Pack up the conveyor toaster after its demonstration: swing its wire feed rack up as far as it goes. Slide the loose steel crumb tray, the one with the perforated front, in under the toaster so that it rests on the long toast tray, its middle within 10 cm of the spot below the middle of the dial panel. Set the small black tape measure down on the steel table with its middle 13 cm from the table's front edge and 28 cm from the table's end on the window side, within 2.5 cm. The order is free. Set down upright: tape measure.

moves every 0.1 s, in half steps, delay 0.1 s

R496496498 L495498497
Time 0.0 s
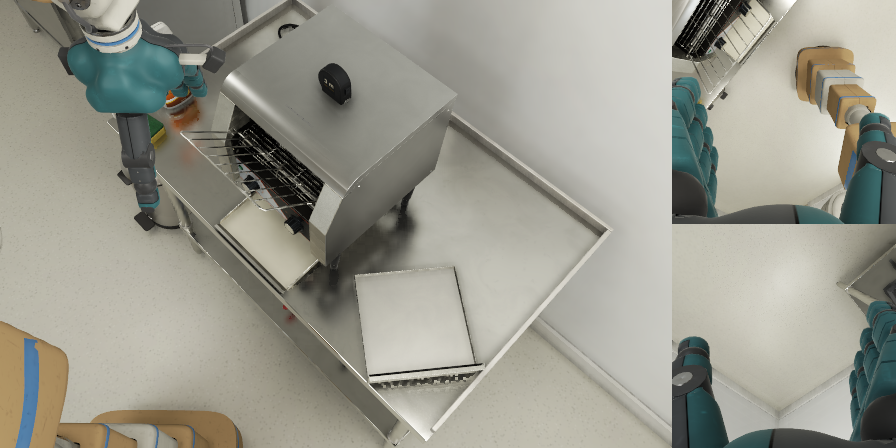C563 R527767211500600500501500600156t500404681i543593684m514593684r486593684l457593684e445719202 L440660366500600500499500400156t500597680i543407683m514407683r486407683l457407683e359603384

L496498495
L500502491496498498500
R496498498 L508510484490494497500
L516518474482490495500
L523524465477484493500
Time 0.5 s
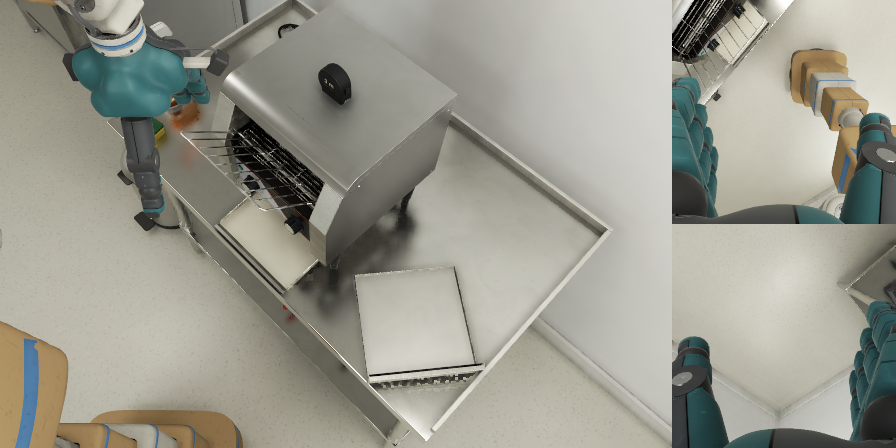C563 R527768211500600500501500600156t500404681i543593684m514593684r486593684l457593684e446719202 L442662363501600495502495400156t500597680i543407683m514407683r486407683l457407683e359604384

L528528454470478493500
L533530441461474493500
L538528432454468494500
L541522425447462497500
L544514419440456503500
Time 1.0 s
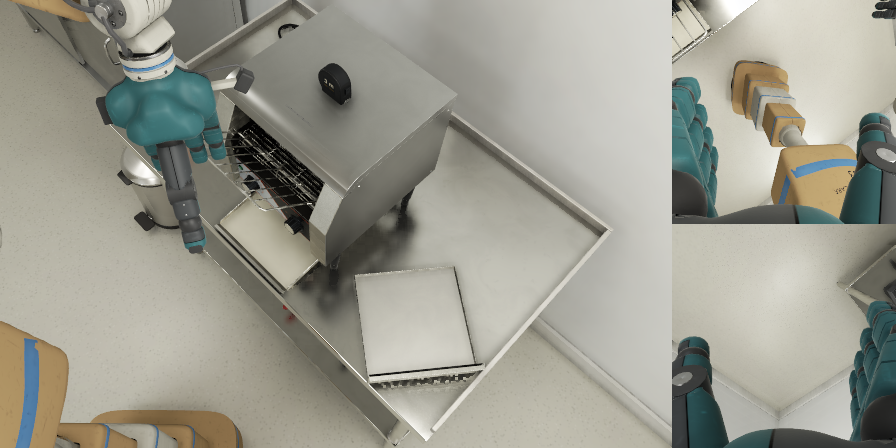C563 R527768211500600500500500600156t500404681i543593684m514593684r486593684l457593684e446719202 L453670348511592463525462411156t500597680i543407683m514407683r486407683l457407683e364611394

L546504416433452508500
L549494419426446516500
L550484429420442524500
L551474441415440533500
L552468457411442542500
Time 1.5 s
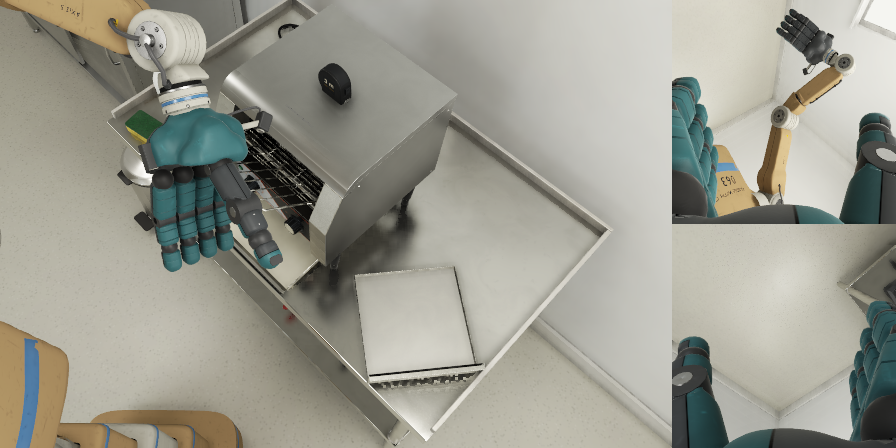C563 R527768211500600500501500600156t500404681i543593684m514593684r486593684l457593684e445719202 L468670326527556422566430472156t500597680i543407683m514407683r486407683l457407683e371629408

L551468475409442550500
L553472494407444558500e516602535
L553482511406446564500e515618532
L551496528406452568500e509626530
L545512539405456570500e505624521
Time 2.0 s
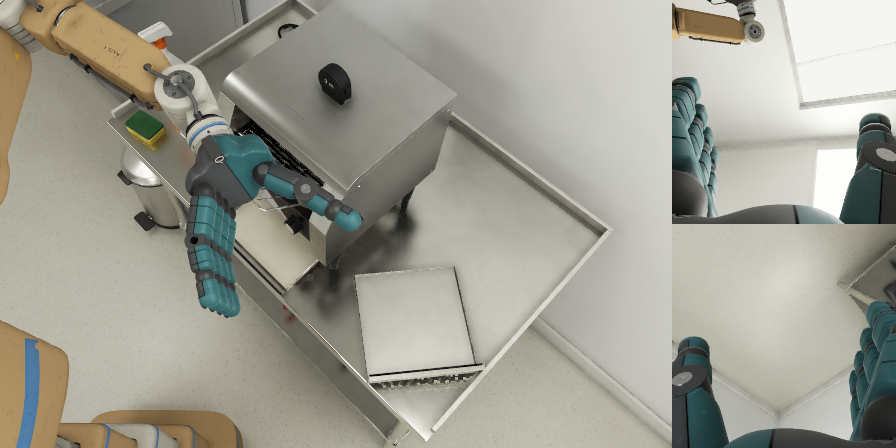C563 R527768211500600500501500600156t500404681i543593684m514593684r486593684l457593684e445719202 L486663323555507417583489554156t500597680i543407683m514407683r486407683l457407683e376654418

L539530547406460573500e501618512
L532546548410464573500
L522560545414468570500
L509572539418470568500
L499576533424474564500
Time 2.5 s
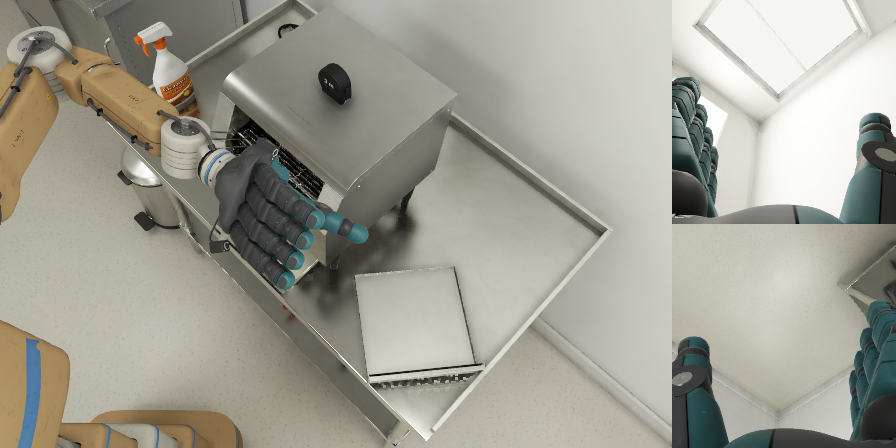C563 R527768211500600500501500600156t500404681i543593684m514593684r486593684l457593684e446720202 L498673333580494440543575550156t500597680i543407683m514407683r486407683l457407683e377685420

L492580525433476560500
L485578517440480555500
L478574507446484548500
L477566501453486543500
L477556497463488537500
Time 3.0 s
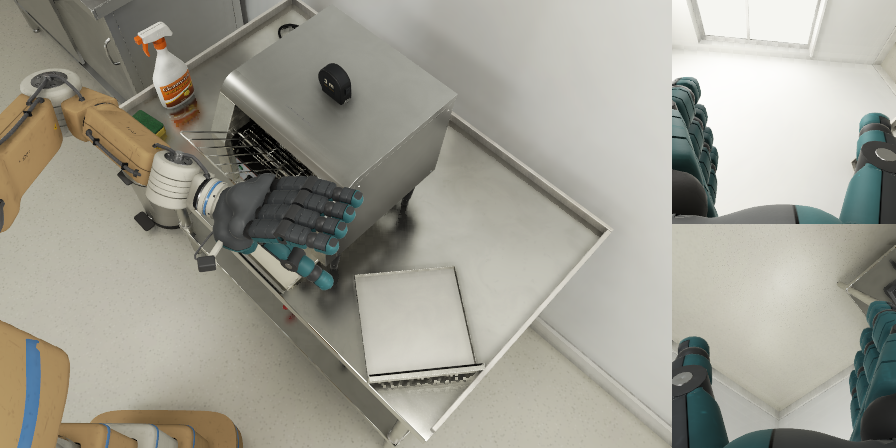C563 R527768211500600500501500600156t500404681i543593684m514593684r486593684l457593684e446720202 L498698339591510459484598489156t500597680i543407683m514407683r486407683l457407683e373704416

L479542496471492530500
L482530495479494523500
L487518495488496514500
L490506497495498506500
hold
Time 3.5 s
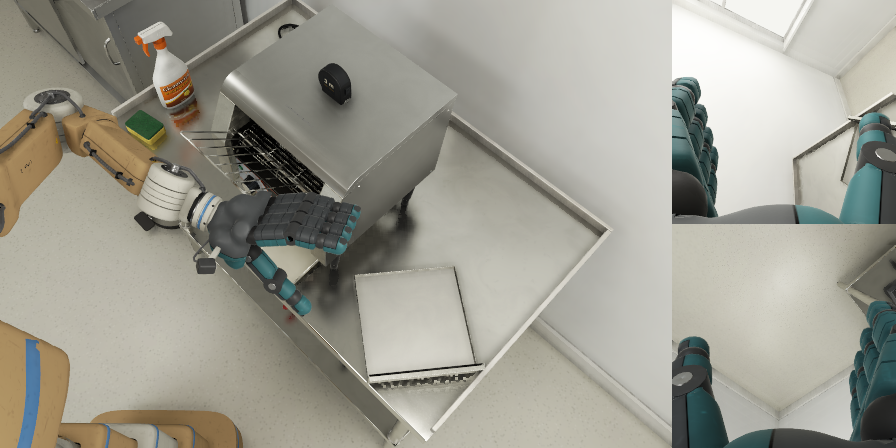C563 R527768211500600500501500600156t500404681i543593684m514593684r486593684l457593684e446720202 L494708338590521462465588467156t500597680i543407683m514407683r486407683l457407683e371713413

hold
hold
L496496500500500500500
L497500501499498502500t500498501i500501500m500501500r500501500l500501500
L500506500495496504500t500493503i500503501m500503501r500503501l500503501
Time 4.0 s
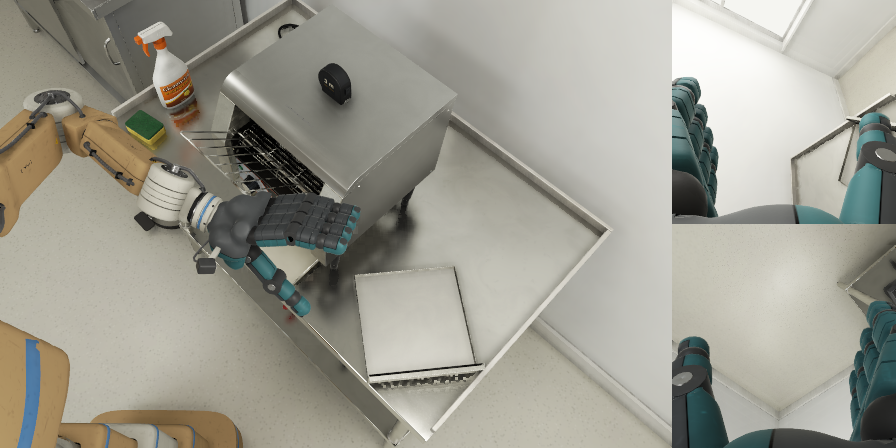C563 R527768211500600500501500600156t500404681i543593684m514593684r486593684l457593684e446720202 L494709338590522462465587466156t500597680i543407683m514407683r486407683l457407683e371713413

L507520499491492509500t500496500i500504500m500504500r500504500l500504500
L516540499484486514500t500496500i500505500m500505500r500505500l500505500
L524558497478480520500t500494499i500508500m500508500r500508500l500508500
L533574492473476526500t500491499i500511500m500511500r500511500l500511500
L542582488471472530500t500491499i500511500m500511500r500511500l500511500
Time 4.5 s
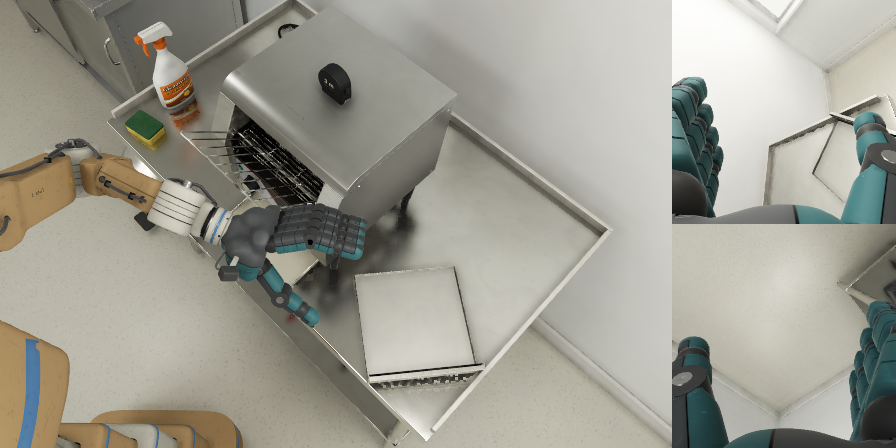C563 R527768211500600500500500600156t500404681i543593684m514593684r486593684l457593684e446720202 L500720338591529470459576450149t500589681i543415684m514415684r486415684l457415684e374733400

L545586483472472533500t500491499i500510499m500510499r500510499l500510499
L546586481472472533500t500490499i500510499m500510499r500510499l500510499
L545588483474470534500t500490499i500511499m500511499r500511499l500511499
L543588482476470533500t500490499i500512500m500512500r500512500l500512500
L542586479476468533500t500489499i500513500m500513500r500513500l500513500
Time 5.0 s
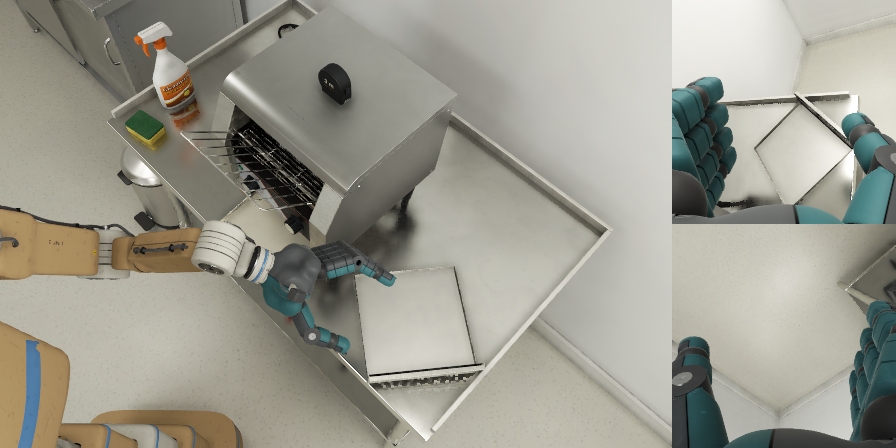C563 R527768211500600500501500600156t500404681i543593684m514593684r486593684l457593684e446720202 L513745334585550483457546422118t500575681i543431683m514431683r486431683l457431683e387756365

L543584477478468534500t500488500i500513500m500513500r500513500l500513500
L541584476479466532500t500488500i500512500m500512500r500512500l500512500
L541586476481466533500t500487500i500512500m500512500r500512500l500512500
L543586477481464533500t500488500i500512500m500512500r500512500l500512500
L543584477482464531500t500488500i500512500m500512500r500512500l500512500
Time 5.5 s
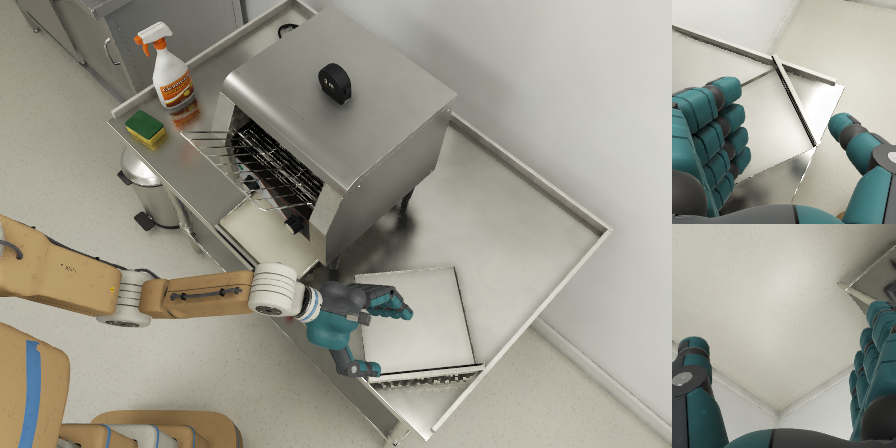C563 R527768210500600500501500600156t500404681i543593684m514593684r486593684l457593684e445720202 L525770328569572493474516405085t500560680i543450683m514450683r486450683l457450683e402758343

L541586476484464530500t500488500i500512500m500512500r500512500l500512500
L538580479485464528500t500488500i500511500m500511500r500511500l500511500
L532570481487468525500t500488500i500505500m500505500r500505500l500505500
L525554486490474520500t500488500i500504500m500504500r500504500l500504500
L514534494495482513500t500495500i500503500m500503500r500503500l500503500
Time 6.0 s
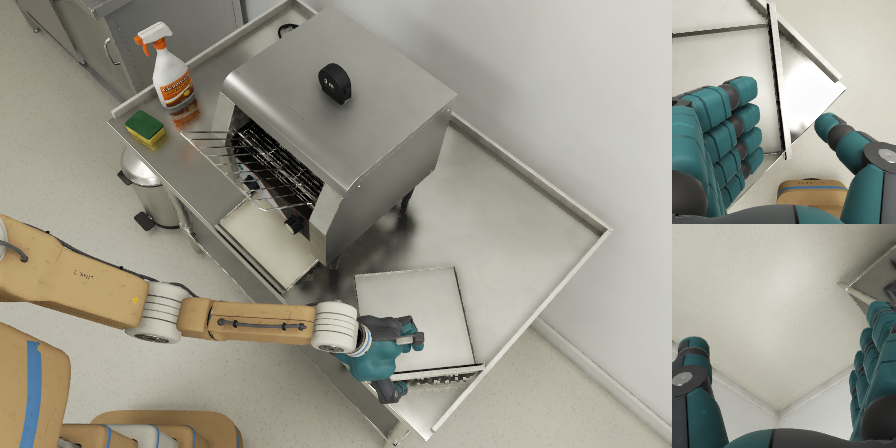C563 R527768210500600500500500600156t500404681i543593684m514593684r486593684l457593684e445720202 L535793320548588500502498400056t500545680i543464683m514464683r486464683l457464683e420749333

L506514501497490505500t500499500i500502500m500502500r500502500l500502500
L500502504t500496500
Lt500490498i500503499m500503499r500503499l500503499
Lt500498500i500500501m500500501r500500501l500500501
Lt500497500i500501500m500501500r500501500l500501500
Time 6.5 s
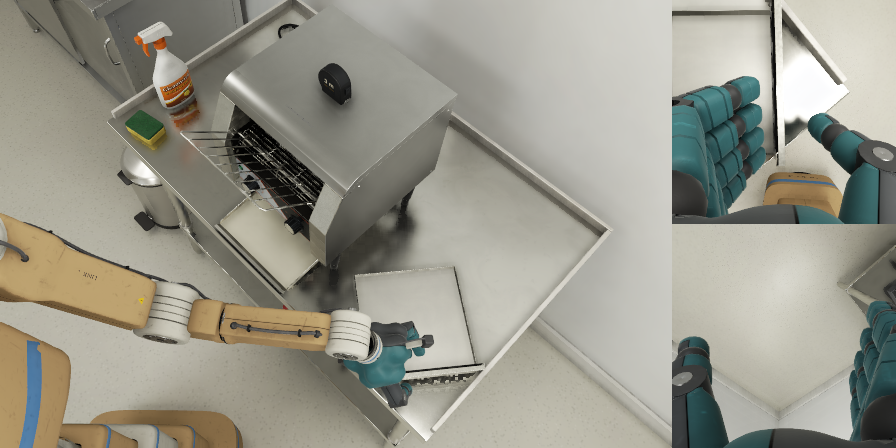C563 R526768210500600500501500600156t500404681i543593684m514593684r486593684l457593684e445721202 L537797320544590501509496400045t500538680i543467683m514467683r486467683l457467683e425745332

Lt500500501i500499500m500499500r500499500l500499500
hold
L495492502i500499500m500499500r500499500l500499500
hold
hold
hold
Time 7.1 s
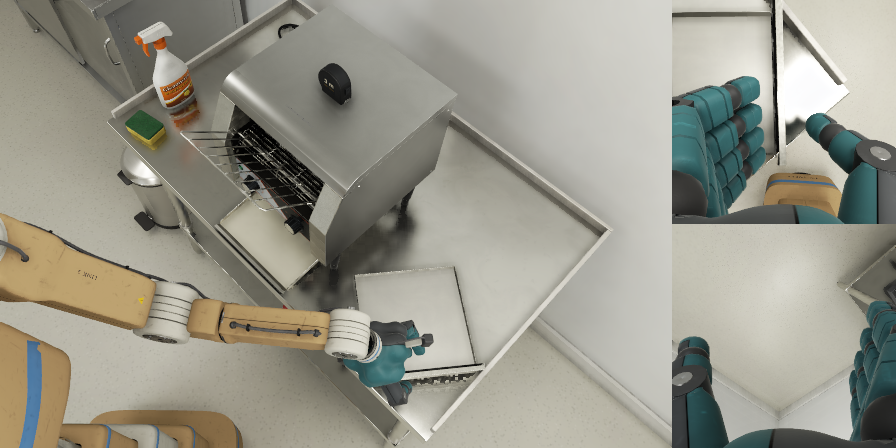C563 R527768210500600500501500600156t500404681i543593684m514593684r486593684l457593684e445720202 L536796320544590501509497400045t500537681i543466683m514466683r486466683l457466683e424745332

hold
L504510502
L509528505t500497500i500503500m500503500r500503500l500503500
L512546506t500494499i500502500m500502500r500502500l500502500
L514554507t500497500
L514556507t500493500i500506500m500506500r500506500l500506500e536460496
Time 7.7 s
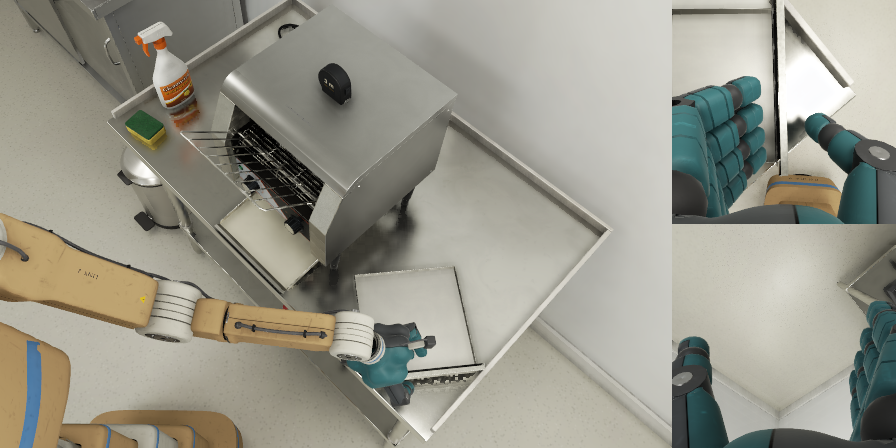C563 R527768210500600500501500600156t500404681i543593684m514593684r486593684l457593684e445720202 L539803321544590501509497400042t500536681i543468683m514468683r486468683l457468683e426743332

L512554506t500495500i500505500m500505500r500505500l500505500e539456493
L509542505t500495500i500505500m500505500r500505500l500505500
L502532505t500495500i500505500m500505500r500505500l500505500
L498512504t500495500i500505500m500505500r500505500l500505500
Lt500495500i500505500m500505500r500505500l500505500
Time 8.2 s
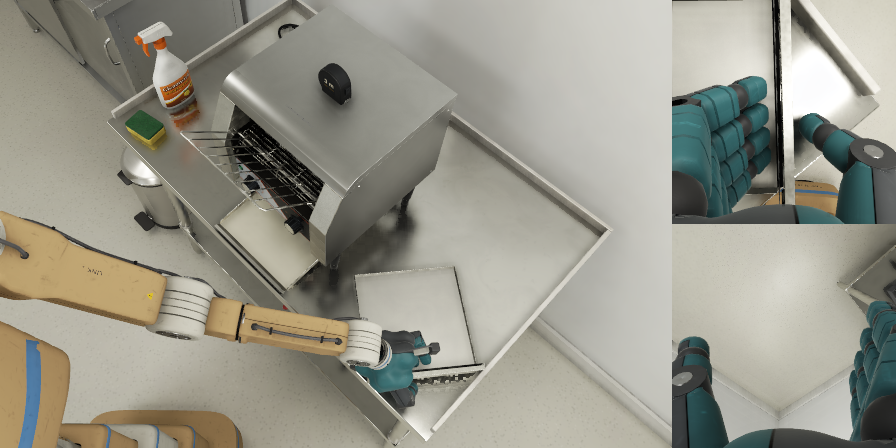C563 R527768210500600500501500600156t500404681i543593684m514593684r486593684l457593684e445720202 L543816322544590501509497400031t500530680i543473683m514473683r486473683l457473683e432737331

Lt500495500i500505500m500505500r500505500l500505500
Lt500495500i500505500m500505500r500505500l500505500
Lt500495500i500505500m500505500r500505500l500505500
Lt500495500i500505500m500505500r500505500l500505500
Lt500495500i500505500m500505500r500505500l500505500
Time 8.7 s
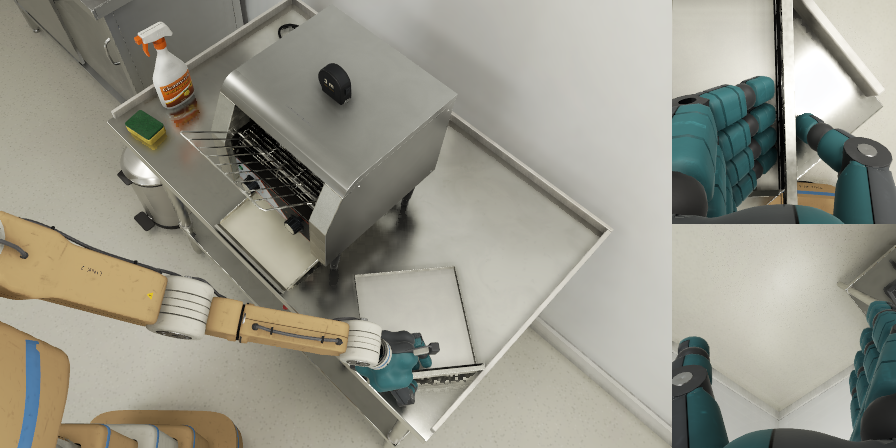C563 R527768210500600500501500600156t500404681i543593684m514593684r486593684l457593684e445720202 L543817322544590501509497400016t500523680i543481683m514481683r486481683l457481683e433737331

Lt500495500i500505500m500505500r500505500l500505500
Lt500495500i500505500m500505500r500505500l500505500
Lt500495500i500499500m500499500r500499500l500505500
Lt500495500r500498500l500505500
Lt500496498i500502499m500502499r500502499l500502499
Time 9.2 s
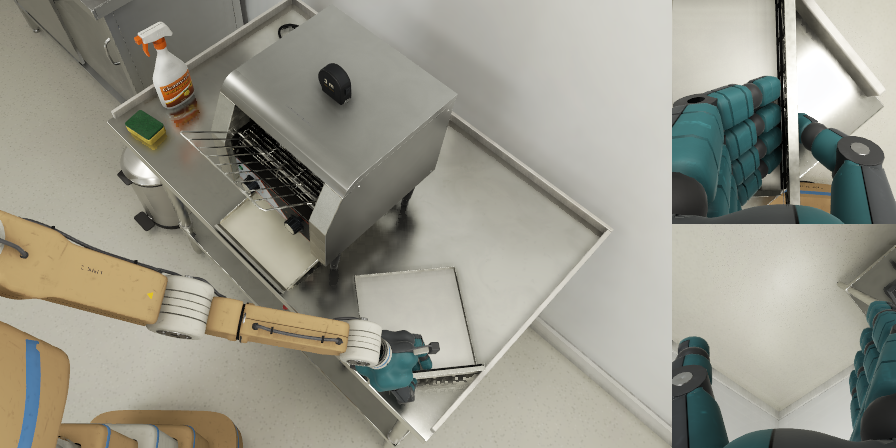C563 R527768210500600500501500600156t500404681i543593684m514593684r486593684l457593684e445720202 L543817323544590501509497400005t500516681i543486684m514486684r486486684l457486684e433737331

Lt500487493i500508497m500508497r500508497l500508497
Lt500478488i500512495m500512495r500512495l500512495
Lt500475487i500513495m500513495r500513495l500513495
Lt500476487
L485494503503502499500
L471492512504504500500
L448484527512512499500t500480489i500510496m500510496r500510496l500510496
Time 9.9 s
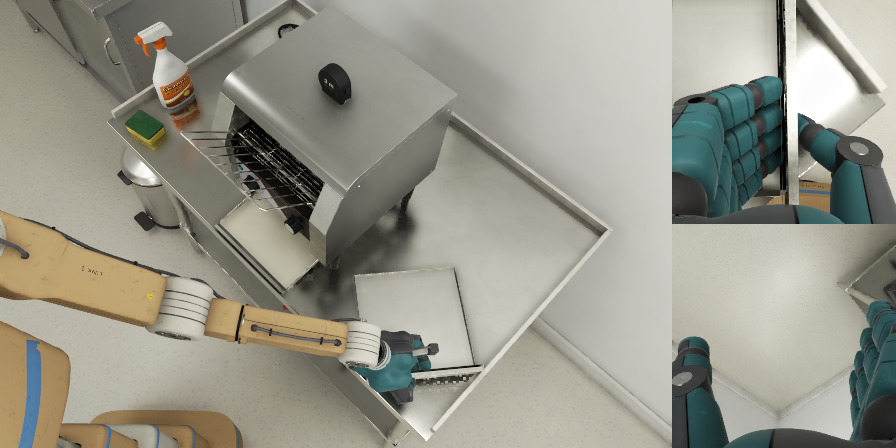C563 R527768210500600500501500600156t500404681i543593684m514593684r486593684l457593684e445720202 L542817323543590502508499400001t500515679i543488683m514488683r486488683l457488683e432738331

L426476538519518498500t500481491i500509497m500509497r500509497l500509497
L414474541524522497500t500479490i500510496m500510496r500510496l500510496
L412468540529528497500t500477488i500512495m500512495r500512495l500512495
R496496500 L419470535530532495500
L428470530529532492500t500478489
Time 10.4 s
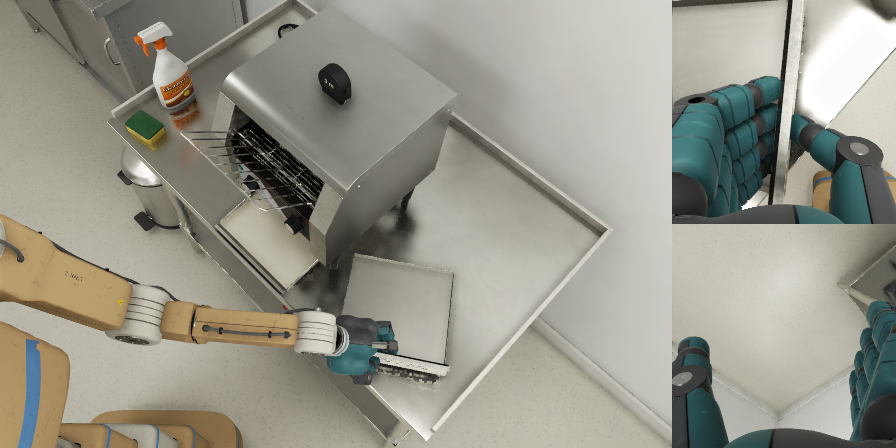C563 R526768211500600500501500600156t500404681i543593684m514593684r486593684l457593684e445720202 L523813332546588511491516402001t500514678i543487683m514487683r486487683l457487683e409754334

L433474524525534491500
L440476516522538489500
L445480510518540487500
L446480504515540485500t500480491i500514494m500514494r500514494l500514494
L442480495512542486500
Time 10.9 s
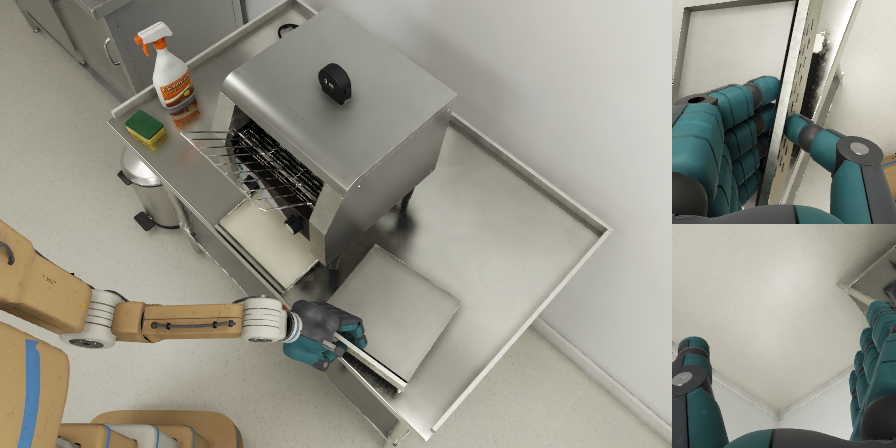C563 R527768210500600500501500600156t500404681i543593684m514593684r486593684l457593684e445720202 L505807338558581509460538417001t500513678i543486684m514486684r486486684l457486684e385762334

L434480488509542487500
L423484487506540488500
L412490488503538490500
L404494493502534492500
L399496499499530493500
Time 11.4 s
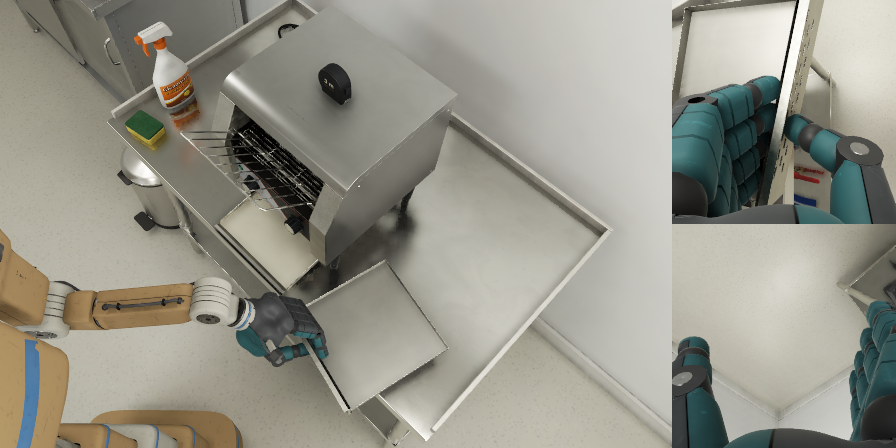C563 R526768210500600500501500600156t500404681i543593684m514593684r486593684l457593684e445719202 L487804336565576493438547437001t500513678i543486684m514486684r486486684l457486684e361764339

L396496505498524495500
L397496507499520497500t500481492i500515493m500515493r500515493l500515493
L398494510499516497500
L398494515499512497500
L399494522
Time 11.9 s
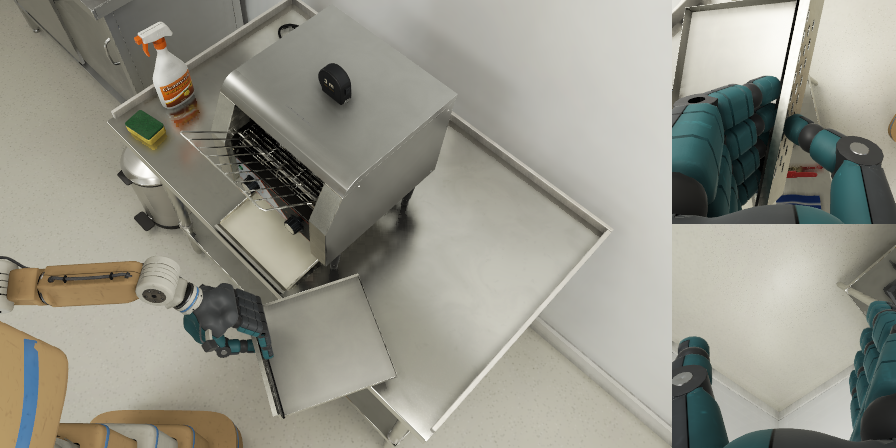C563 R526767211500600500501500600156t500404681i543593684m514593684r486593684l457593684e446719202 L457804337562575478426548453001t500513678i543486684m514486684r486486684l457486684e335757348

L399496525497502496500
L403496531497498496500
L406496539499490497500
L412492549502482496500
L419494557502474496500
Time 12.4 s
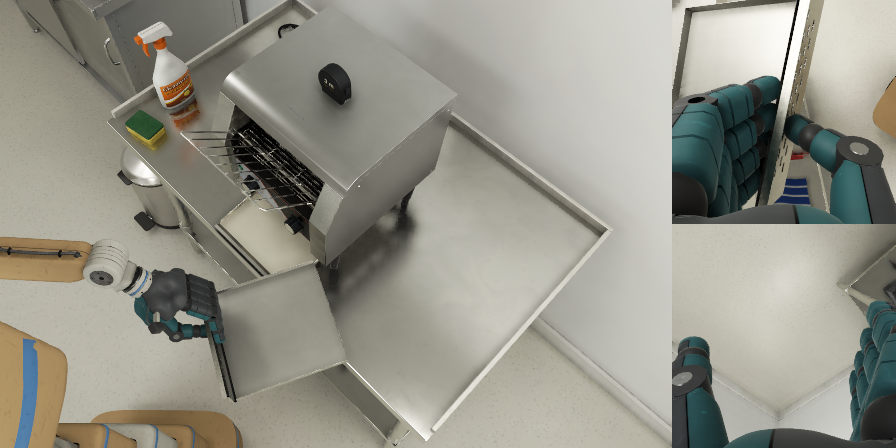C563 R526767211500600500501500600156t500404681i543593684m514593684r486593684l457593684e446719202 L431804347563575479427548450001t500513678i543486684m514486684r486486684l457486684e310740358

L436494568500464496500
L451496578502458496500t500482493
L461496584502460496500
L470498584502464496500
L478498568502472496500
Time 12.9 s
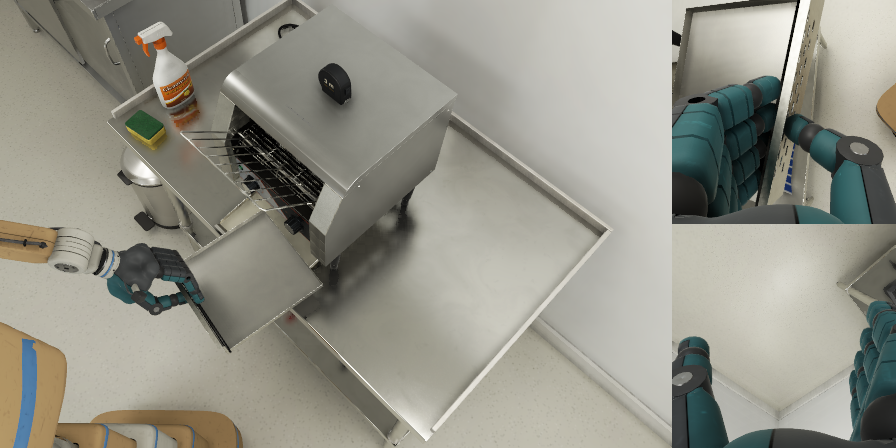C563 R526767211500600500501500600156t500404681i543593684m514593684r486593684l457593684e446719202 L417804367566575500447547429001t500513678i543486684m514486684r486486684l457486684e297722366

L483496545505482496500
L488496523
hold
hold
L499494497503498495500
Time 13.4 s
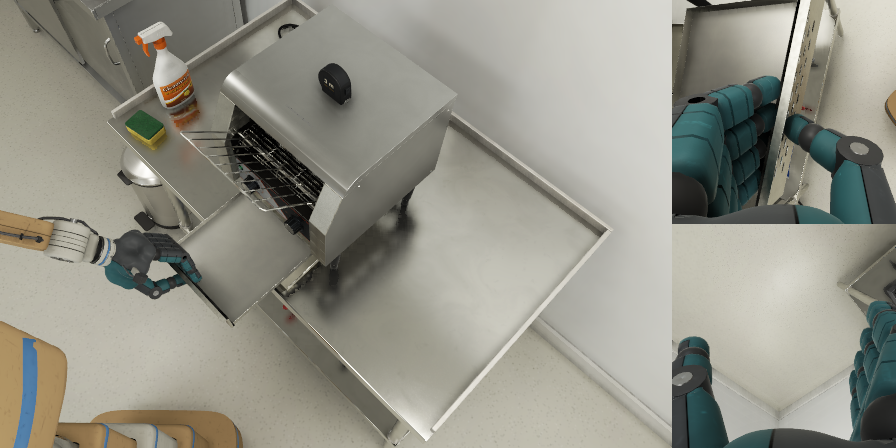C563 R526767211500600500501500600156t500404681i543593684m514593684r486593684l457593684e446719202 L414804376566575508455547424001t500513678i543486684m514486684r486486684l457486684e296716372

hold
hold
hold
L498494499503500495500t500483494i500516493m500516493r500516493l500516493
L503494504
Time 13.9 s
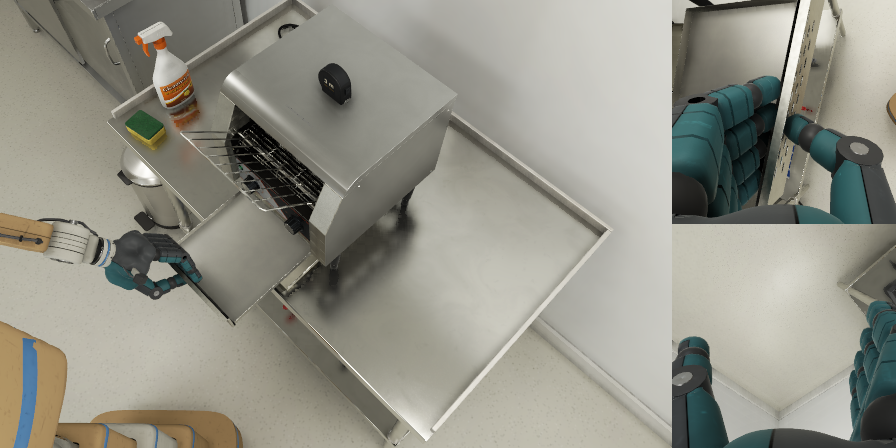C563 R526767211500600500501500600156t500404681i543593684m514593684r486593684l457593684e446719202 L414804376566574508456548424001t500513678i543486684m514486684r486486684l457486684e296717371

L511496513
L526500527
L542504544505500496500
L553504554
L558504557
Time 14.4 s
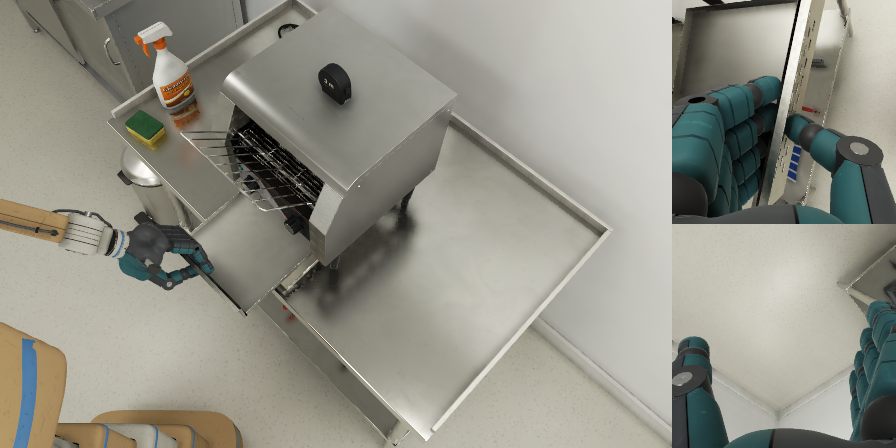C563 R526767211500600500501500600156t500404681i543593684m514593684r486593684l457593684e446719202 L422806384567573509456549425001t500514678i543487684m514487684r486487684l457487684e302718379

L556506556
L555506555505500496500
L552504552
L550506551
L541510546
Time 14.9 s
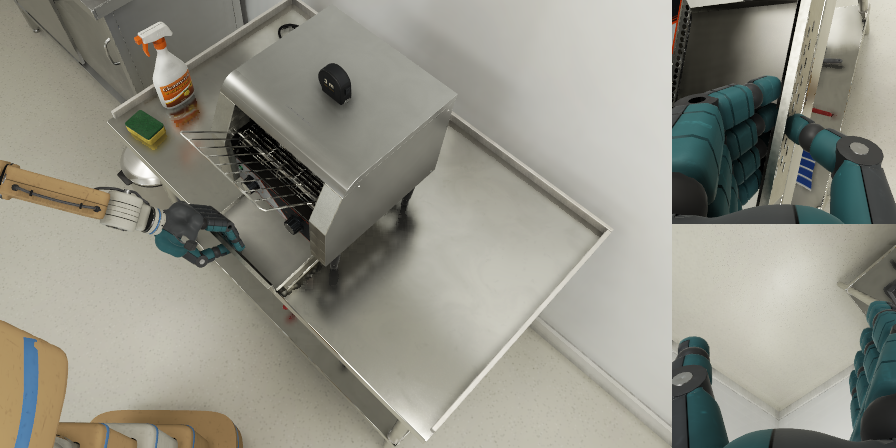C563 R526767211500600500501500600156t500404681i543593684m514593684r486593684l457593684e446719202 L438809399568573509456550425001t500514678i543487684m514487684r486487684l457487684e318721392

L528518533
L517520520502498496500
L507516508
L501510503502500496500
L497504501501500498500
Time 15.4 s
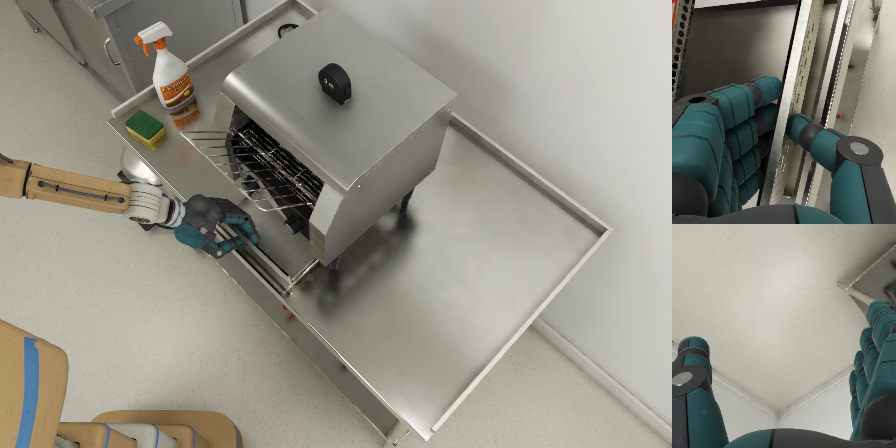C563 R527767211500600500501500600156t500404681i543593684m514593684r486593684l457593684e446719202 L444814406568573510457550425001t500514679i543487684m514487684r486487684l457487684e326727393

L497502501
hold
hold
L498496499501500503500t500490497i500509496m500509496r500509496l500509496
L496492498t500498499i500502499m500502499r500502499l500502499
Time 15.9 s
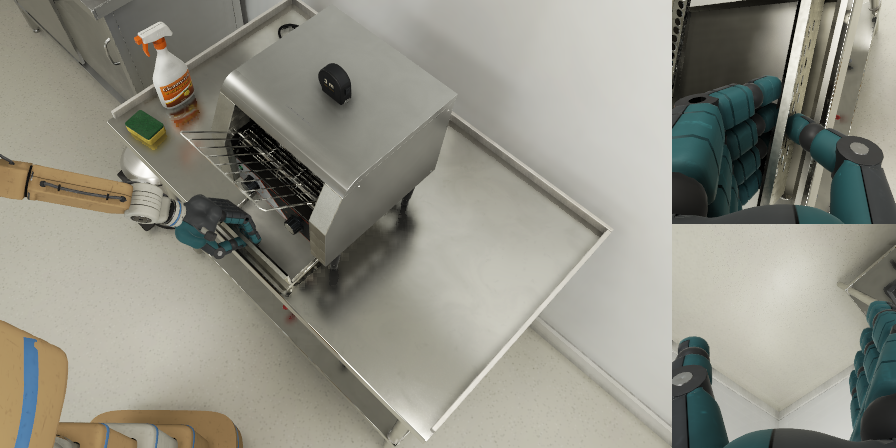C563 R527767211500600500501500600156t500404681i543593684m514593684r486593684l457593684e446719202 L445816407568573509456549425001t500514679i543487684m514487684r486487684l457487684e326727393

L496490498t500501500i500499500m500499500r500499500l500499500
L496488498t500501500i500499500m500499500r500499500l500499500
L496488498t500501500i500498500m500498500r500498500l500498500
L496486498t500502500i500498500m500498500r500498500l500498500
L497476496t500508499i500492499m500491499r500491499l500492499
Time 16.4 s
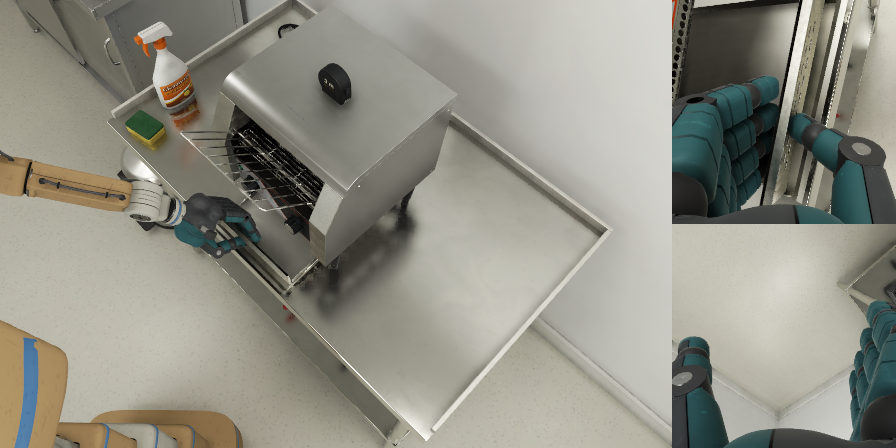C563 R526767211500600500501500600156t500404681i543593684m514593684r486593684l457593684e446719202 L444814407567574509456549425007t500517680i543485684m514485684r486485684l457485684e327726394

L496460495t500516500i500488499m500487499r500487499l500488499
L492434494m500489499r500489499
L489412487t500513501i500494500m500494500r500494500l500494500
L479406462
L472412436501498498500t500501500
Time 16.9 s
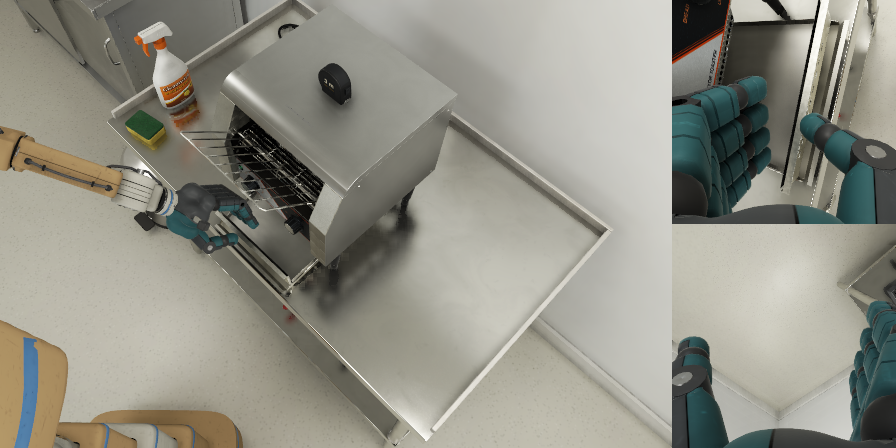C563 R526767211500600500501500600156t500404681i543593684m514593684r486593684l457593684e446719202 L443799405567574509456549425033t500532680i543473683m514473683r486473683l457473683e326712403

L494422416499496497500t500498500
L524434406497494496500
L549442406497494496500
L563446409496494495500
L568444412493498496500
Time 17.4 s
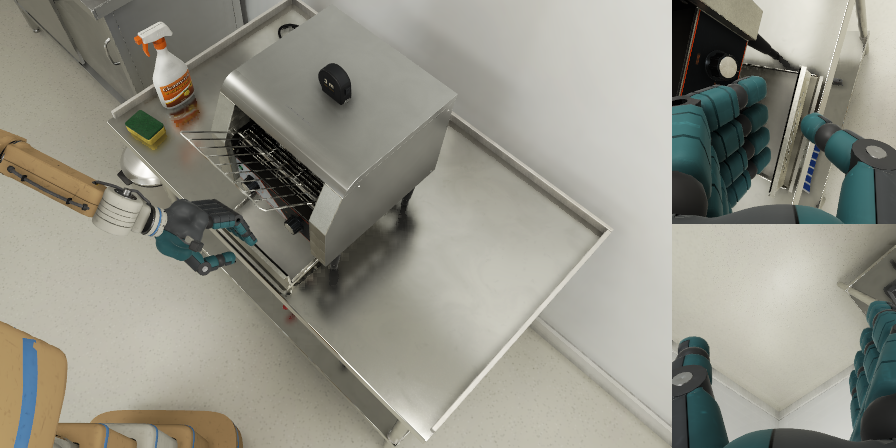C563 R526768210500600500501500600156t500404681i543593684m514593684r486593684l457593684e446719202 L447781382568572511460550423033t500532680i543472684m514472684r486472684l457472684e325711404

L567442413492504498500
L567436418492508498500
L568432420489510499500
L565426426491514500500
L564420432493516501500i500499500m500499500r500499500l500499500
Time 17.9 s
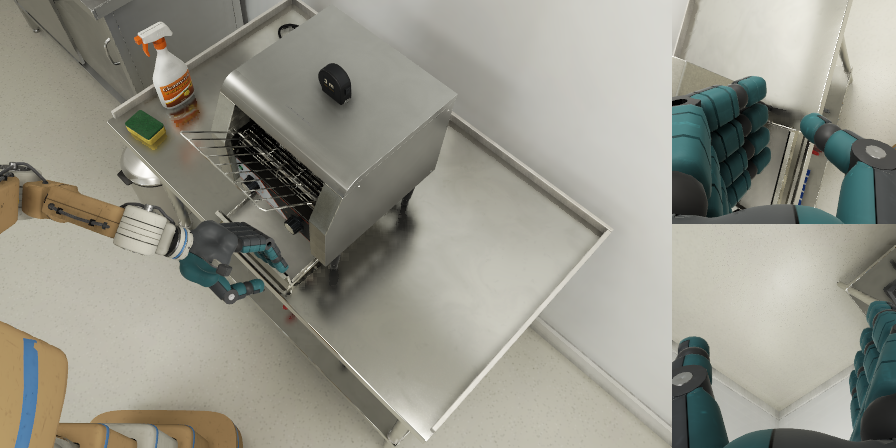C563 R527767211500600500501500600156t500404681i543593684m514593684r486593684l457593684e446719202 L466765360570572503458544421033t500531680i543472684m514472684r486472684l457472684e344739390

L563414438496518500500
L563408447499518502500t500503500i500497500m500497500r500497500l500497500
L562402467504516505500t500505500i500495500m500495500r500495500l500495500
L563398492512514508500t500503500i500497500m500497500r500497500l500497500
L558402528515508510500t500507500i500493500m500493500r500493500l500493500
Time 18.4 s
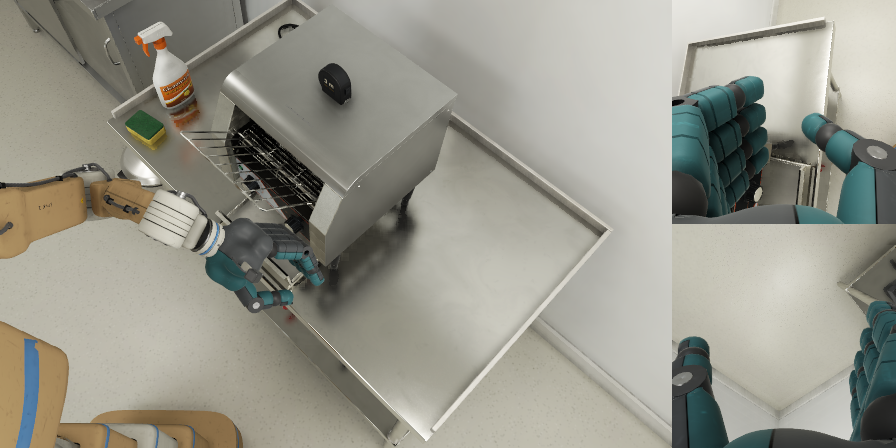C563 R527768211500600500501500600156t500404681i543593684m514593684r486593684l457593684e445719202 L484741347567574493445543428039t500534680i543469684m514469684r486469684l457469684e380741391

L549406557517502511500t500503500i500498500m500498500r500498500l500498500
L538414578519496512500t500508500i500493500m500493500r500493500l500493500
L530422590517492511500t500503500i500498500m500498500r500498500l500498500
L525432599514488512500t500507500i500493500m500493500r500493500l500493500
L522438601514486512500t500503500i500498500m500498500r500498500l500498500
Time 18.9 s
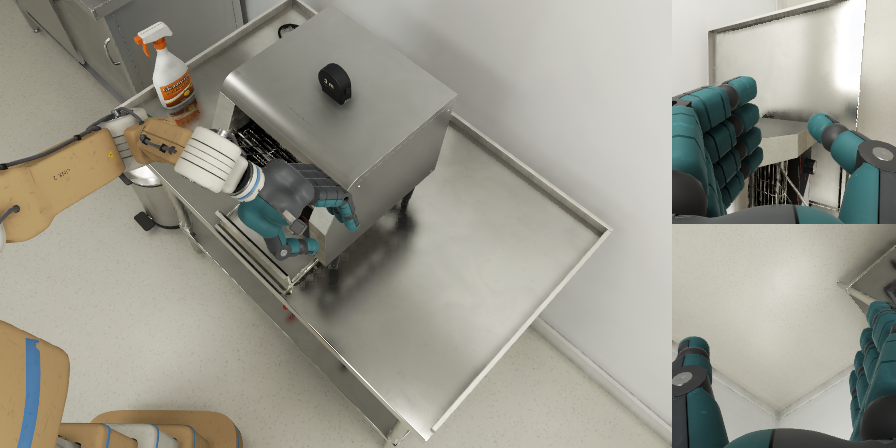C563 R527767211500600500501500600156t500404681i543593684m514593684r486593684l457593684e445720202 L496719366558582506441547434051t500540680i543463684m514463684r486463684l457463684e404714404

L517444606512486511500t500508500i500493500m500493500r500493500l500493500
L514446608511488510500t500503500i500498500m500498500r500498500l500498500
L508450610508488511500t500508500i500493500m500493500r500493500l500493500
L502454609508488511500t500503500i500498500m500498500r500498500l500498500
L498458609505492512500t500508500i500493500m500493500r500493500l500493500
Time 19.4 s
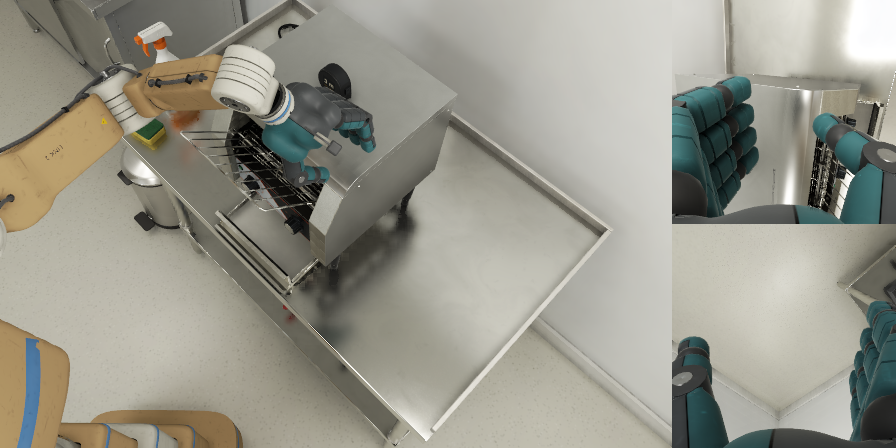C563 R527767211500600500501500600156t500404681i543593684m514593684r486593684l457593684e445720202 L501707392547586518442545432062t500545680i543457684m514457684r486457684l457457684e407695410

L495464610501494512500t500503500i500498500m500498500r500498500l500498500
L492474611498498512500t500506500i500494500m500494500r500494500l500494500
L489484612495500513500
L487490608494502512500i500497500m500497500r500497500l500497500
L486496596494504512500
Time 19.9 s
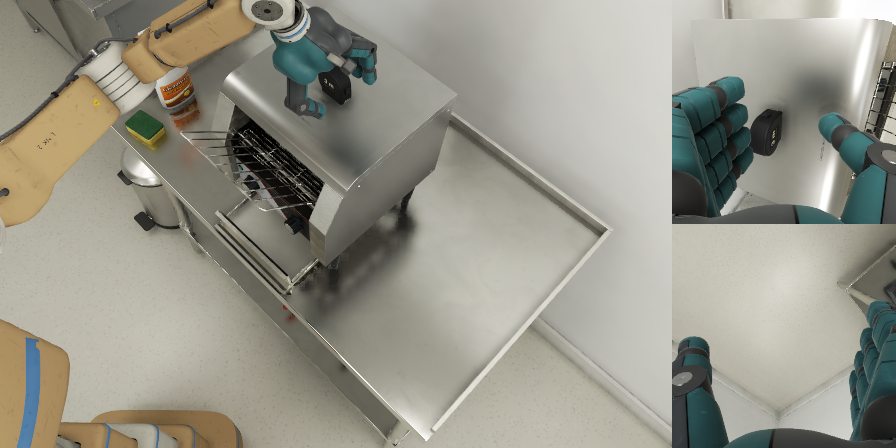C563 R526767211500600500501500600156t500404681i543593684m514593684r486593684l457593684e445720202 L501699423535592517439536429075t500551680i543451684m514451684r486451684l457451684e407683412

L487498572494504511500
L491500543499502506500
L493500517501502503500
hold
hold
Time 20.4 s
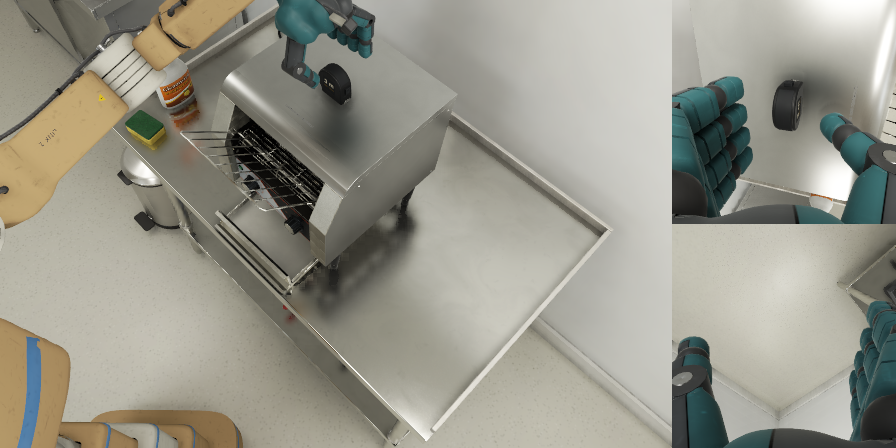C563 R527768211500600500500500600156t500404681i543593684m514593684r486593684l457593684e445720202 L499699441527596509434526430077t500553680i543450684m514450684r486450684l457450684e413678410

L496498495503498499500
hold
hold
L498506499
L499518502t500499500
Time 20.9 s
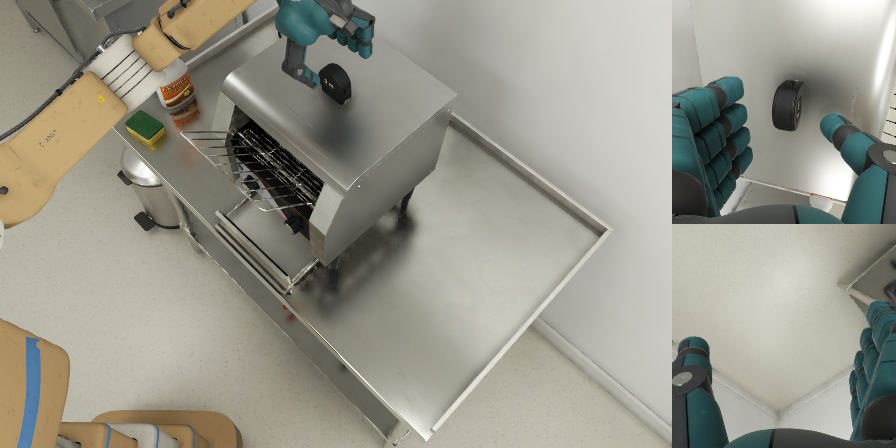C563 R527767211500600500501500600156t500404681i543593684m514593684r486593684l457593684e445720202 L499699441528596511434527430077t500553680i543450684m514450684r486450684l457450684e413679410

L500532504t500496500i500502500m500502500r500502500l500502500
L503542506501498498500t500498500
L503544506t500495500i500505500m500505500r500505500l500505500
L501542503500498500500t500492500i500503500m500503500r500503500l500503500
L497532501t500498500
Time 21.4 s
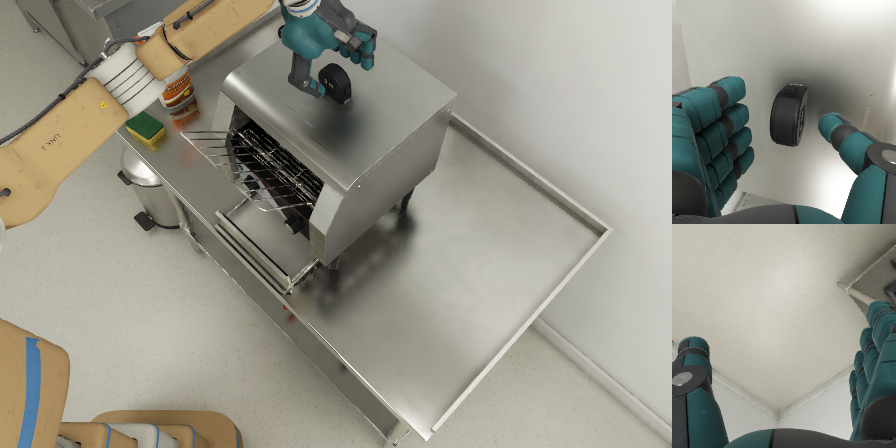C563 R527767211500600500501500600156t500404681i543593684m514593684r486593684l457593684e445720202 L501710443528595511435527429072t500550680i543453684m514453684r486453684l457453684e412683410

L496520498t500494500i500506500m500506500r500506500l500506500
L496506498t500490500i500511500m500511500r500511500l500511500
L495500497t500488500i500512500m500512500r500512500l500512500
Lt500488500i500513500m500513500r500513500l500513500
Lt500488500i500513500m500513500r500513500l500513500
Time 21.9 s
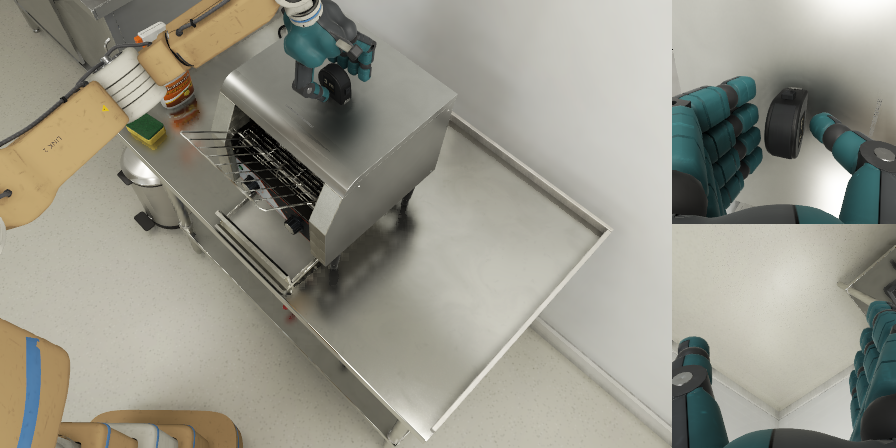C563 R527767211500600500501500600156t500404681i543593684m514593684r486593684l457593684e445720202 L501715444527596511435527429050t500540680i543464684m514464684r486464684l457464684e411685410

Lt500488500i500513500m500513500r500513500l500513500
Lt500488500i500511500m500511500r500511500l500511500
Lt500501500i500506500m500506500r500506500l500506500
Lt500494498i500503499m500503499r500503499l500503499
Lt500482494i500507497m500507497r500507497l500507497
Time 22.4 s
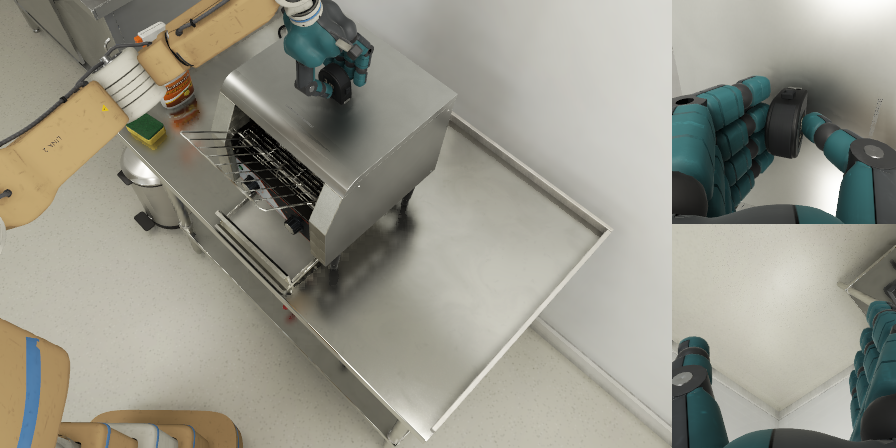C563 R527767211500600500501500600156t500404681i543593684m514593684r486593684l457593684e445720202 L501714444527596511435527429030t500532681i543476685m514476685r486476685l457476685e411685410

Lt500471489i500511496m500510496r500510496l500511496
Lt500470488i500511496m500511496r500511496l500511496
Li500512496m500512496r500512496l500512496
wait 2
L494494495
L493494492
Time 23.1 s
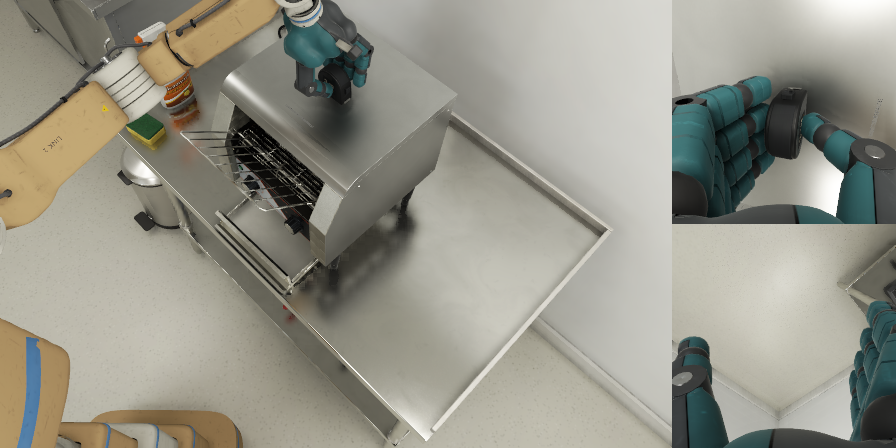C563 R527767211500600500500500600156t500404681i543593684m514593684r486593684l457593684e445720202 L501715444527596511435527429027t500530680i543477684m514477684r486477684l457477684e411686410

hold
hold
L495490497
L497478492
L502462483
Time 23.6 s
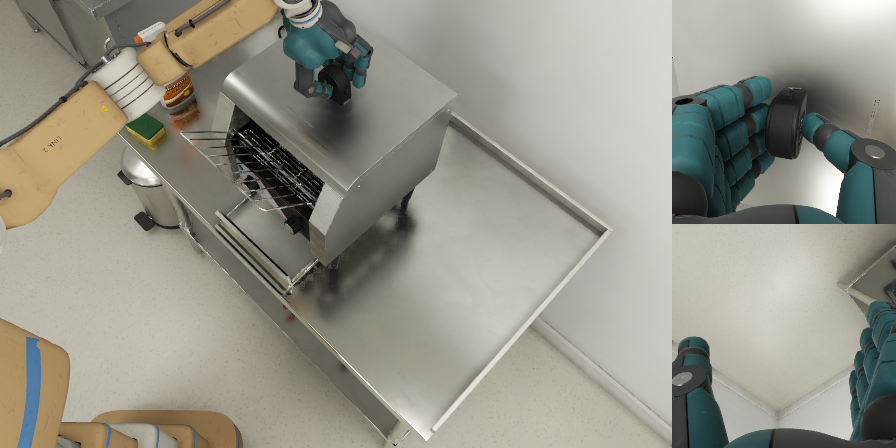C563 R527767211500600500501500600156t500404681i543593684m514593684r486593684l457593684e445720202 L501714443527596511435527429027t500530680i543477684m514477684r486477684l457477684e411686410

L517448464
L535442441501498498500
L553456419502498496500
L564474407502496496500
L567490402
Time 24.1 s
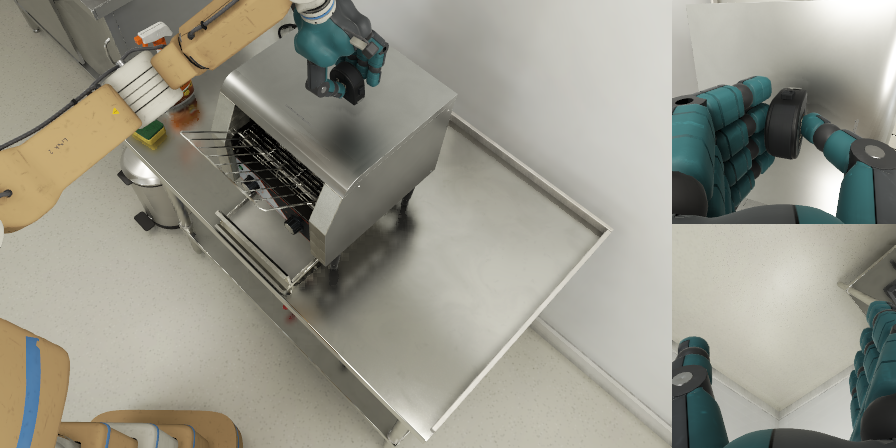C563 R526767211500600500501500600156t500404681i543593684m514593684r486593684l457593684e445720202 L509703432528595512436528428027t500530680i543477684m514477684r486477684l457477684e421683404

L565498401501496498500
L561508399500496500500
L557518399500496500500
L550534400500496500500
L543550403501494503500
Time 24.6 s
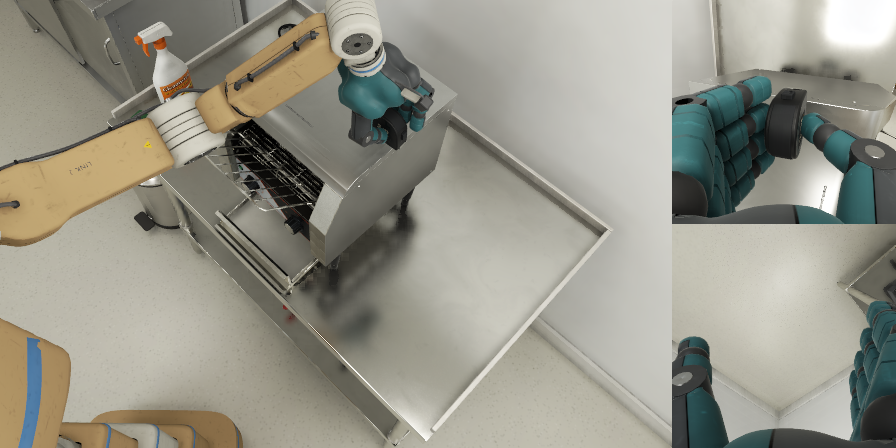C563 R527767211500600500500500600156t500404681i543593684m514593684r486593684l457593684e445720202 L526704408528595513439528426027t500530680i543477684m514477684r486477684l457477684e439688387

L535566410504494505500
L528576415504494505500
L517586423504494505500
L508594432506494505500
L499600441506494505500
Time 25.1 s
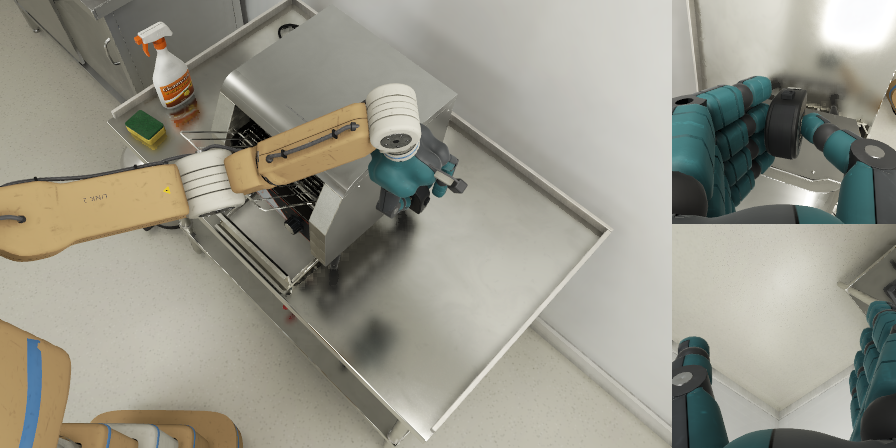C563 R527768211500600500501500600156t500404681i543593684m514593684r486593684l457593684e445720202 L537725382523596518443528423027t500530680i543477684m514477684r486477684l457477684e447700368

L494600447507494504500
L486602452505494503500
L482606457504496502500
L476608463502496501500
L474606468
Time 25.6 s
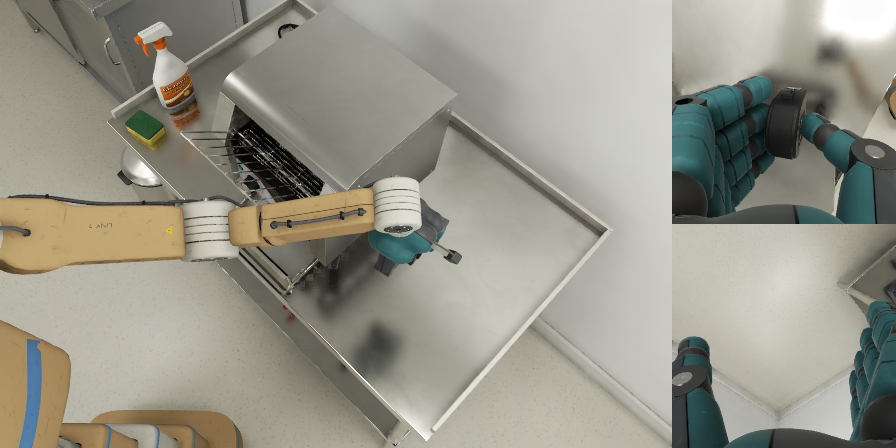C563 R527768211500600500501500600156t500404681i543593684m514593684r486593684l457593684e445720202 L536754369517595525446530422027t500530680i543477684m514477684r486477684l457477684e444717356

L472606472498498499500
L470608475495500497500
L469606482489500494500
L471604487486502493500
L475600492486502493500
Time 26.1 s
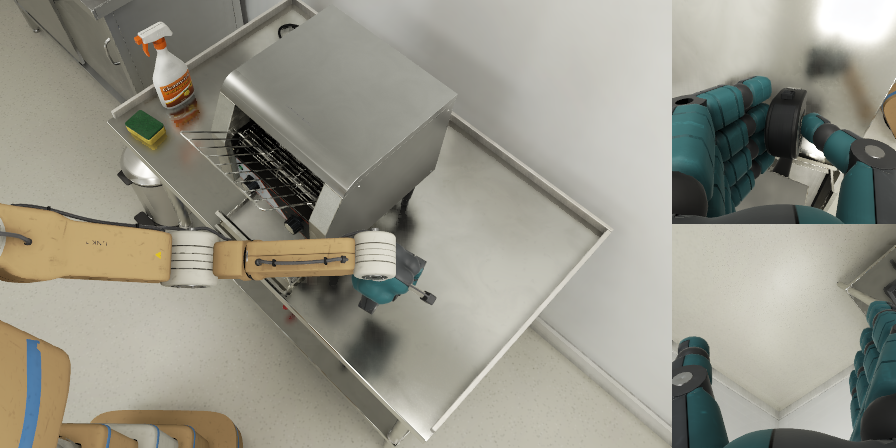C563 R527768211500600500501500600156t500404681i543593684m514593684r486593684l457593684e445720202 L529784362518596522447528420027t500530680i543477684m514477684r486477684l457477684e434733352

L479598493488502492500
L487588495492500494500
L493578496495500497500
L497554496
L496534498
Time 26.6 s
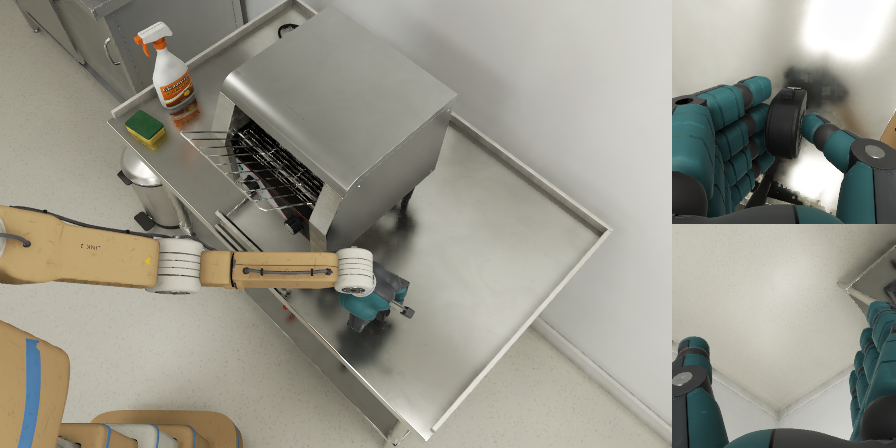C563 R526767211500600500501500600156t500404681i543593684m514593684r486593684l457593684e445720202 L526809361523597513448523418027t500530680i543477684m514477684r486477684l457477684e427740351

L496516498
L496510500
hold
hold
hold
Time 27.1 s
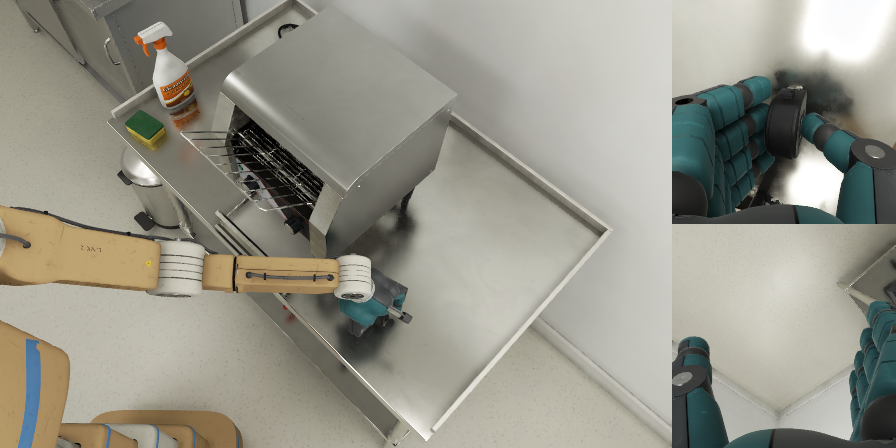C563 R526767211500600500501500600156t500404681i543593684m514593684r486593684l457593684e445720202 L526818361523597512447523418027t500530680i543477684m514477684r486477684l457477684e427739350

hold
Lt500485496i500506498m500506498r500506498l500506498
Lt500499500i500499500m500499500r500499500l500499500
Lt500501500
Lt500501500i500498500m500498500r500498500l500498500
Lt500502500i500498500m500498500r500498500l500498500
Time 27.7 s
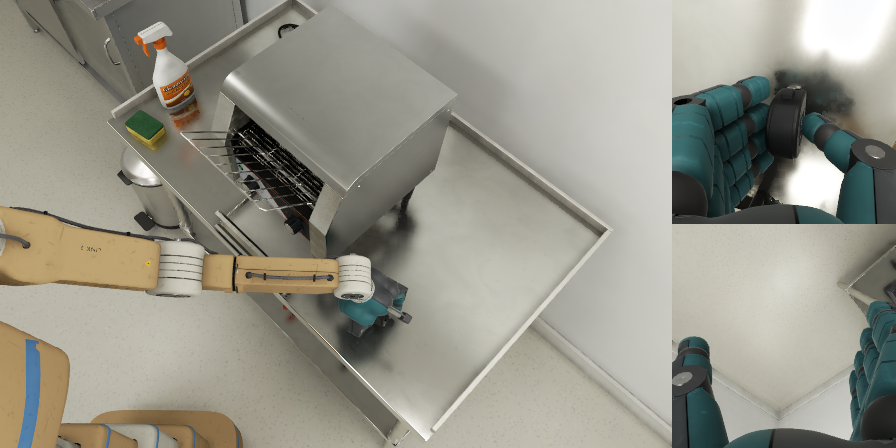C563 R527768210500600500501500600156t500404681i543593684m514593684r486593684l457593684e445720202 L526818361523597512448523418031t500532680i543475684m514475684r486475684l457475684e427739350

L498492499t500502500i500497500m500497500r500497500l500497500
L496476498t500509500i500490500m500489500r500489500l500490500
L496456495t500517500i500485500m500485500r500485500l500485500
L489430490t500515500i500486500m500486500r500486500l500486500
L480410483502500501500t500501500i500499500m500499500r500499500l500499500
L455410470511498506500t500501499i500498499m500498499r500498499l500498499
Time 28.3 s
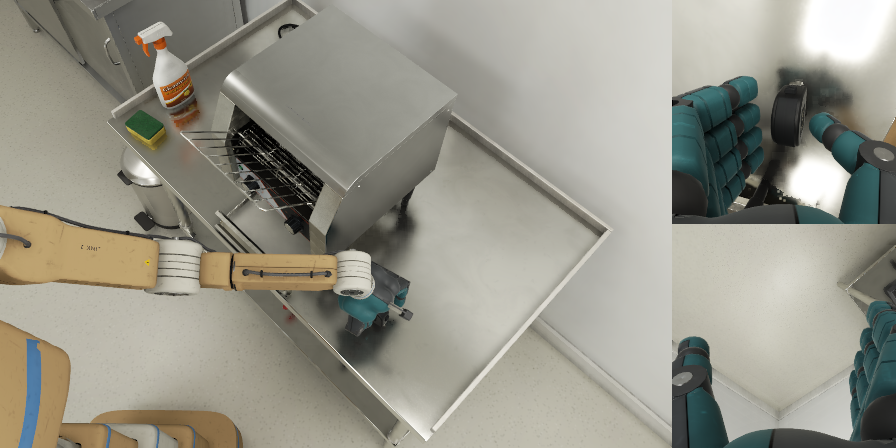C563 R527768211500600500501500600156t500404681i543593684m514593684r486593684l457593684e445720202 L525810360523596512448523418056t500544681i543462684m514462684r486462684l457462684e425741352

L428424461520498508500t500497499i500504499m500504499r500504499l500504499
L405442462532498512500t500499500i500501500m500501500r500501500l500501500
L392454473540498514500t500494500i500504500m500504500r500504500l500504500
L389454497538500513500t500498500i500502500m500502500r500502500l500502500
L393448524535502511500t500493500i500507500m500507500r500507500l500507500
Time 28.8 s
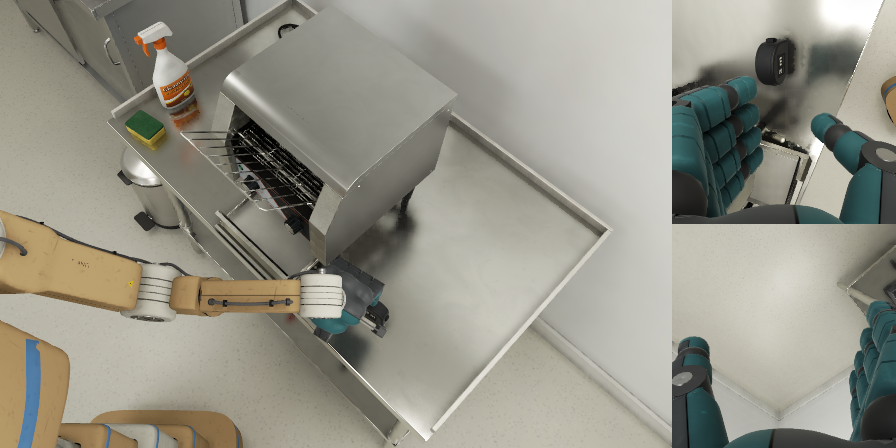C563 R526768210500600500501500600156t500404681i543593684m514593684r486593684l457593684e445720202 L505791353518593533447538424053t500542680i543463684m514463684r486463684l457463684e413751340

L397448546533502510500t500489500i500511500m500511500r500511500l500511500
L402452559532502512500t500488500i500512500m500512500r500512500l500512500
L406458568533500515500t500488500i500511500m500511500r500511500l500511500
L408460574535498516500t500488500i500505500m500505500r500505500l500505500
L410464577536494518500t500489500i500505500m500505500r500505500l500505500
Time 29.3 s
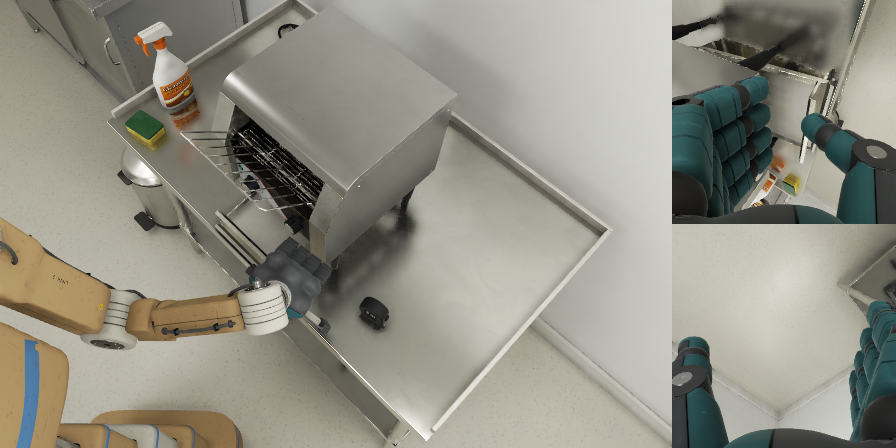C563 R526767210500600500501500600156t500404681i543593684m514593684r486593684l457593684e445719202 L479778366512580558441553439029t500531680i543476684m514476684r486476684l457476684e395760333

L412466578539492520500t500490500i500505500m500505500r500505500l500505500
L413466577545488521500t500495500i500505500m500505500r500505500l500505500
L415466573547486522500t500499500i500501500m500501500r500501500l500501500
L424466564550484521500t500492497i500504499m500504499r500504499l500504499
L435466556552484522500t500498500i500502500m500502500r500502500l500502500
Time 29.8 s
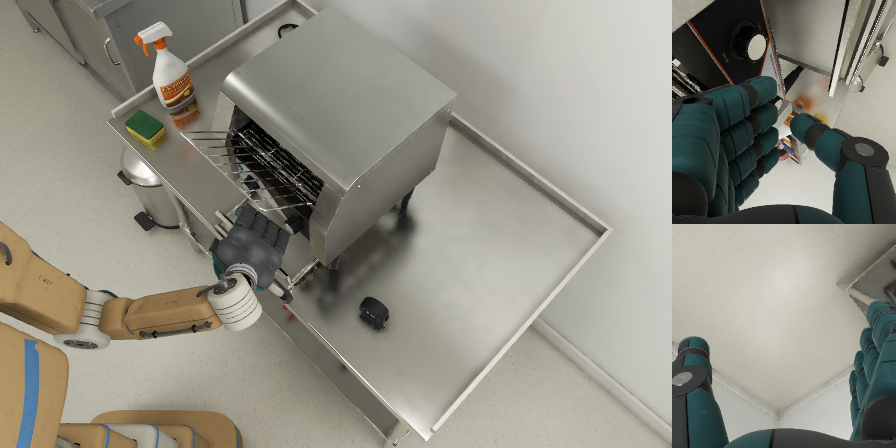C563 R526768210500600500501500600156t500404681i543593684m514593684r486593684l457593684e445719202 L458769385498559581436562454012t500521680i543483684m514483684r486483684l457483684e381763334

L447466545552486520500t500495498i500503499m500503499r500503499l500503499
L457464536553488519500t500490496i500505498m500505498r500505498l500505498
L466462523554492517500t500499500i500501500m500501500r500501500l500501500
L473460513554498517500t500496499i500502500m500502500r500502500l500502500
L481458502554504517500t500505502i500497501m500497501r500497501l500497501
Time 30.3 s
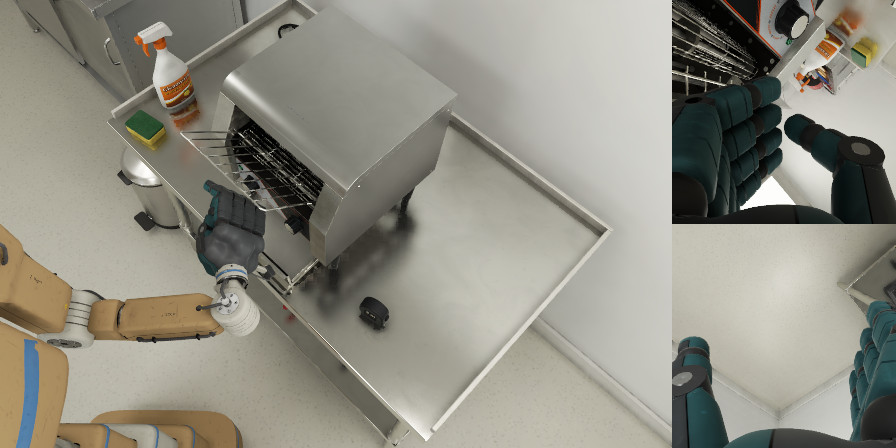C563 R527768211500600500501500600156t500404681i543593684m514593684r486593684l457593684e445719202 L443759399479509597429567478000t500513678i543487682m514487682r486487682l457487682e374764334

L485454494554506517500t500505503i500498501m500498501r500498501l500498501
L488448485552510520500
L490444481550512521500
L490446477545512521500
L492450476539512520500t500501500
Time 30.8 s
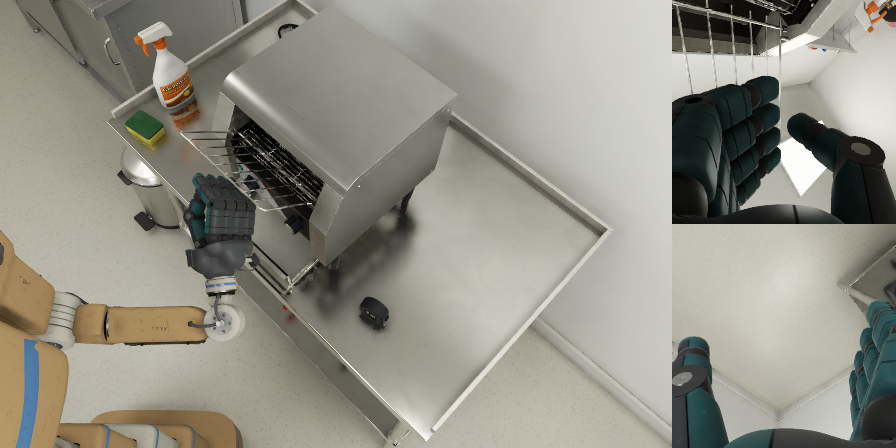C563 R526768211500600500501500600156t500404681i543593684m514593684r486593684l457593684e445719202 L439745397488460591419556514007t500518680i543485683m514485683r486485683l457485683e364764334

L494462481528510515500
L497476489518506509500
L497488496
L498494499
hold
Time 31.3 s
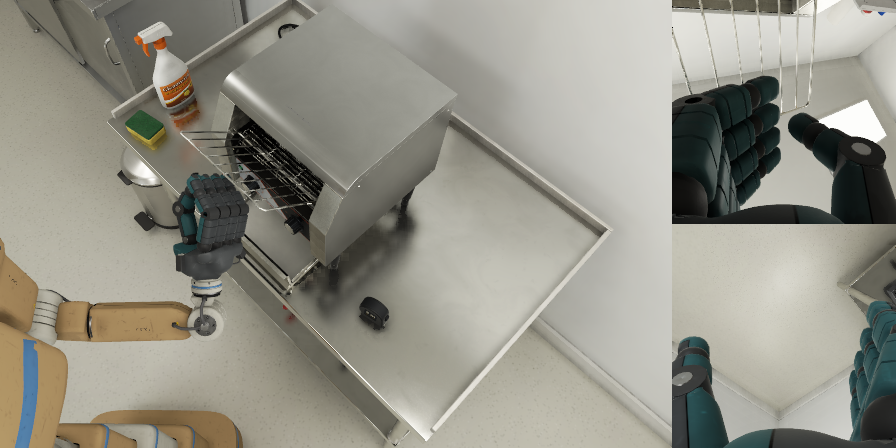C563 R526768210500600500501500600156t500404681i543593684m514593684r486593684l457593684e446719202 L438737393500441580414542530008t500518680i543485684m514485684r486485684l457485684e356763335

hold
hold
hold
L497498501
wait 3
L503486506
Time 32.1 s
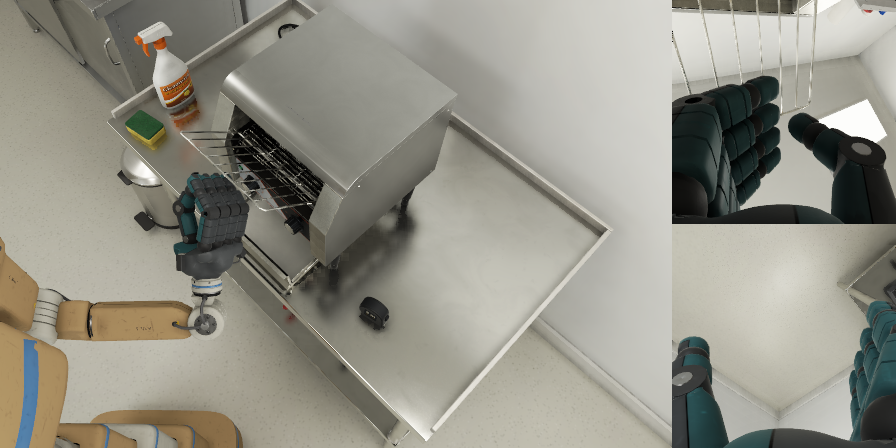C563 R526768211500600500501500600156t500404681i543593684m514593684r486593684l457593684e446719202 L438737393500440580414542531008t500519680i543485684m514485684r486485684l457485684e356763335

L511476513
L518464521495500504500
L522458523490500511500
L522454523482500518500
L522452523476500524500
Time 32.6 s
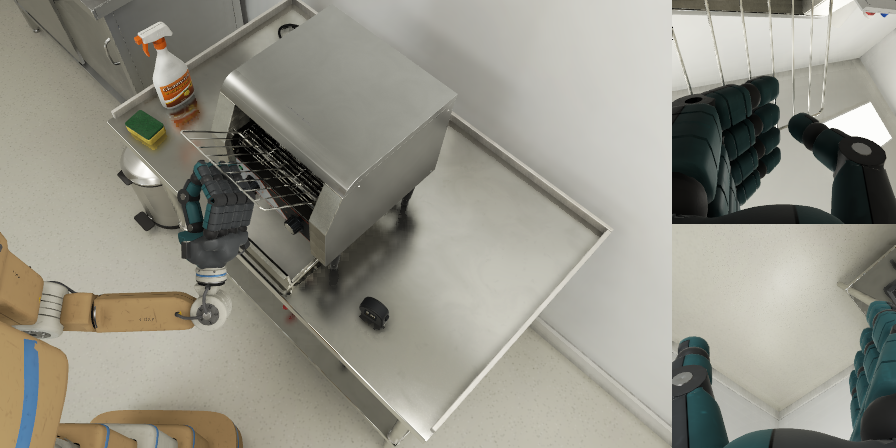C563 R527768211500600500501500600156t500404681i543593684m514593684r486593684l457593684e446719202 L442732396501442582413540529008t500519680i543485684m514485684r486485684l457485684e358763339

L523452525473500526500
L524456528473502526500
L528460528473502526500
L530464529473500526500
L531468532473500526500
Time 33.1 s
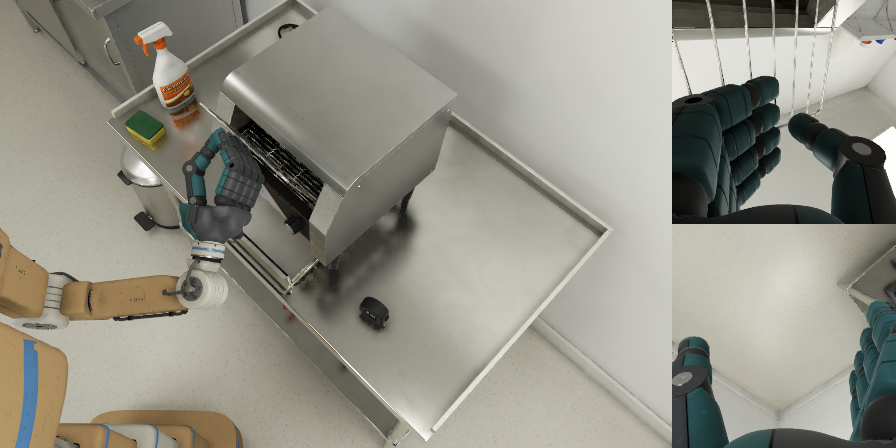C563 R526768210500600500501500600156t500404681i543593684m514593684r486593684l457593684e446719202 L449721404511464593406526522008t500519680i543485684m514485684r486485684l457485684e361763344

L532472534473502526500
L533476533473502526500
L529480531476500524500
L522484523482500518500
L513488514487500511500
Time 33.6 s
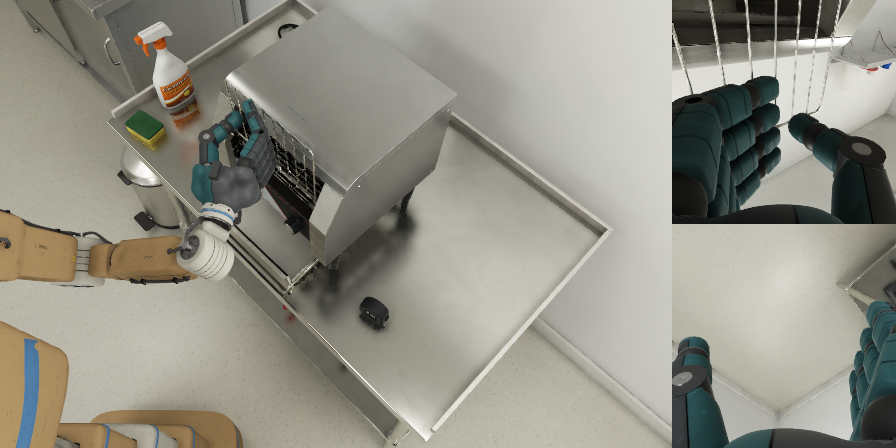C563 R527767211500600500501500600156t500404681i543593684m514593684r486593684l457593684e445719202 L460714414518494598402504518008t500519680i543485684m514485684r486485684l457485684e376758364

L503492504
L498494499497500501500
hold
hold
hold
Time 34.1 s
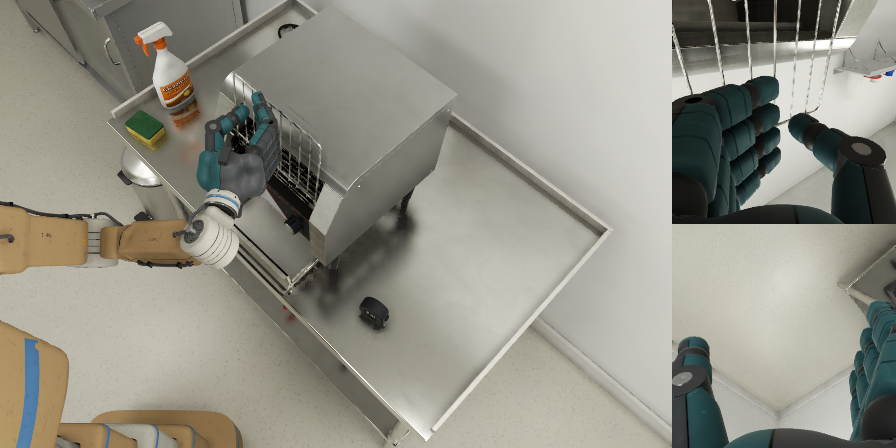C563 R526767211500600500501500600156t500404681i543593684m514593684r486593684l457593684e445719202 L462714416518501598402500518008t500519680i543485684m514485684r486485684l457485684e381754370

L500498500
L501496503499500502500
L503496504
L504496505499500502500
L496496498500500500500
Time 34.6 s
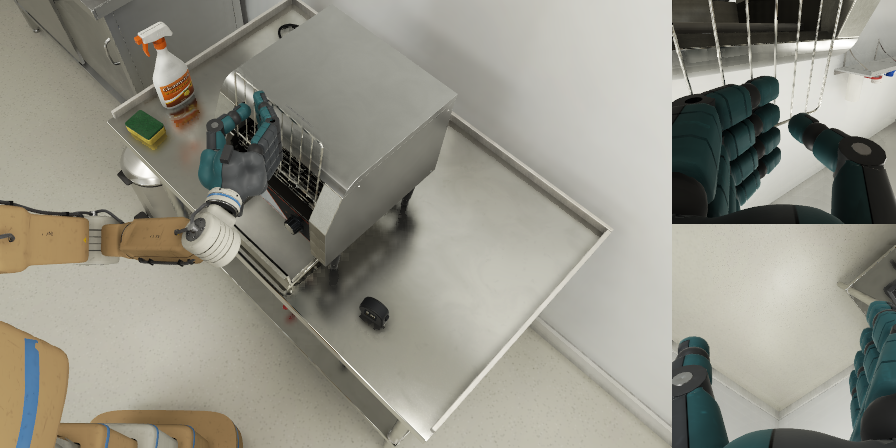C563 R527767211500600500501500600156t500404681i543593684m514593684r486593684l457593684e445719202 L463714417518502598402499518008t500519680i543485684m514485684r486485684l457485684e381753372

hold
hold
hold
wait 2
L496496495500500500500i500499500m500499500r500499500l500499500
L493498487t500505500i500494500m500494500r500494500l500494500
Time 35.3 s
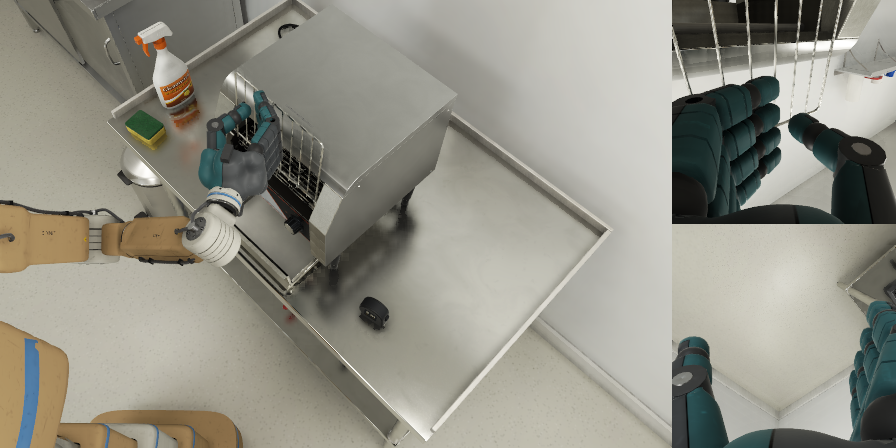C563 R527767211500600500501500600156t500404681i543593684m514593684r486593684l457593684e445719202 L463714417518502598402499518007t500519680i543485683m514485683r486485683l457485683e381753372

L487498477t500502500i500497500m500497500r500497500l500497500
L476498459500500500500t500508500i500493500m500493500r500493500l500493500
L470500444t500503500i500498500m500498500r500498500l500498500
L469500439t500507500i500493500m500493500r500493500l500493500
L470500441t500502500i500498500m500498500r500498500l500498500
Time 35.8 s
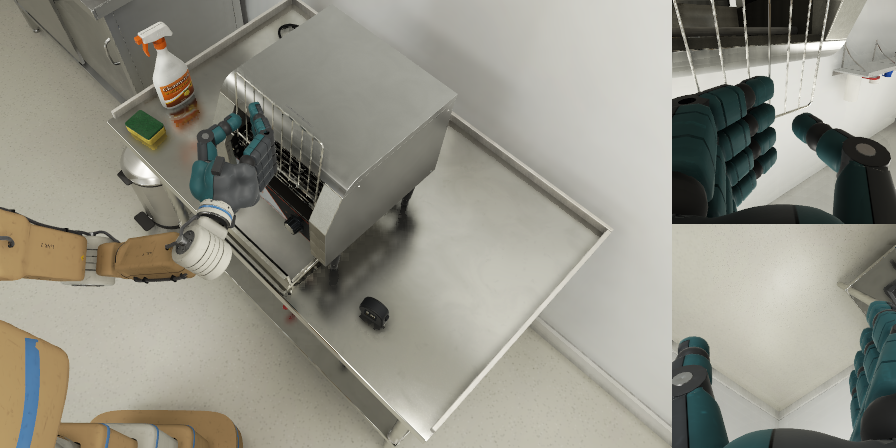C563 R527767211500600500501500600156t500404681i543593684m514593684r486593684l457593684e445719202 L459714409518503598402499518018t500523681i543479684m514479684r486479684l457479684e379759359

L477500454t500507500i500493500m500493500r500493500l500493500
L483500471t500511500i500490500m500490500r500490500l500490500
L491498486t500516500i500485500m500485500r500485500l500485500
Lt500519500i500483500m500483500r500483500l500483500
Lt500521500i500482500m500482500r500482500l500482500
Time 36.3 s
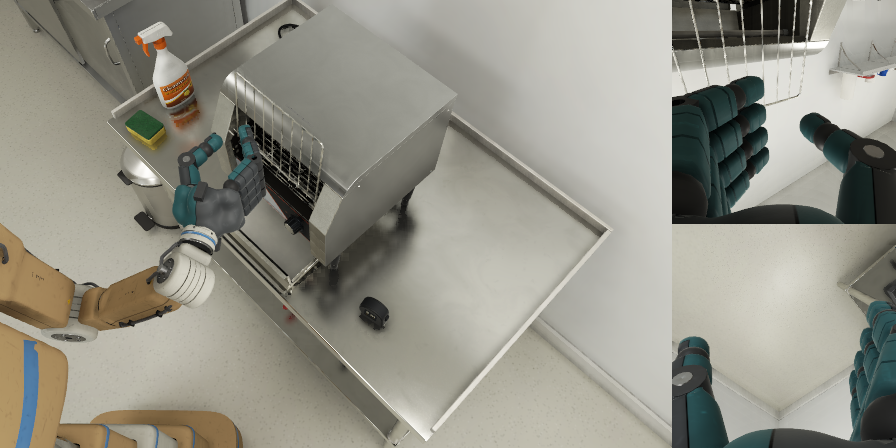C563 R526768210500600500501500600156t500404681i543593684m514593684r486593684l457593684e445719202 L454715399518502598402499518039t500533681i543468684m514468684r486468684l457468684e376763337

Lt500518500i500485500m500485500r500485500l500485500
hold
hold
hold
hold
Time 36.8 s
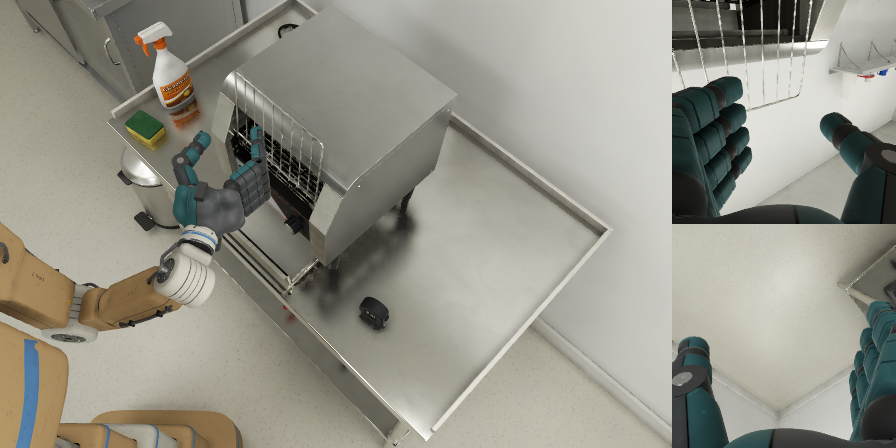C563 R527767211500600500501500600156t500404681i543593684m514593684r486593684l457593684e445719202 L454715399518502598402499518079t500554681i543449684m514449684r486449684l457449684e375763337

hold
hold
hold
hold
hold
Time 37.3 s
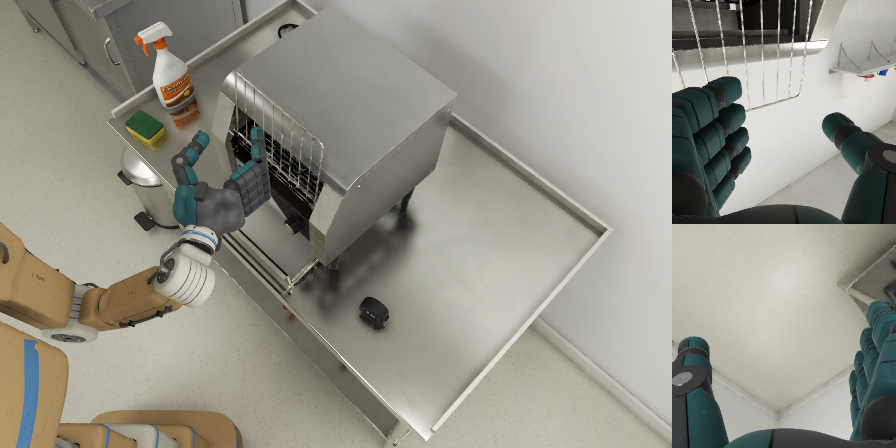C563 R527768211500600500501500600156t500404681i543593684m514593684r486593684l457593684e445719202 L454715399518502598402499518081t500555681i543448684m514448684r486448684l457448684e375763337

hold
hold
hold
hold
hold
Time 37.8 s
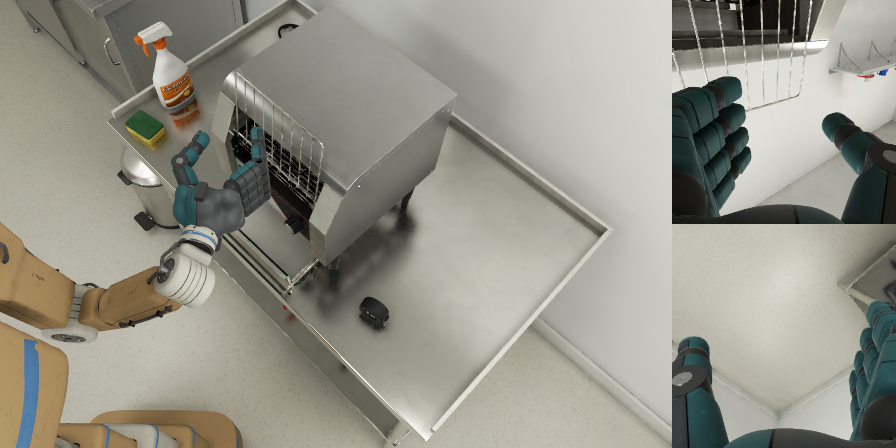C563 R527768211500600500501500600156t500404681i543593684m514593684r486593684l457593684e445719202 L454715399518502598402499518081t500555681i543448684m514448684r486448684l457448684e375763337

done
